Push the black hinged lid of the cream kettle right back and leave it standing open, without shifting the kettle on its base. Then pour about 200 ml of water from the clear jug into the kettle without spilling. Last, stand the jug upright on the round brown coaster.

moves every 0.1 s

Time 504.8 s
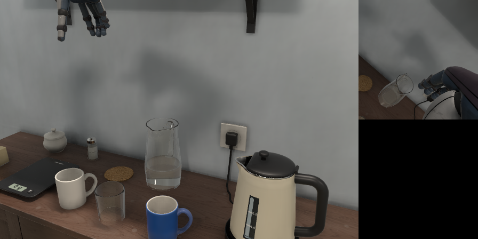C521 R451516419499600501543500590081t513490603i518589604m503590605r489590602l476588586e465462338

R499500501
R501499501
R507495502502501500500
R519487503505502501500e506509489
R534479504508504501500e509516482
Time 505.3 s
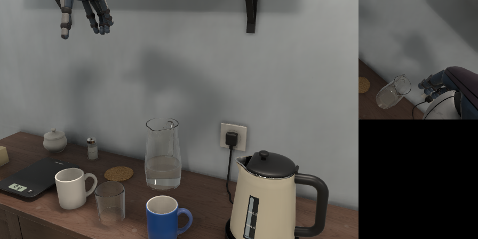C521 R453515420499600502544499590081t513490603i518589604m503590605r489590602l476588586e467463336

R551472502511506501500e513523476
R568471497513507501500e517532473
R583474490514508501500e520539471
R595484482514509501500e522548473
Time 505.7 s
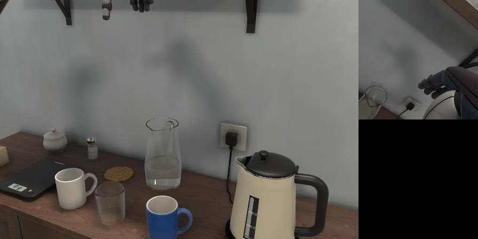C521 R479504419497598520552485584081t513490603i518589604m503590605r489590602l476588586e473475326

R602499476512510502500e524554479
R605519472508509502500e525560487
R600541473504507502500e525561497
R592561478499505501500e524562507
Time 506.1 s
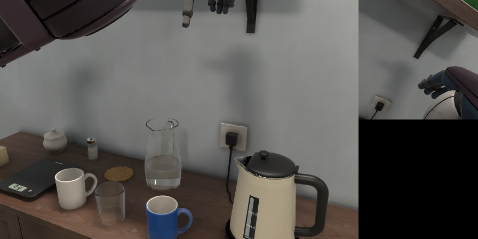C521 R518510408496595532562477575081t513490603i518589604m503590605r489590602l476588586e482497321

R577574488495501501500e523557519
R562583498491498500500e521552528
R546583508489494499500e518546535
R532579514487492497500
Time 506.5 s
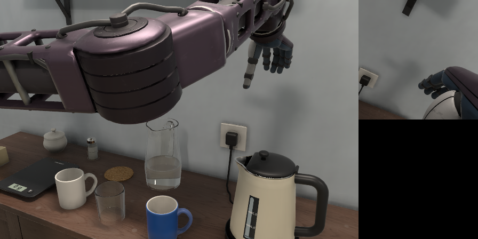C521 R542535405494596526561483577081t513490603i518589604m503590605r489590602l476588586e490517330

R521568518486490496500e512534541
R514556519487490495500e509517537
R509540518488490495500e506506533
R505528514490492495500e504504527
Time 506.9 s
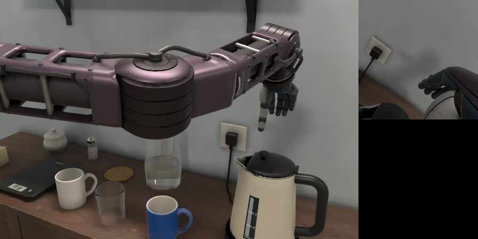C521 R551562412496600507548496587081t513490603i518589604m503590605r489590602l476588586e494526345

R502518509493494496500e502504518
R500509505
hold
hold
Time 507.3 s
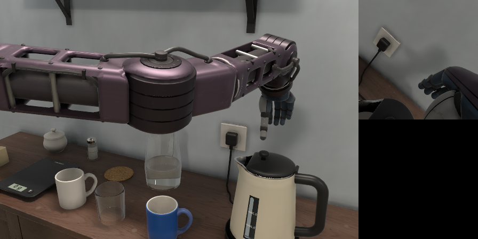C521 R552567414499600500543500590081t513490603i518589604m503590605r489590602l476588586e495527349

hold
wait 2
R498499500
R497498499
hold
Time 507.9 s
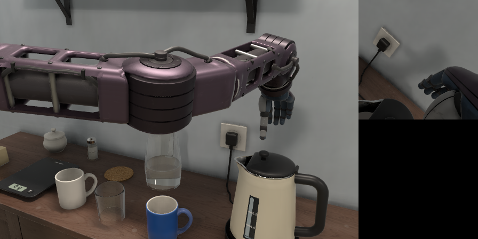C521 R552566414499600500544500590081t513490603i518589604m503590605r489590602l476588586e495527349

R498499500
hold
hold
hold
Ri499500500m500490501r500495501l500499500
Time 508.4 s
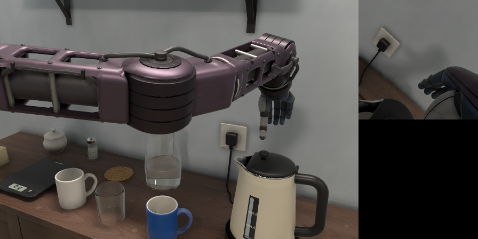C521 R552566414499600500544500590081t513490603i518589604m503590605r489590602l476588586e495527349

Ri497500500m500463490r500472498l501485506
Ri496500500m501451469r501448478l504459500
Ri496500500m502464462r502454460l506448478
Rm501484472r501476459l504464462
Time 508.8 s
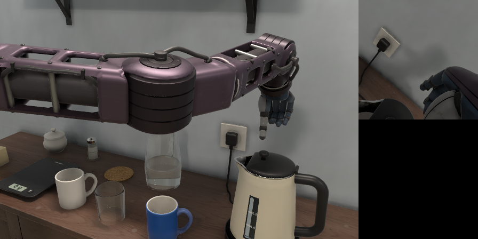C521 R552566414499600500544500590062t513490603i514589604m504540577r491539581l481545585e495527349

Rm501496488
Rm500498494l500500485
Rm500500496r500500496l501500496
R498503499t500510501i500485501r500500498l501500496
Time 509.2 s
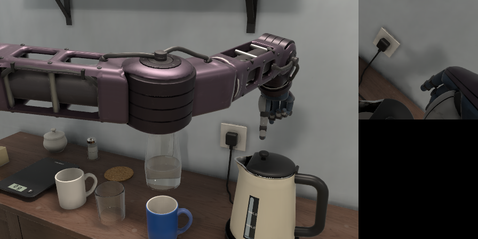C521 R552566414499600500544500590061t513489603i513589604m505536563r492534557l482533553e495527349

R497511498t500512501i500484501
R496520497t500514501i500486501
R496525497t500511500
R496525498i500492500m500500499
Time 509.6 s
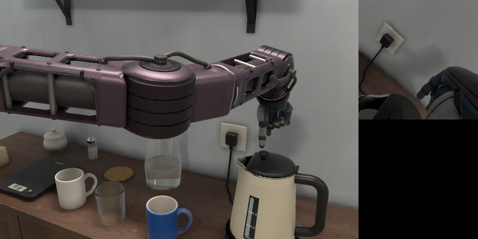C521 R551571413499600500544500590039t513503605i513572605m505537563r492534556l482533550e495528347

R498522499t500503500i500498500m501500500
R499518500t500510499i501492499m500500499r500500499
R499514501t500501500i500502500m500500501r500500499
R499509500r500500501
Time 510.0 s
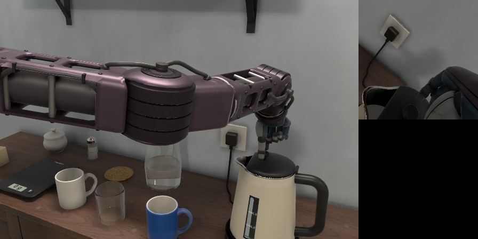C521 R551580413499600501544500590026t513512604i513565605m505537562r492534555l482533550e494531348

R499504500r500500501
hold
R498499500m500500499
hold
Rt500505500i500496500
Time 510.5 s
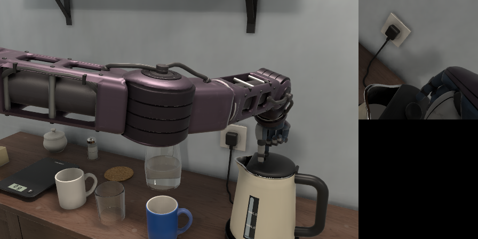C521 R551582413499600501544500590031t513509605i513569606m505537562r492534556l482533550e494531348

hold
Rt500505500i500495500
Rt500504500i500495500
Rt500504500i500495500
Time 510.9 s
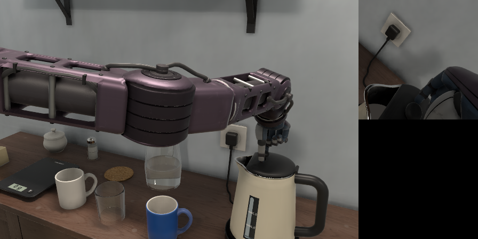C521 R551582413499600500544500590023t513515605i513564606m505537562r492534556l482533550e494531348

Rt500504500i500494500
Rt500504500i500494500
Rt500504500i500494500
Rt500505500i500499500
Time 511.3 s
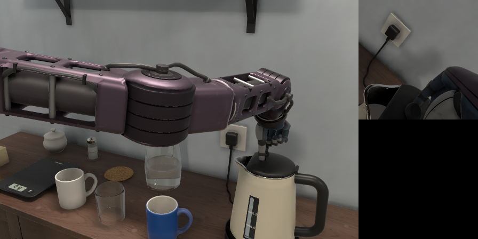C521 R551582413499600501544500590015t513520605i513558606m505537562r492534556l482533550e494531348

Rt500505500
Rt500505500
Rt500505500
Rt500505500
Rt500503499i501493499r500500499
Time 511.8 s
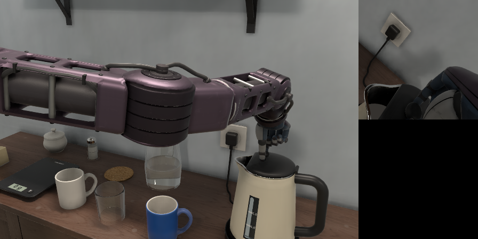C521 R551582413499600500544500590010t513525605i513559606m505537562r492534556l482533550e494531348

Rt500507497i501488497m500500498r500500498l500501498
Rt501511496i502485496m500500497r500500497l500500498
Rl501500498
Rt501512497m500500497r500500498l501500498
Ri501488497r500500498
Rm500500497r500500498l500500498
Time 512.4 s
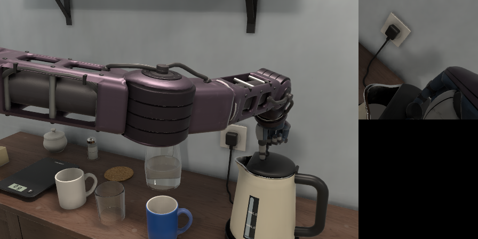C521 R551582413499600500544500590008t513526604i513556605m505537558r492534552l483533547e494531348

hold
Rm500500497r500500498l500500498
R499497500
R500493499501501499500m500500498r500500498l500501498
R502488498501501498500
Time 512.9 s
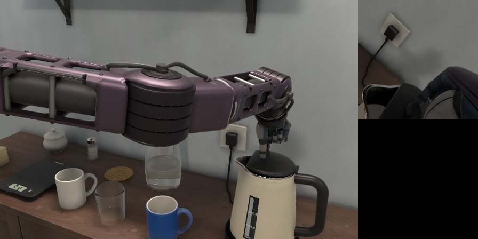C521 R552580413500600501544499590008t513526604i513556605m505537554r492533549l482534544e494531348

R504484497502502497500
R507482496502502497500m500501499r500501499l500501499
R509481494503502497500
R512482493503502497500
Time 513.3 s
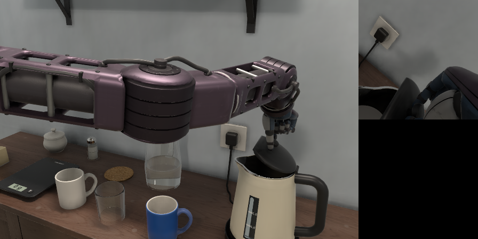C521 R555574411503600504546495589004t513529604i513554605m505538553r492534548l482535543e494529346

R513484492503503496500t501510497i501489497r499501499
R514487492503503496500
R514489491503503496500
R514491492503502497500
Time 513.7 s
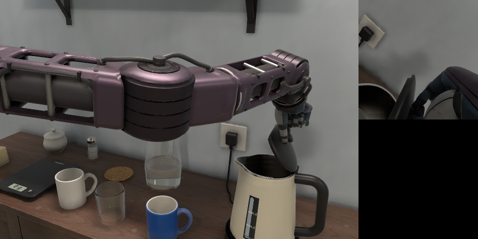C521 R561570408508599507549490587001t512531603i513551605m505538553r491535547l482535543e494528346

R513494491502502497500
R511496493502502498500
R510497494502501498500
R508498495501501498500t503507498i502490497r500501500
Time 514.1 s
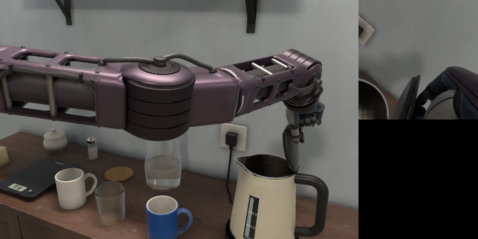C521 R566568405511599510550486585000t512532603i513551605m505538553r491535547l482535543e494528347

R506498495501501498500
R503499497
R501499498
R500499499
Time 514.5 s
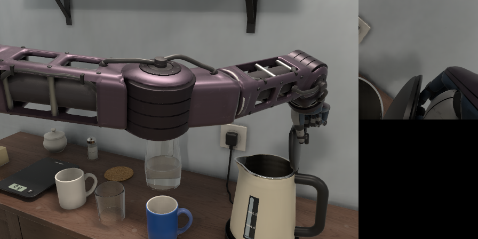C521 R568568404512599510551485585000t513532603i514551605m505538553r491536547l482535543e495529348

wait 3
Rt501504499i500494498
Rt500501500i500499500
Rt500498500i500502500
Rt500496500i500504500
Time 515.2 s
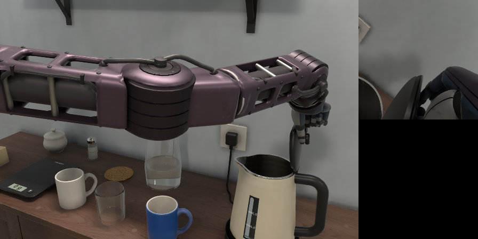C521 R568568404512599510551485585001t512531603i514553605m505538553r491536547l482535543e495529348

Rt500488501i500509500m500499502r500500501l500500501
Rt501474501i500522500m500500505l500499503
Ri500518500m500500505r500498505
Rt500487500i499509500m500500505r500499503l501499504
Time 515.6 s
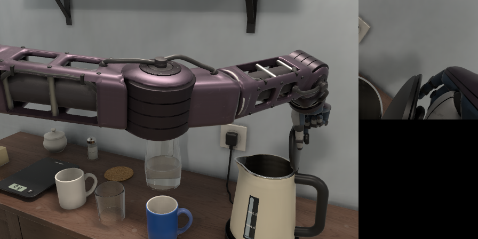C521 R568568404512599510551485585035t513508604i514573605m505537557r491534550l482534546e495529348

Rt500497500m500500504l500500503
Rm500499504r500500502
Rl500500501
Rl500500501
Rr500500502
hold
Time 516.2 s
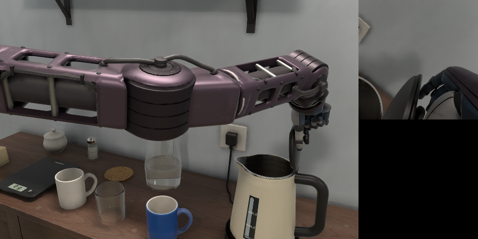C521 R568568404512599510551485585035t512507605i513572606m505536562r492534554l481534549e495529348

Rr500500502l501500501
R498498500
R497490500
R495480499l500499500
R491470499500499500500
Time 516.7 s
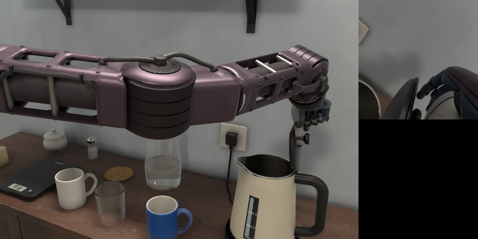C521 R568565404512599510551485585035t513507605i513572606m505536562r492534555l482533550e495527347

R484465500499497500500l500499500
R471469508499492500500
R458478517498488500500
R448487524498484501500
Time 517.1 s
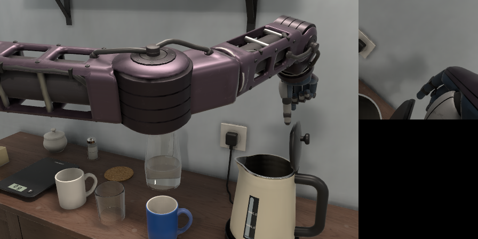C521 R561555406512599510545486588035t513507605i513572606m505536562r492534555l482533550e494524342

R445492526498483501500
R446497528498483501500
R449501530498483502500
R451506534497482502500e504503514
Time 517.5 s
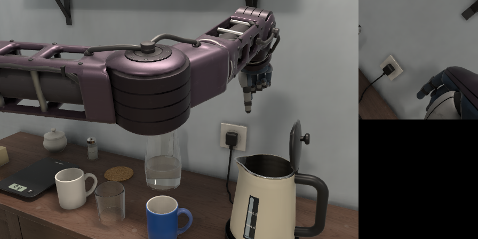C521 R539552418509599509523489597035t513507605i513572606m505536562r492534555l482533550e493523340

R453510538497481502500
R458514540498481501500
R463518541498482501500
R467520542498482501500
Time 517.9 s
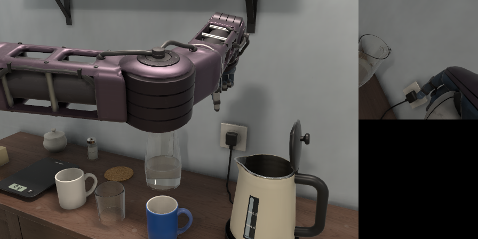C521 R524557433505600507498493600035t513507605i513572606m505536562r492534555l482533550e495526349

R469520543497482501500
R468521543497482501500
R466522543498482501500
R466521542498483501500
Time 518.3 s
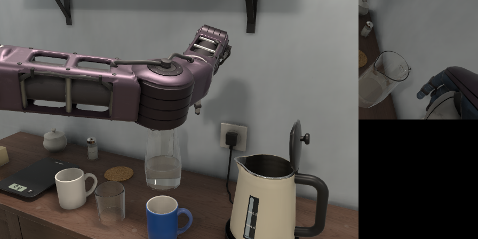C521 R512565450502600505475496597035t513507605i513572606m505536562r492534555l482533550e494532366

R465521541498483500500
R466521542498483500500
R467522543498483500500
R469520540498484501500
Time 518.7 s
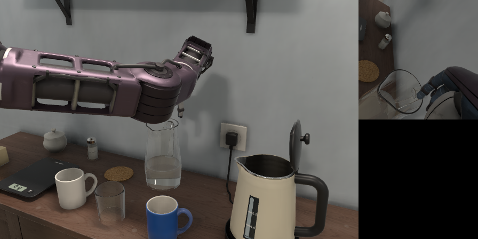C521 R500574467500600502453498588035t513507605i513572606m505536562r492534555l482533550e489537386

R472518534498486500500
R478513526499489500500
R483510518499492500500
R489505510500495500500
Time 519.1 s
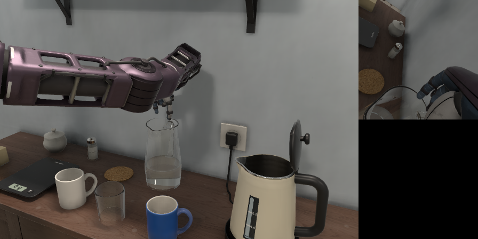C521 R492580479499600499439500580035t513507605i513572606m505536562r492534555l482533550e480538402

hold
hold
hold
hold
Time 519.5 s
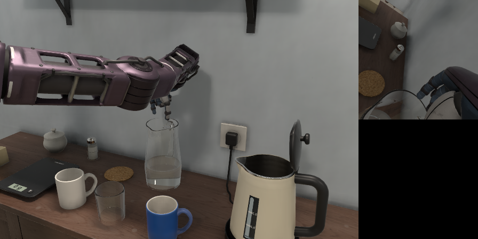C521 R491581480499600499438500578035t513507605i513572606m505536562r492534555l482533550e479538403

hold
Rt500496500i500505499m500501503r500500501
Rt500484499i501518496m499509519r500499509l500501503
Rt500472493i503526492m498536534r498517534l500504523
Rt499470487i505530486m498563527r497554539l496531538
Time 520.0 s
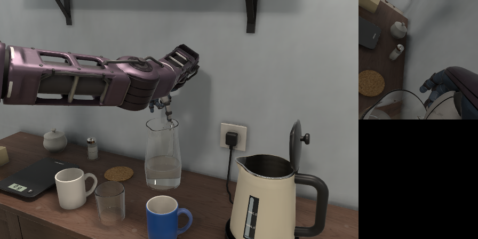C521 R491581480499600499438500578053t513496605i513584603m504540575r492533562l482533552e479538403

Rt499478487i503520488m499560509r497570522l490562523
Rt500488490i502511492m500537495r500555500l491564499
Rm500517493r501528490l496541483
Rr501512493l501516486
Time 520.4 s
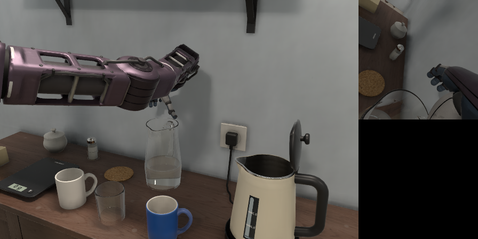C521 R491581480499600499438500578081t512469590i517610590m503607593r489605591l472600576e479538403

R499501500m500504498
R499509501l501503496
R499519502
R499524502
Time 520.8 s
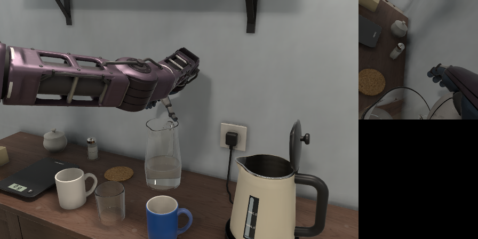C521 R491584480499600499438500579081t513469589i518610590m503611591r489611588l474604571e478539404

R499523502
R499518501
R498514500
R499507499
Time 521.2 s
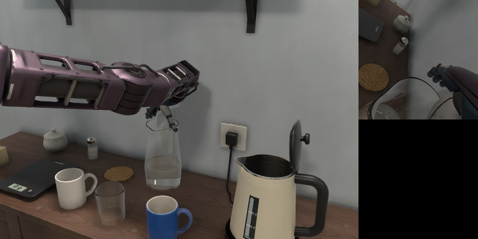C521 R491592481499600499438500578081t513469589i518610590m503611591r489611588l474605570e475541407

hold
R499500500
hold
R498499500
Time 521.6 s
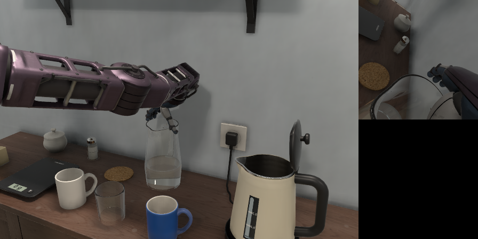C521 R491593481499600499438500578081t513469589i518610590m503611591r489611588l474605570e474542408

Ri500495504m500495504r500496504l502495505
hold
Ri500496504m500495504r500496504l502495505
Ri500496504m500495504r500495504l500495505
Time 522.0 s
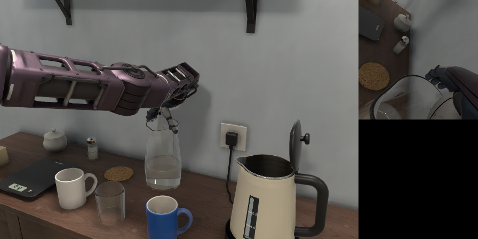C521 R491593481499600499438500578081t513469589i517605594m503606595r490607591l476598578e474542407

Ri500495504m500496504r500495504l500495504
Ri500493504m500495503r500494504l500495504
Ri500493504m500495503r500494504l500496503
Ri500495503m500495503r500494504l500496503
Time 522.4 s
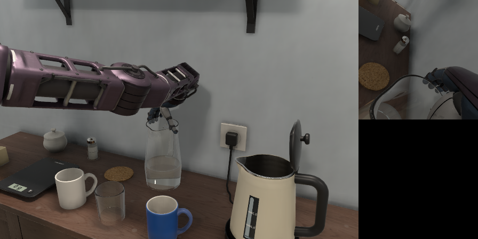C521 R491593481499600499438500578081t513469589i517598599m503600599r490600597l476592583e474542407

Ri500496503m500496503r500495503l500494504
Ri500501499m500496503r500494503
Rm500495503r500494503l500496502
Rm500495503l500497502
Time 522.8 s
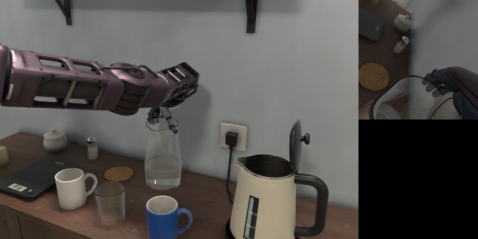C521 R491593481499600499438500578081t513469589i517598599m504594603r490592601l476586587e474542407

Rm500495502r500496501l500499500
Rt500501500i500501499m500499500r499500500l500504498
Rt500508506i500496502m500497500r500501500
Rt500518511i500489504m500493501
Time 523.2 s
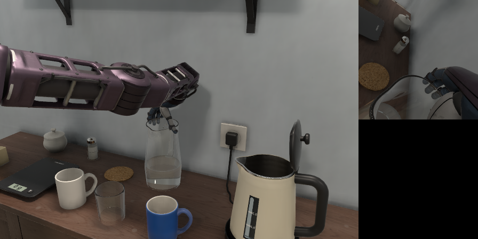C521 R491593481499600499438500578081t512470590i517598598m504592604r489591602l476588586e474542407

Rt500520512i500487505m500491501
Rt500512505i500493503
R500500498500504500500t500511504i500487505m500484501r500493500l500495503
R500500497500508500500t500511504i500484506m500483502e510502487
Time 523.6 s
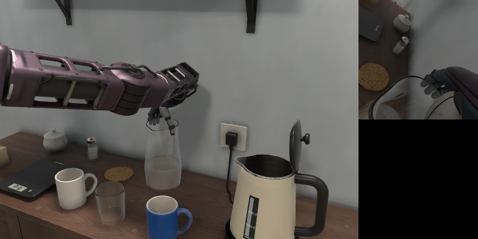C521 R491593481499600500439500579081t512483599i518593601m504590604r490589602l476588586e475542407

R500500497500512499500t500512504i499483505m500483501r500494500
R500500497500515499500t502514504i498481505m499482501r500495501
R498501497499517499500i498480505m499481501r500494502
R498501498499520500500t502514504
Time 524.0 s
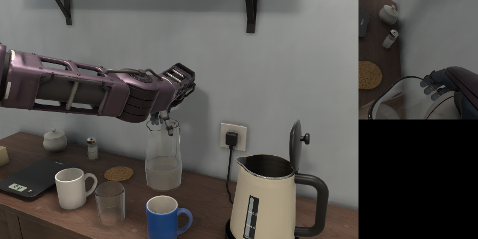C521 R491593480499600500454500589081t512483600i518593602m504590605r489587602l476584588e479543400

R497501499500521500500t501515504i499479505m500480500
R498501499500521500500
R498501499500521499500t500516504i499478505m500480500r501495501
R498501499499521500500t499517504i499477505m499479500
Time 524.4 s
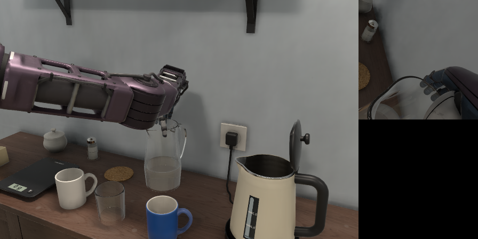C521 R490593479499600500478500598081t513483600i518593602m504589605r489586602l476584588e483544394

R497501499499521500500
R498501499500521500500
R498501499500521499500
R499501499499521499500t499518504m500478500r501494501
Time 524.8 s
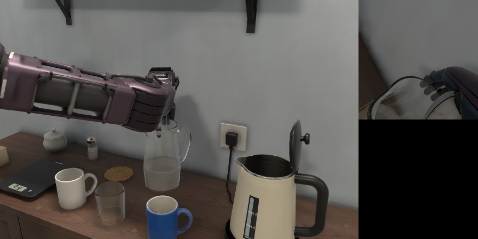C521 R489593479499600501505499600081t513483600i518592602m504589605r489586602l476584588e484544391

R499501499499522500500
R499501499499522500500i498477505r501493502e500499501
R499501499500522500500
R499501499499521500500
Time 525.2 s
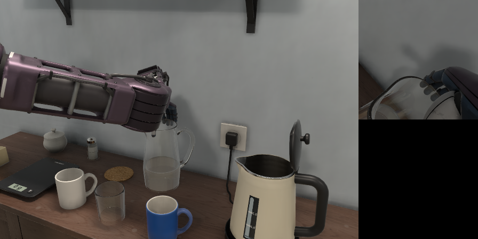C521 R489592478499600501532499595081t513483600i518592602m504589605r489586603l476584588e484544391

R499501499499521500500
R499501499499521500500
R499501499499521500500
R499501500499521500500
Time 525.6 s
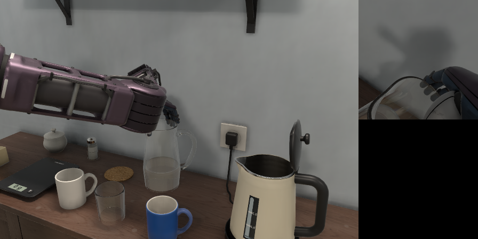C521 R488592478499600502555499583081t513483600i518592602m504589605r489586603l476584588e483546393

R499501500499522500500
R499500500499522500500
R499500499499522500500e493497514
R498501499499521500500e494492515
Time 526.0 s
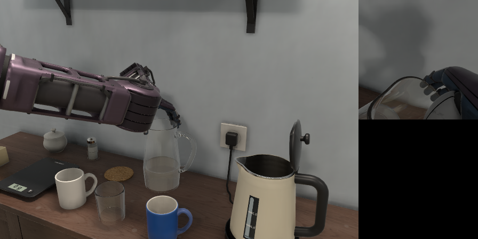C521 R488592479500600502576499565081t513483600i518592602m504589605r489586603l476584588e480546397

R499501500499521500500e494490516
R499501500499521501500t499518505m499478501r502494501e492490517
R499501500499521501500e493483518
R499501500499521501500e493474520
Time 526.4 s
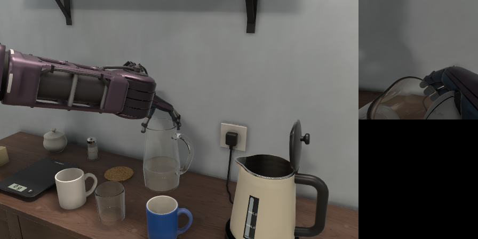C521 R488592479500600502591499543081t512482599i518592602m504589605r490586603l476584588e478542403

R499501499499521501500e491471521
R499502499499521501500e488473522
R500502499499521500500e485477522
R500502499499521500500e483482521
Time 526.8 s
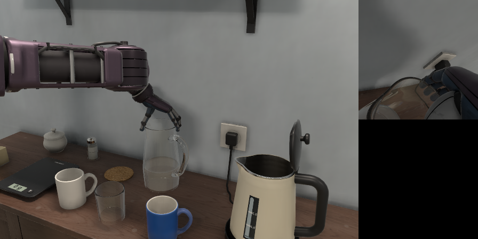C521 R487592479500600502598500521081t511481599i518591602m504589606r490586603l476584588e474531411

R500502499499522501500e480485521
R499502499499521501500t501519505i498479504e479488521
R499502500499520501500e478492519
R498502500500517500500e480496517
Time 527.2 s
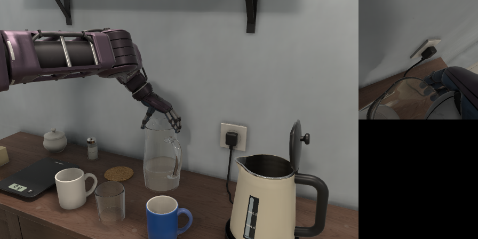C521 R487592480500600501600500491081t511481599i518591602m504589606r490586603l476584588e467526418

R498502500500514501500e483498513
R498502499500510501500t502519505r501494501e487499510
R498502499499507501500
hold
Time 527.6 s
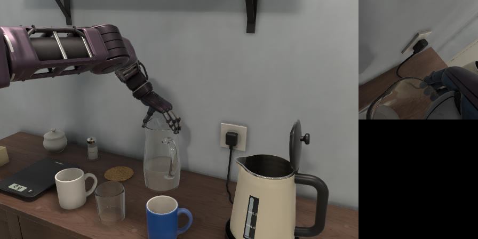C521 R487592480501600501597500477081t512481599i518591602m504589606r490586603l476584588e462524422

hold
hold
R499499500500500500500
hold
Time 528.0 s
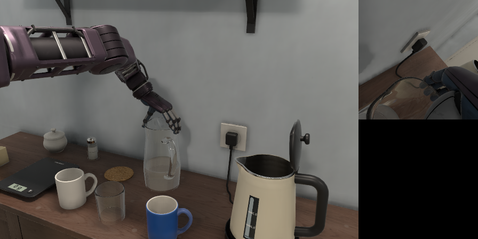C521 R487592480501600501597500477081t512481599i518591602m503589606r490586603l476584588e462525422

hold
hold
R499499500500500500500
hold
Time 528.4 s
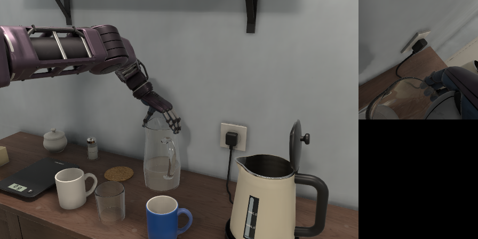C521 R488592480501600501597499477081t515481599i517590602m503588606r489585603l476584588e462525422

hold
Rt497520505m501480500r501496501
Rt501517505i500485504m501485501r501497501
Rt498505502i500495502m500495501r500499500
Rt500499499i500501499m500501499r500501500l500501500
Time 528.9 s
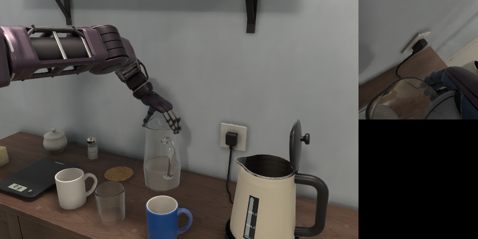C521 R488592480501600501597500477081t516480599i517593602m503589606r489585603l476584588e462525422

Rt499497498i500502498m500503498r500503499l500503499
Rt500496497i500503497m500505497r501505498l500504498
R498499499t498490492i500513491m500522485r501522487l499518485
Rt496489488i501516490m500518487r501520488l498520482
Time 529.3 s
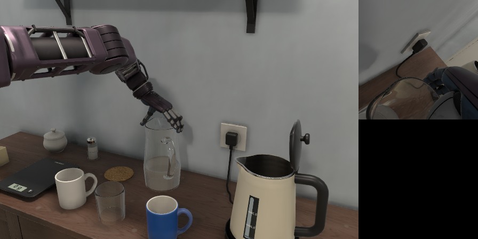C521 R488592480501600501597499477081t514471593i517601596m503604597r490600596l476595580e462525422

Rt498494493
Rm501504497r500507494
hold
Rt499500500
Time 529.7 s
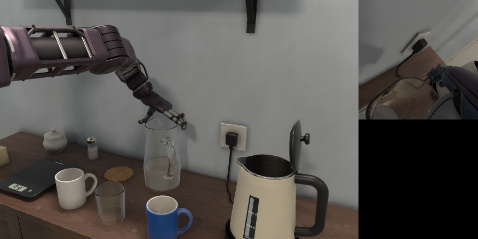C521 R488592480501600501597499477081t513468589i517610590m503611591r490610588l474606569e462525422

hold
hold
R498489499500501500500e500490500
R498479498501501500500t501500500e504479498
R500469493505500500500
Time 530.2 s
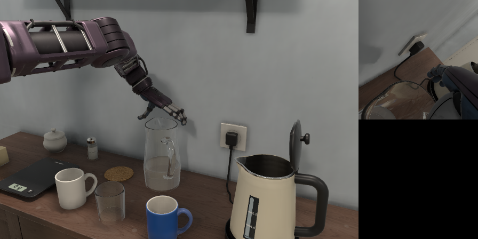C521 R487589480501600501597500476081t512468589i517610590m503611591r490611588l474606569e462521422

R503468486509499499500e526460478
R506473479514498499500e533460468
R507482476518498498500
R507487475521498498500
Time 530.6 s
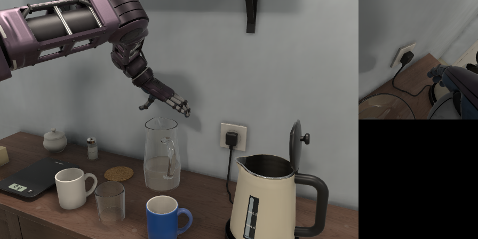C521 R490579473503598522598502479081t513468589i517610590m503611591r490611588l474606569e474507411

R507490475521498498500
R506492475521497499500
R506494476520497499500e530508453
R506496477521497498500e529520451
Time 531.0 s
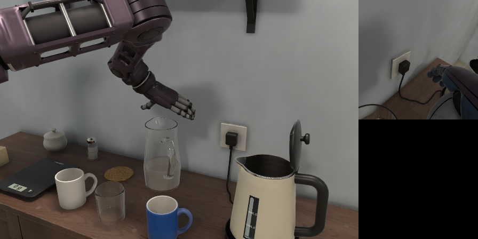C521 R493576465504588548599505484081t513468589i517610590m504611591r490611588l474606569e485504394

R507498477521498498500e526529451
R507499478521498498500e522532450
R507501479521498498500e516535453
R506505481521497497500
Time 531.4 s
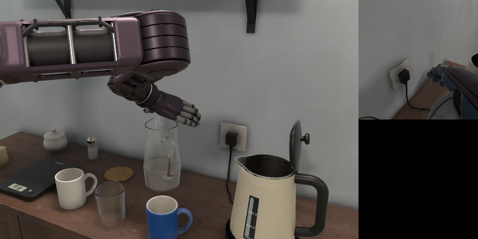C521 R496576457505571570599505488081t513468589i517610590m504611591r490611588l474606569e494516375

R504508483521497497500
R502509486519497498500e502540462
R502511489517498499500e498549463
R504511489515499498500e493550464
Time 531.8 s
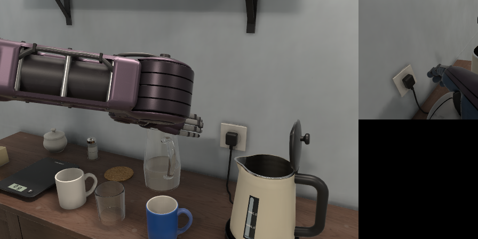C521 R497579453504552586600505493081t513468589i517610590m504611591r490611588l474606569e495530361

R503512491514499498500e489548468
R503513492513499498500e485546470
R502516493514498498500e480548472
R502519493515498498500e472555472
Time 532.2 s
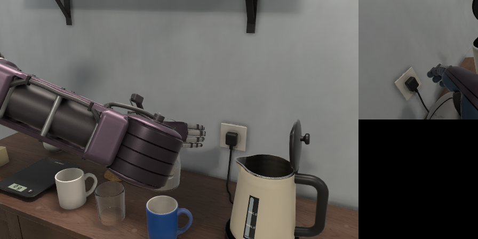C521 R498583451502535594600503496081t513468589i517610590m504611591r490611588l474606569e490548350

R501523493516498499500e460564472
R503528491516499499500e448569476
R503533492514500498500e437568485
R502537493511500498500e431564496
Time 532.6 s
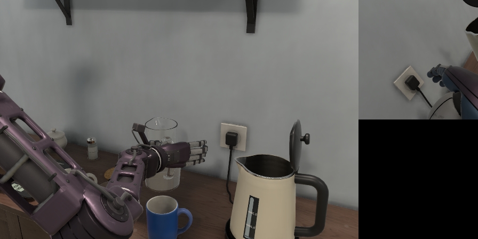C521 R500593448501516599600501499081t513468589i517610590m504611591r490611588l474606569e472572341

R500535496507500499500e436551506
R499528499504501500500e450535511
R498516501502501501500
hold
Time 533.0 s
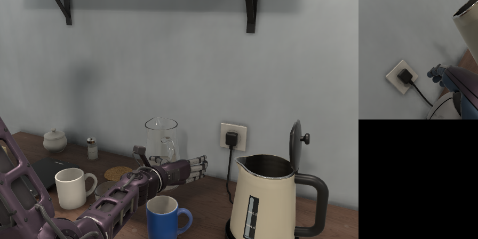C521 R500602447501512599600501499081t513468589i517610590m504611591r490611588l474606569e453587344

hold
hold
hold
hold
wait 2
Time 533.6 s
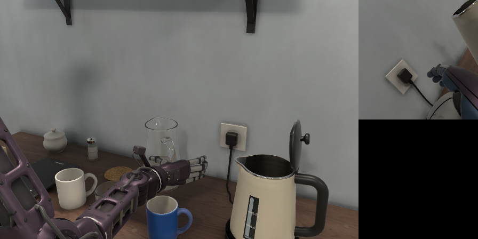C521 R500602448501511599600502499081t513468589i517610590m504611591r490611588l474606569e453587344

Rt501501501i500501499
R499499501t521515508i501503498m500502500r500501500
Rt546542507i503506495m500508499r499503499l499499501
Rt553570492i504506495m500511499r497506498l497499502
Rt530586473i504507494m500514495r496508495l494498502
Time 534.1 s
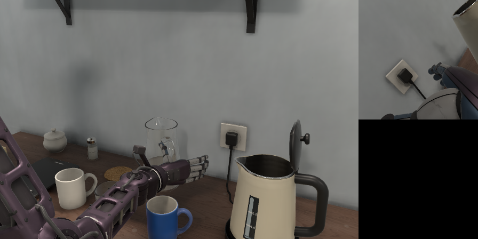C521 R500602448501511599600502498081t559507596i520615586m503619590r489615586l473605570e453587344

Rt494578466m500507497r497505497l494498501
Rt477551476i501503497m500503499
Rt483522488i500500501l498500500
Rt491507498i499489508m500494505r500498502
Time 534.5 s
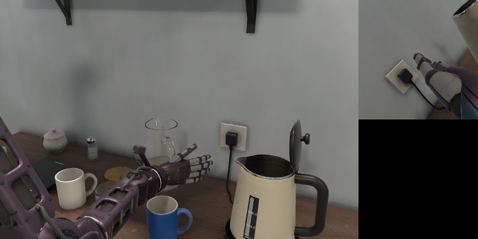C521 R500602448501511599600502499027t554584562i523620582m503628587r486620583l467603571e453587344

Rt498500502i498468513m500476513r501486509l501494505
Rt501497504i497455506m501457510r502467512l503479512
Rt501496504i498464497m501456500r503458506l505464508
Rt502496503i499481495m500471495r502465496l504468500
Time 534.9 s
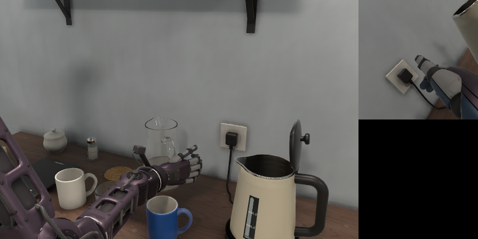C521 R500602448501511599600502498000t552583565i519575592m504584599r488587595l470581583e453587344

Rt502497502i500493497r501479494l503477494
Rm500495497
Ri500498499m500497498r500497499
R499500504
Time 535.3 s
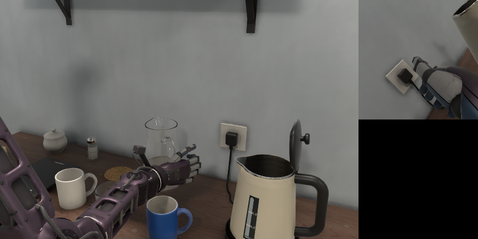C521 R500602448501511599600502498000t554580567i519568589m504571593r489566589l473558577e453587344

R498502514e493506516
R497503524500501500500e487510528
R497504532500502500500e482512537
R497504534500503500500e481510541
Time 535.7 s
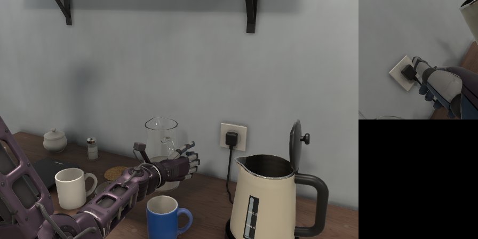C521 R499603455502511599600502497000t554580567i519567588m504571593r489566589l473558577e449590353

R498504534e481508542
R496503530500502500500e481505538
R493502524e481503531
R489502517e484502521
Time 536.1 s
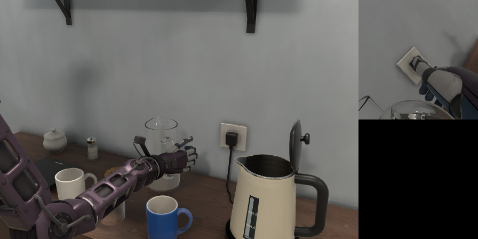C521 R499605467505511599600502495000t554580567i519567588m504570593r489566589l473558577e441592368

R488501511
R489500505
R494499502
hold
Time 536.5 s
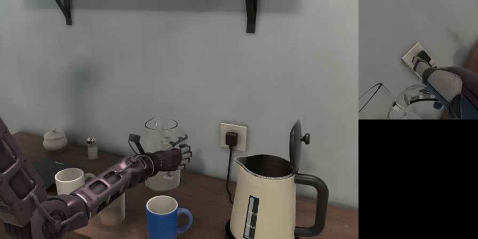C521 R495605470505511599600502495000t554580567i519567588m504570593r489566589l473558577e438593371

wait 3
R498500500t500501500
hold
hold
Rt499500500
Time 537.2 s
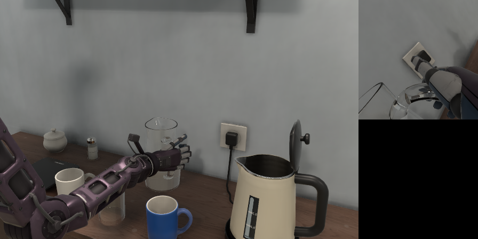C521 R495605470505511599600502495000t555580567i519567588m504570593r489566589l473558577e438593371

hold
Rt499500500
Ri500489494m500488494r501488493l502491494
hold
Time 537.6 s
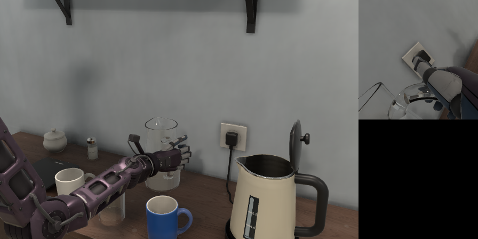C521 R495605470505511599600502495000t554580567i519561585m504563590r489559585l474553573e438593371

Ri500490493m500489493r500489493l501492494
Ri499492492m500491492r500491492l500493493
Ri499493492m500492491r500492491l500494493
Ri500494492m500493491r500494491l501495493
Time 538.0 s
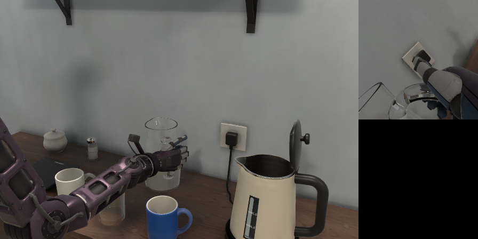C521 R495605470505511599600502495000t554580567i518550575m504552579r489547575l475544565e438593371

Ri500495492m500494491r500495491l501496492
Ri500495491m500494490r500495491l500496492
Ri500495491m500494490r500495490l500500501
Ri500495491m500494490r500495490
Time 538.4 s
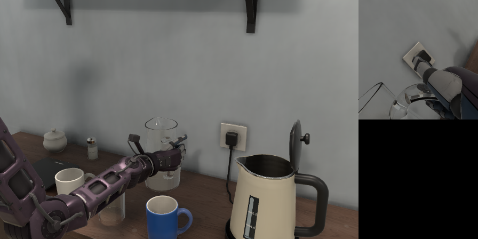C521 R495605470505511599600502495000t554580567i519544564m504544567r490541562l476541561e438593371

Ri500496493m500496492r500497492l500501502
Ri501500500m501500500r501500500
Ri500500499m501500500r501500500
R499500500m500500499l500500499
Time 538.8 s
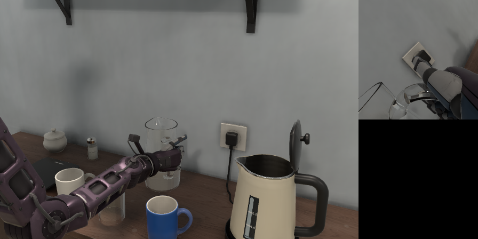C521 R495605470505511599600502495000t554580567i519542561m505542563r490540559l476541562e438593371

Rm499500499r499500499l500499499
Rm499500499
Rm500500499r500500499l500499499
Ri500500498m500500498r500500499
Rl500499498
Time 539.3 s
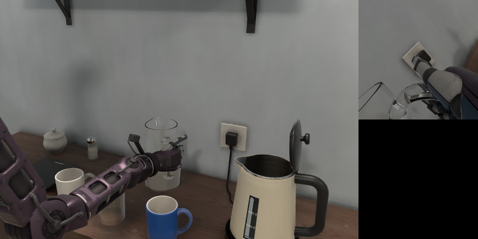C521 R495605470505511599600502495000t554580567i519542560m504542560r490539557l476540561e438593371

Rm500500498r500500499
Ri500500497m500500497r500500498
hold
Rm500500497r500500498
Rr500500498
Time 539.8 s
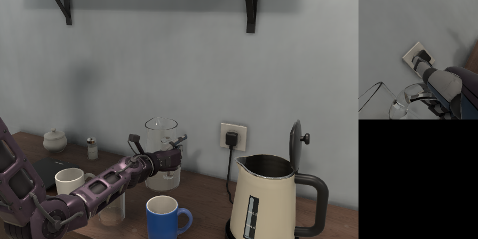C521 R495605470505511599600502495000t555580567i519542559m504542557r490539555l476540560e438593371

Rm500500497r500500498
Rr500500498l500499499
Rm500500498r500500498
Rm500500498r500500498
Ri500500497r500500498l500499499
Rm500500497
R499498498r500500498
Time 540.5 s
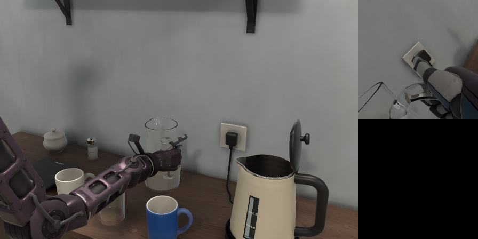C521 R495605470505511599600502495000t555580567i519541559m504541554r490539553l476538559e438593371

R499496498l500499499
R499493497501500500500r500500498
R499489497502500499500
R498484497504500499500r500500498l500500499
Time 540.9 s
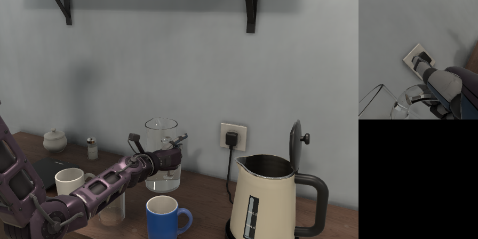C521 R495604470505510599600502494000t555580567i518541559m504541554r490538552l476538558e438593370

R497482497505500500500i501500497m500501497r500500498
R497479496506500500500
R497476495507500500500t497501500r500500498l500499499
R496469495507500500500t496502499m501501497
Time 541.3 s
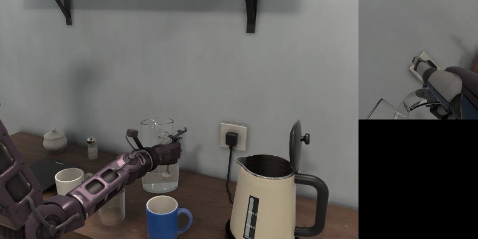C521 R495597469506502600600501494000t553581567i518539562m504540553r490538550l476538557e436594369

R496465495507500501500t496502499r500500498
R497462496506500502500t496502499i501502494l500500499
R498462498506499502500t496502499
R498461499506499501500m500502497r500501498
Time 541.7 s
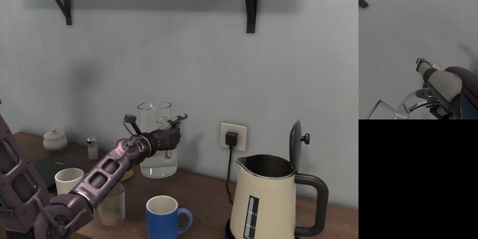C521 R494583468505496600600501495000t548583566i518538561m504539553r490537549l476538556e441593366

R497461500506500501500t497501500l500500499
R497463500
R497465499t499500500m500502497
R498474499r499501498l500500499
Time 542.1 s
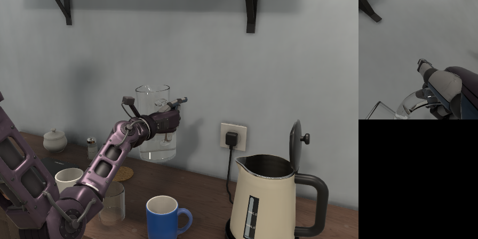C521 R494571468506493600600501494000t546584566i518538561m504539553r490537549l476538556e447591365

hold
hold
Rr500501498l500500499
R498496499502500502500
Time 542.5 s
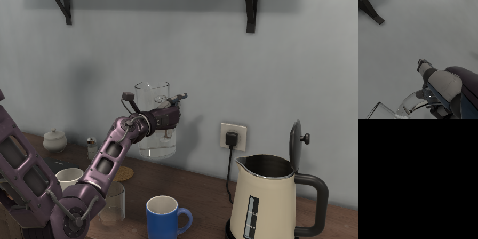C521 R494569468506493600600501494000t546584566i518537561m504539553r490537548l476538555e448590365

R498496498502500503500i501503494
Rl500500499
hold
R499496497
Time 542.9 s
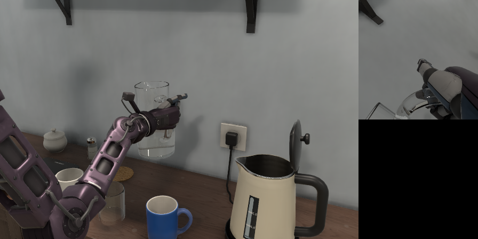C521 R494569468506492600600502494000t546584566i518537561m504539552r490537548l476538554e448590365

R501495491499502502500r500501498l500500499
R503493484497505502500i501503494
R504491478495507502500
R505489473494509501500l500500499e508497484
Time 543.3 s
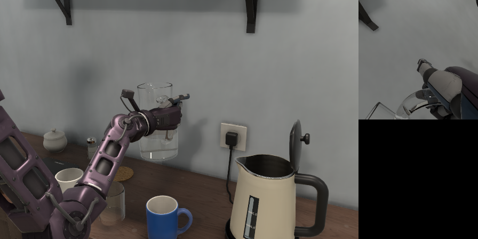C521 R496568462512498599599502488000t546584566i518537561m504539552r490537548l476539553e450590361

R507488468492511501500m501502497e509496482
R509488465491513500500e509495482
R511487464490513500500l500500499e509495484
R512487463490514500500e508495486
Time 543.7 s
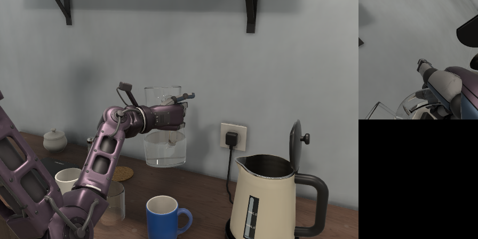C521 R501565449528511595596498472000t546584566i518537560m504538552r490537548l476539552e453588354

R511487463489514501500e507496488
R511487462489515500500l500500499e507496490
R511487463489514500500t499500500e502499494
R512486463489515500500r500501498e494504501
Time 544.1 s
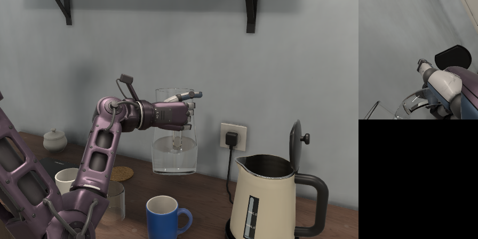C521 R506562434545524586589491455000t545584566i518537560m504538552r490536548l476539552e455587350

R512486462488515500500e486508507
R512488462488515500500l500500499e484510511
R512489463488514501500e485509513
R514490463488514501500e487508516
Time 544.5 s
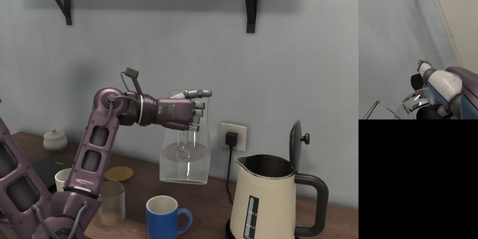C521 R512560422559535573581483443000t545584566i518537560m504538552r490536547l476539552e449590353

R516492464487514502500m500502497e488506518
R517495466486514502500e490505520
R519497468486514503500t502500500m500502497e492503522
R520500470486514504500t503499500e494503523
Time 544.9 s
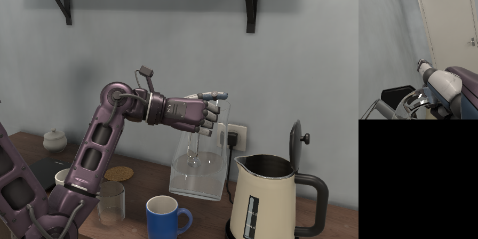C521 R520559406570548552569473433000t546584566i518538559m504538552r490536547l476539552e445591360

R520502472486513504500t505498501e496501525
R520503474486513504500t506498501e498500525
R519502476487512504500t506497501e501499523
R517502478488511505500e502498520
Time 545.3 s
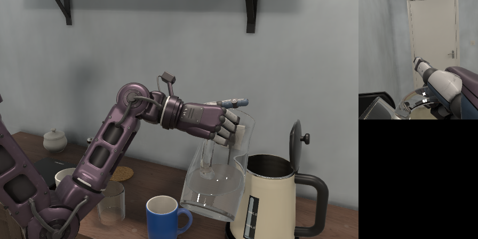C521 R529562396575558532559464428000t553581567i519538559m504538551r490536548l476539552e444591369

R514501481489509504500e502497518
R511500485491507504500e501497517
R507499489493505503500e501498514
R504498492495504503500i500502496m500502497e502498510
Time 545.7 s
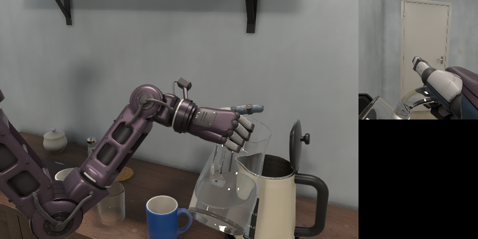C521 R534564390575563520554459427000t554580567i519538558m504538551r490536548l476539552e444590375

Re502499506
R498496498
hold
R497495499498500502500
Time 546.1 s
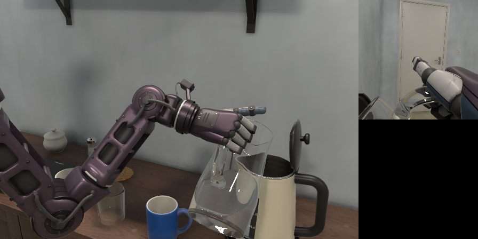C521 R535564389575563518553458426000t554580567i518538558m504538551r490536547l476539552e444590376

hold
hold
R497496499498500501500
hold
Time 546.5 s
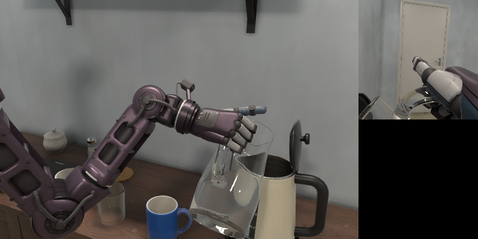C521 R535564389575564517553457427000t554580567i518538558m504538551r490536547l476539552e444590376

hold
hold
hold
hold
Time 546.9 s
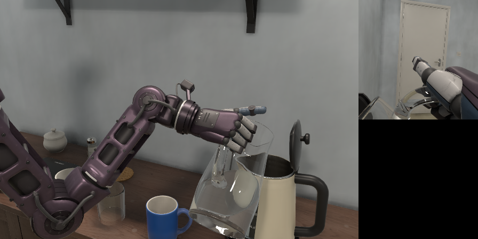C521 R535564389575563517553457427000t554580567i518538558m504538551r490536547l476539552e444590375

hold
hold
hold
hold
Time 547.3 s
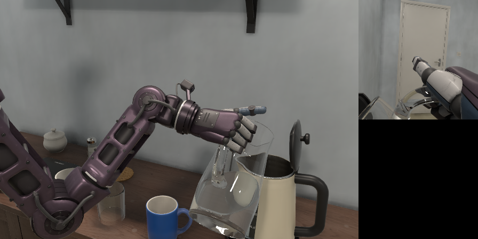C521 R535564389575563517553457427000t554580567i518538558m504538551r490536547l476539552e444590375

hold
hold
hold
hold
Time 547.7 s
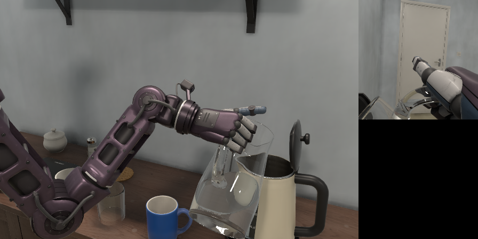C521 R535564389575563517553457427000t554580567i518538558m504538551r490536547l476539552e444590375

R497495501497500504500
R498495502496500505500
R500494502495499506500e507496508
R501494502494499507500e506496511
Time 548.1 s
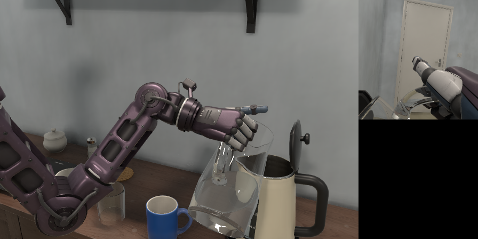C521 R536564390573567515555456429000t554580567i518538558m504538551r490536548l476539552e445589377

R502494503493499507500e507494514
R502494504492499507500i501501496e507494515
R502494505492499507500e507493515
R502494505491500507500e506493515
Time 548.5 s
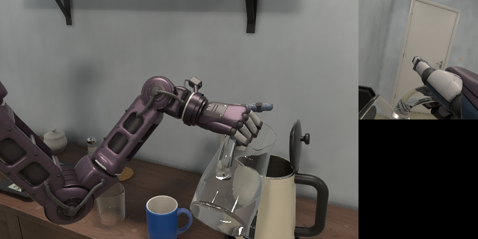C521 R537564391568573510559454434000t554580566i519538558m504538551r490536548l476539552e447587382

R502493505490500507500e506491519
R503491506489500507500e505489522
R502489506489500508500e506488522
R500489505490500507500e506489519
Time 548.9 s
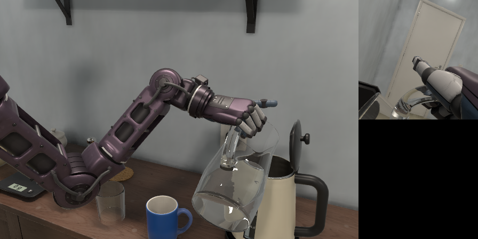C521 R539562393562578500563450440000t554580566i519538558m504538551r490536548l476538553e449583389

R499489504491500507500i500501496e505490516
R499490504492500506500e504490515
R499490504493501506500e503490514
R498492503494501505500e501492513
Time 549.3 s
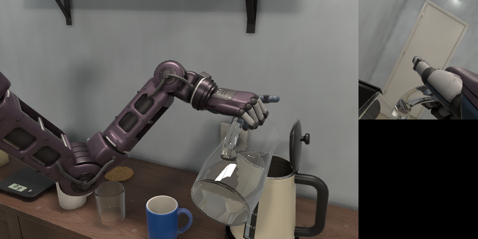C521 R540560394558581494565449444000t554580566i518537557m504538551r490536548l476538553e450580394

R498493502494500504500e500493512
R498493502495500504500e499494511
R498493501e499494511
R498493501497500503500e499494510
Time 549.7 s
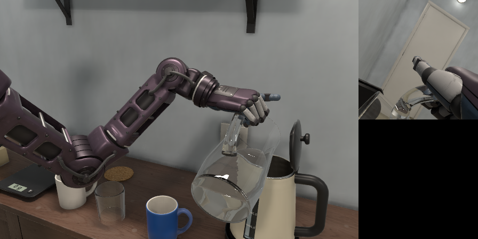C521 R540560395557582491566448446000t554580566i518538557m504538551r490535548l476538553e450577398

R497494500e499496507
Re500498504
hold
hold
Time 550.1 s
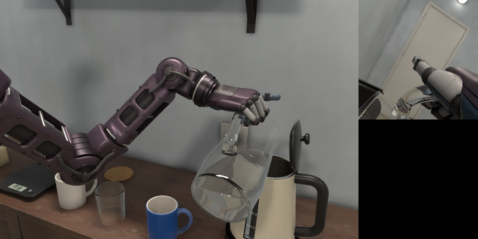C521 R540560395557582490566448446000t554580566i518538557m504538551r490535548l476538553e449577400

hold
hold
hold
hold
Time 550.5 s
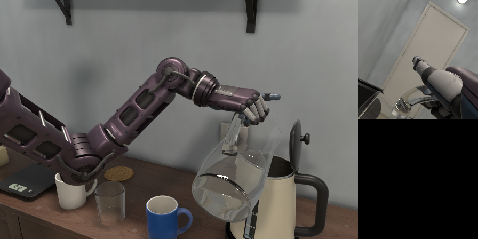C521 R540560395557582490566448446000t554580566i518538557m504538551r490535548l476538553e449577400

hold
hold
hold
hold
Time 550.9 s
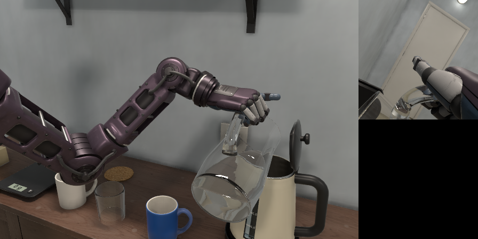C521 R540560395557582490566448446000t554580566i518538557m504538551r490535548l476538553e449577400

hold
hold
hold
hold
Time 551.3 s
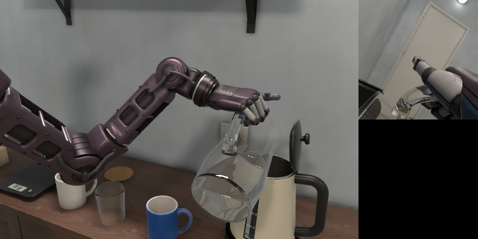C521 R540560395557582490566448446000t554580566i518538557m504538551r490535548l476538553e449577400

hold
R496494498
hold
hold
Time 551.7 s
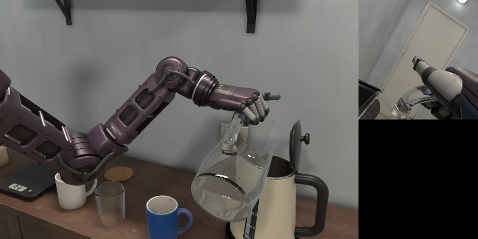C521 R540559394556582490566448446000t554580566i518538557m504538551r490535548l476538553e449577400

hold
hold
hold
hold
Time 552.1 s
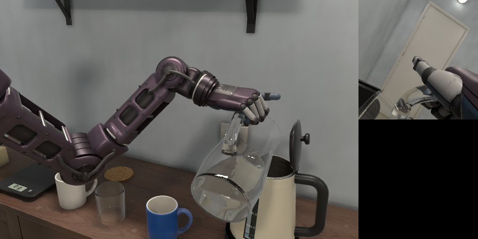C521 R540559395556582490566448446000t554580566i518538557m504538551r490535548l476538553e449577400

hold
hold
hold
hold
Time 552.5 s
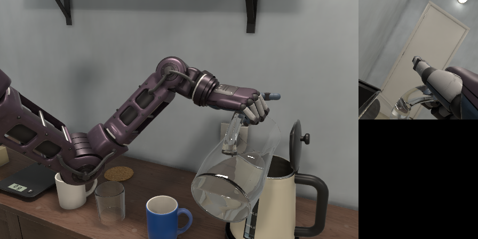C521 R540559394556582490566448446000t554580566i518538557m504538551r490535548l476538553e449577400

hold
hold
hold
hold
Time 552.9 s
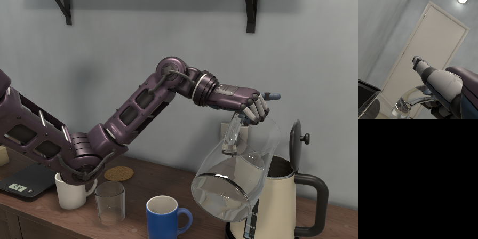C521 R540559394556582490566448446000t554580566i518538557m504538551r490535548l476538553e449577400

hold
hold
hold
hold
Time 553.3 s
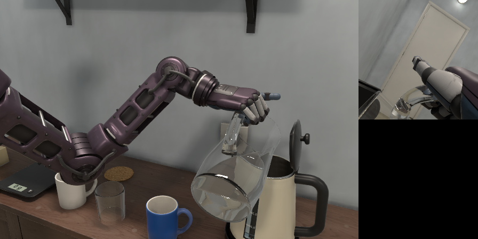C521 R540559394556582490566448446000t554580566i518538557m504538551r490535548l476538553e449577400

hold
hold
hold
hold
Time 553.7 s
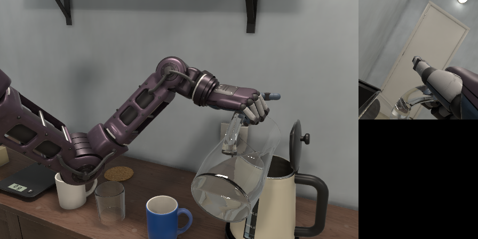C521 R540559394556582490566448446000t554580566i518538557m504538551r490535548l476538553e449577400

hold
hold
hold
hold
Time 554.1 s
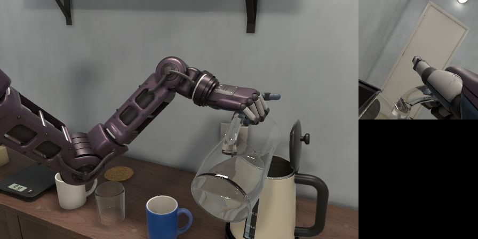C521 R540559394556582490566448446000t554580566i518538557m504538551r490535548l476538553e449577400

hold
R497494500
R497494501498500503500
hold
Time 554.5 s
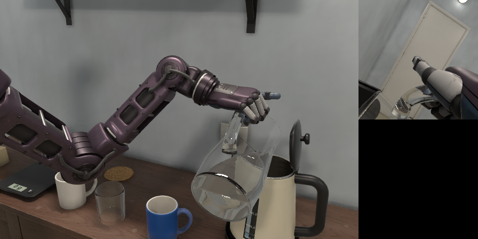C521 R540559395556582490566448446000t554580566i518538557m504538551r490535548l476538553e450576400

R497495500
R497495499
R497495499498500502500
hold
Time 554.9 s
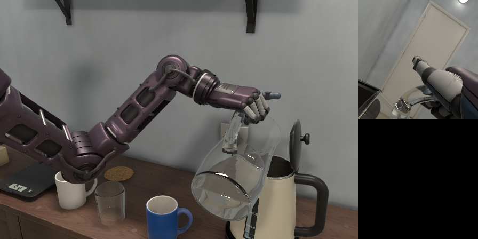C521 R540559395556583490567448446000t554580566i518538557m504538551r490535548l476538553e450576400

hold
hold
hold
hold
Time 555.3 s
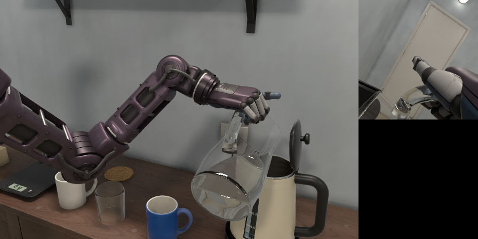C521 R540559395556582490567448446000t554580566i518538557m504538551r490535548l476538553e450576400

hold
hold
hold
hold
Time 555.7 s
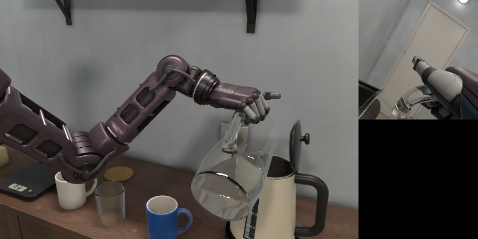C521 R540559395556582490567448446000t554580566i518538557m504538551r490535548l476538553e450576400

hold
hold
hold
hold
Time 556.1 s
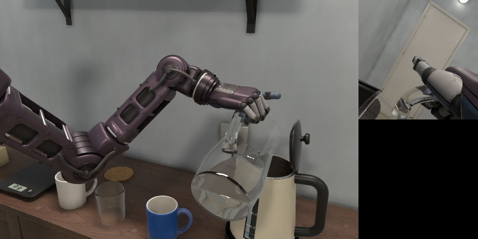C521 R540559395556583490567448446000t554580566i518538557m504538551r490535548l476538553e450576400

hold
hold
hold
hold
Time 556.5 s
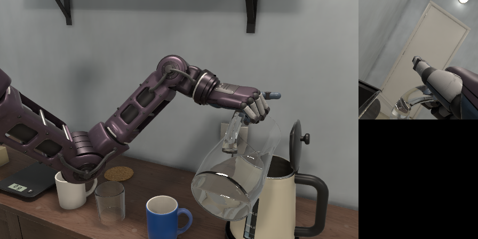C521 R540559395556583490567448446000t554580566i518538557m504538551r490535548l476538553e450576400

R496497498500500501500
R495498497501500500500
R494499496503500499500
R494500495504500498500
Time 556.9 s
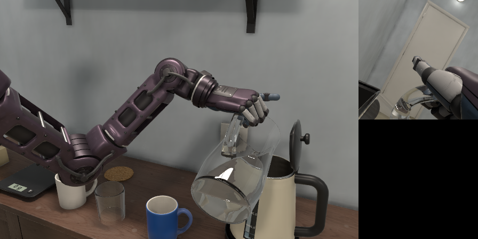C521 R540560394558581493565449444000t554580566i518538557m504538551r490535548l476538553e449577399

R494501494506500498500
R493502493507500497500
R493502493509500496500
R492504492509500496500
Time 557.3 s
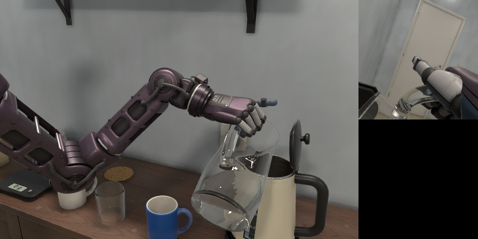C521 R539562392563577503562451438000t554580566i518538557m504538551r490535548l476538553e445580398

R490502492510500495500
R488500491510501495500
R486498491511501495500e488512487
R486498492510501495500e491513481
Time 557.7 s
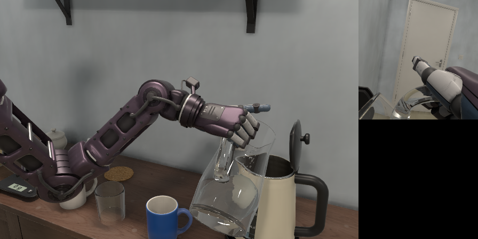C521 R535564390570570514557456431000t554580566i518537557m504538551r490536548l476539552e440584395

R490497494506500497500e496510484
Re499504495
hold
hold
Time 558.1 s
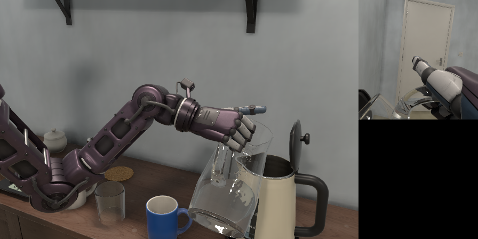C521 R534564389572567517556457429000t554580566i518537557m504538551r490536548l476538552e438587390

R497496500500500502500
hold
R497496499
hold
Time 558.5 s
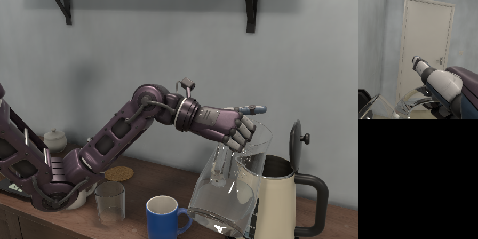C521 R534564389572567517556458429000t554580566i518537557m504538551r490536547l476538552e438586391

R495495502501498500500
R491493507504496499500
R486492512507493498500e493505495
R484490515509491497500e494508487
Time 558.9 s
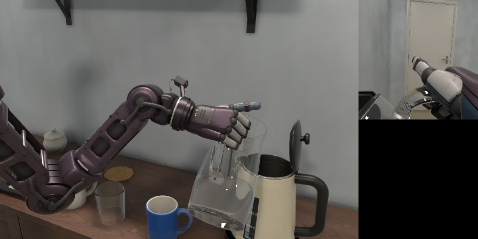C521 R532563393573563526559460430000t554580566i518537557m504538551r490536547l476539552e436587390

R482491518510489497500e495510481
R482490520511488497500e496510479
R481490522512488497500r500501498e497511476
R480490522512488496500e499511472
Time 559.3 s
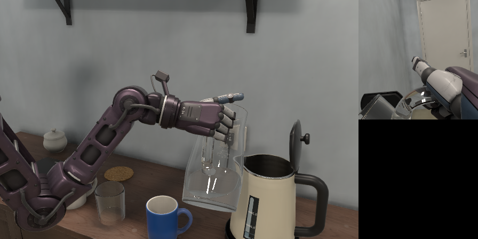C521 R526560402571553546567467434000t555580567i518537557m504538551r490536547l476539552e434591382

R478492524512487497500e500510469
R477494525513487498500e501509468
R477495527513487499500m501502497r500501498e502507470
R476498529513487500500e503506471
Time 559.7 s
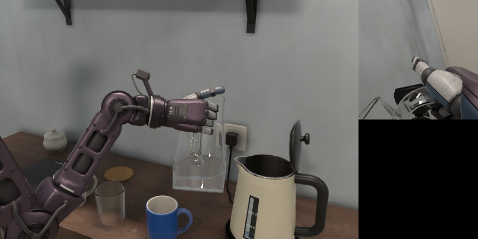C521 R518559413564540565576474441000t555580567i518537558m504538551r490535547l476539552e433594371

R474500531513486501500e503504474
R473503533513486502500e503503475
R473506534513486503500r500501498e506502476
R473508535513487503500e510500477
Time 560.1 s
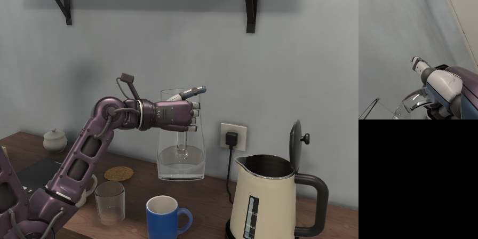C521 R509561425552530580585482451000t555580567i518537558m504538551r490535546l476539551e434594362

R472509537513486504500e514499479
R472510537512486504500i501502495e509499488
R472509538512486505500e507500495
R472508538513487505500e503500501
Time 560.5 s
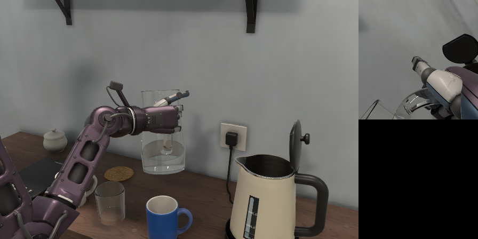C521 R497566442534516593594494467000t554580567i518536558m504537551r490535546l476539551e437594357

R472507539513487504500e500501505
R472509538513487504500r500501498e500501507
R472511538513486504500
R472512539513485505500
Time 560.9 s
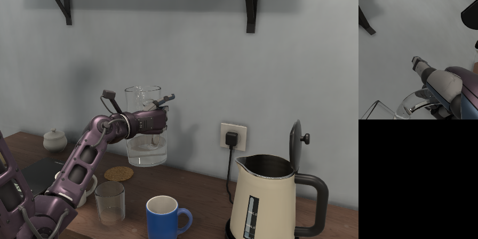C521 R488570456519503598598500481000t554580567i518536558m504537551r490535546l476539551e436594360

R471515539511484505500
R470518538510484504500
R470522537508484504500
R470526536506483504500
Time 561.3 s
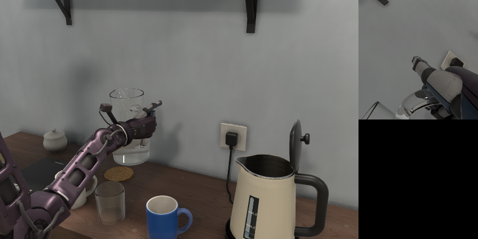C521 R475579473495491599600505505000t554580567i518536558m504537551r490535546l476539551e430595367

R472528534504483503500r500502498
R476527529502484502500l500500499
R479524524501486502500
R483519519501488502500
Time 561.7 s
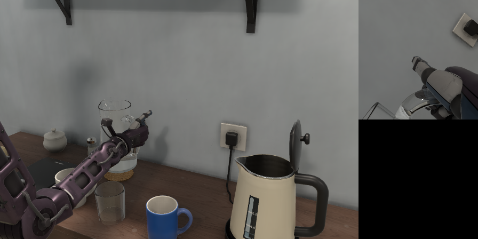C521 R466590484475489596597506526000t554580567i518536559m504537551r490535546l476539551e431594374

R487514516501490502500
R490509513501492502500
R493504509
hold
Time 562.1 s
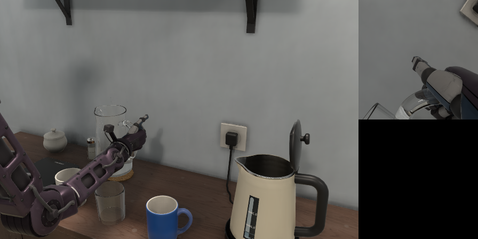C521 R462595488467488594594505534000t554580567i518536559m504537551r490535546l476539551e433593378

hold
hold
hold
R499498500
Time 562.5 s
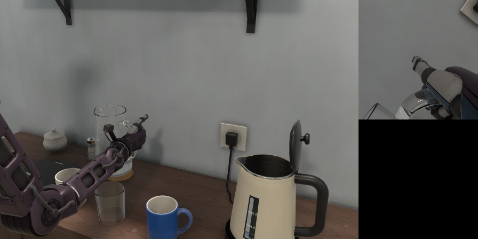C521 R462595488467488594594505534000t554580567i518536559m504537551r490535546l476539551e432593378

R500501503499499502500
R501504505498499502500
R502506507497500502500
R502506507497500502500
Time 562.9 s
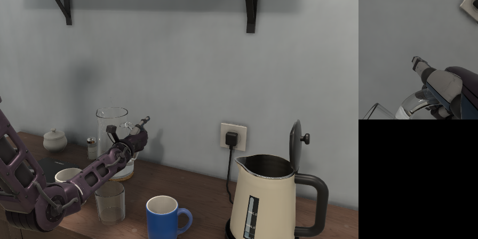C521 R464598490466491594594506534000t554580567i518536559m504537551r490535546l476539551e434592380

R501505506
R500503505498500502500
hold
R499498500
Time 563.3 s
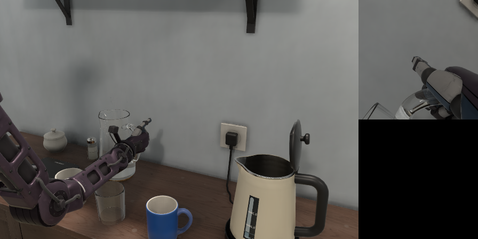C521 R464600492466493594594507534000t554580567i518536559m504537551r490535546l476539551e435591382

hold
hold
hold
R498498500
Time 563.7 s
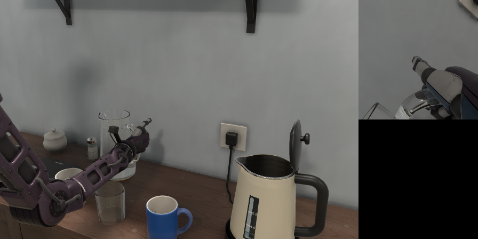C521 R464600492466493594594507534000t554580567i518536559m504537551r490535546l476539551e435591382

R498501500
R498503500
R498504499
R497503499
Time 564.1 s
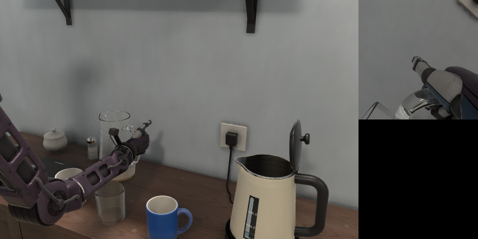C521 R464601492466493594594507534000t554580567i518536558m504537551r490535546l476539551e434591383

R497503500
R498497500
hold
hold
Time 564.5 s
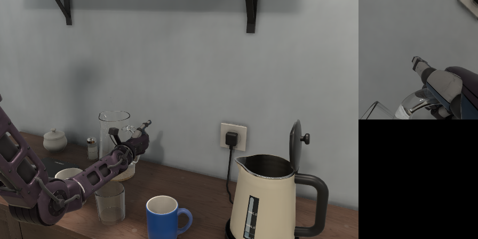C521 R464601492466493594594508534000t554580567i518536558m504537551r490535546l476539551e434591383

hold
hold
hold
R498499500500500500500i501503496m500502499r499501500l499500500
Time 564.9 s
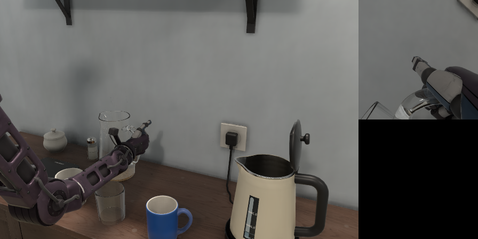C521 R464601492466493594594507534000t554580567i518536558m504537551r490535546l476539551e434591383

Ri500505509m500502514r500500515l500501509
R498499499500500500500i501518522m500517535r500514535l499510521
Ri501527527m500528538r499527538l498515521
Ri501523518m500527525r499526525l498516514
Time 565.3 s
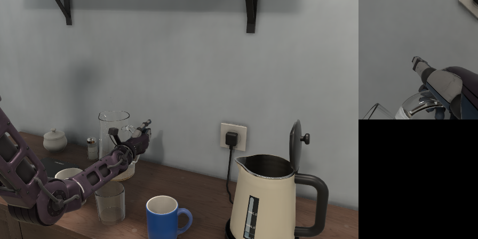C521 R464601492466493594594506534000t554580567i519551580m504550584r490545579l475546570e434591383

Rr499516509l499510506
Ri500508502m500510503r499510503l499506503
hold
hold
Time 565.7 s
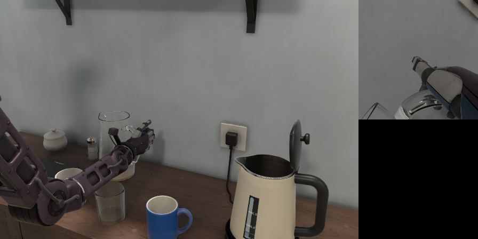C521 R464601492466493594594507535000t554580567i519567588m504570593r489565589l473558577e434591383

Rr500501500
hold
hold
R504498497
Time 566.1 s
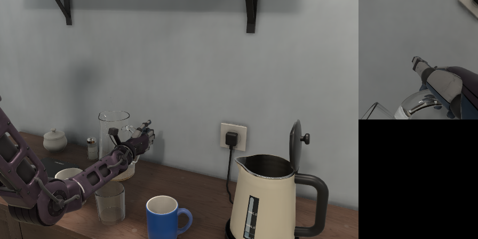C521 R464601492466494594594507535000t554580567i519568588m504570593r489566589l473558577e434591383

R509496492
R514494483
R515493475
R516490468
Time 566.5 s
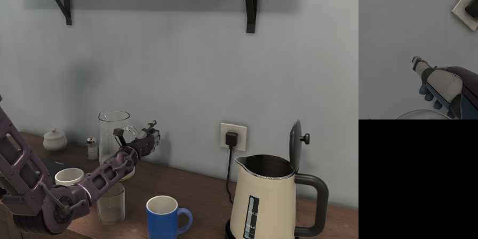C521 R469599486466493594594507534000t554580567i519568588m504570593r489566589l473558577e439591377

R516487464
R512479465
R507472467
R502469472
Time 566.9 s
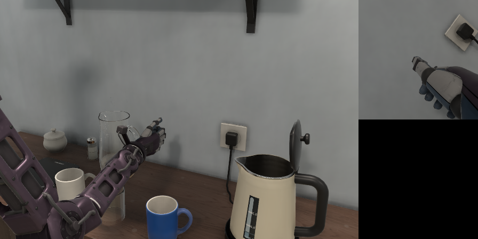C521 R474591471466494594594507534000t554580567i519568588m504570593r489566589l473558577e448591362

R500470476
R499474480
R499479485
R500487491
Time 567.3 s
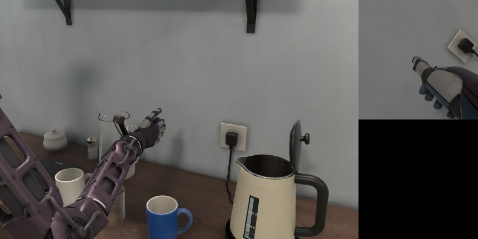C521 R474581464466494594594507534000t554580567i519568588m504570593r489566589l473558577e454587352

hold
R499499500
hold
hold
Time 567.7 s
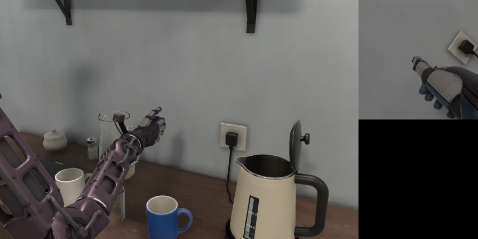C521 R474581464466493594594507534000t554580567i519568588m504570593r489566589l473558577e455587351

hold
hold
R501501501
hold
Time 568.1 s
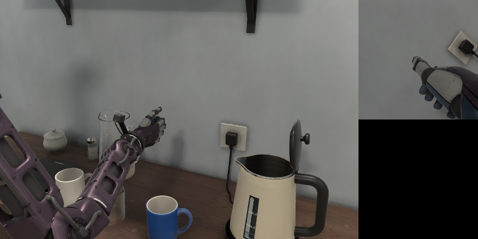C521 R474581464466493594594507534000t554580567i519568588m504570593r489566589l473558577e455587351

hold
hold
hold
hold
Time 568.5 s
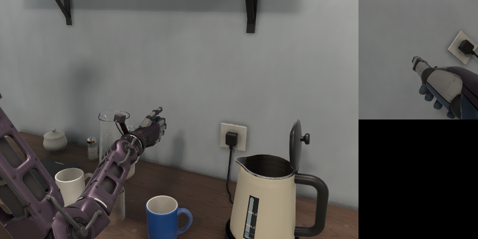C521 R475581464466493594594507534000t554580567i519568588m504570593r489566589l473558577e455587351

hold
hold
hold
hold
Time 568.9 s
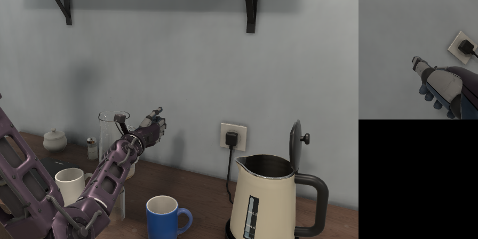C521 R475581464466493594594507534000t554580567i519568588m504570593r489566589l473558577e455587351

hold
hold
hold
hold
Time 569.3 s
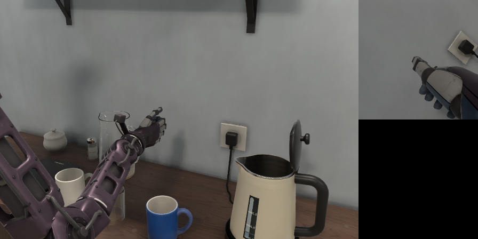C521 R475581464466493594594507534000t554580567i519568588m504570593r489566589l473558577e455587351

hold
hold
hold
hold
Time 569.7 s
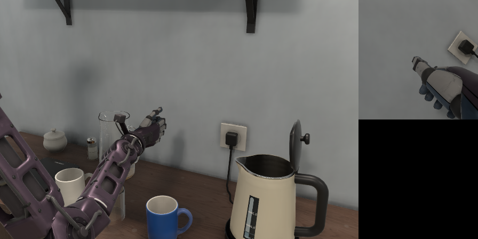C521 R475581464466493594594507534000t554580567i519568588m504570593r489566589l473558577e455587351

done
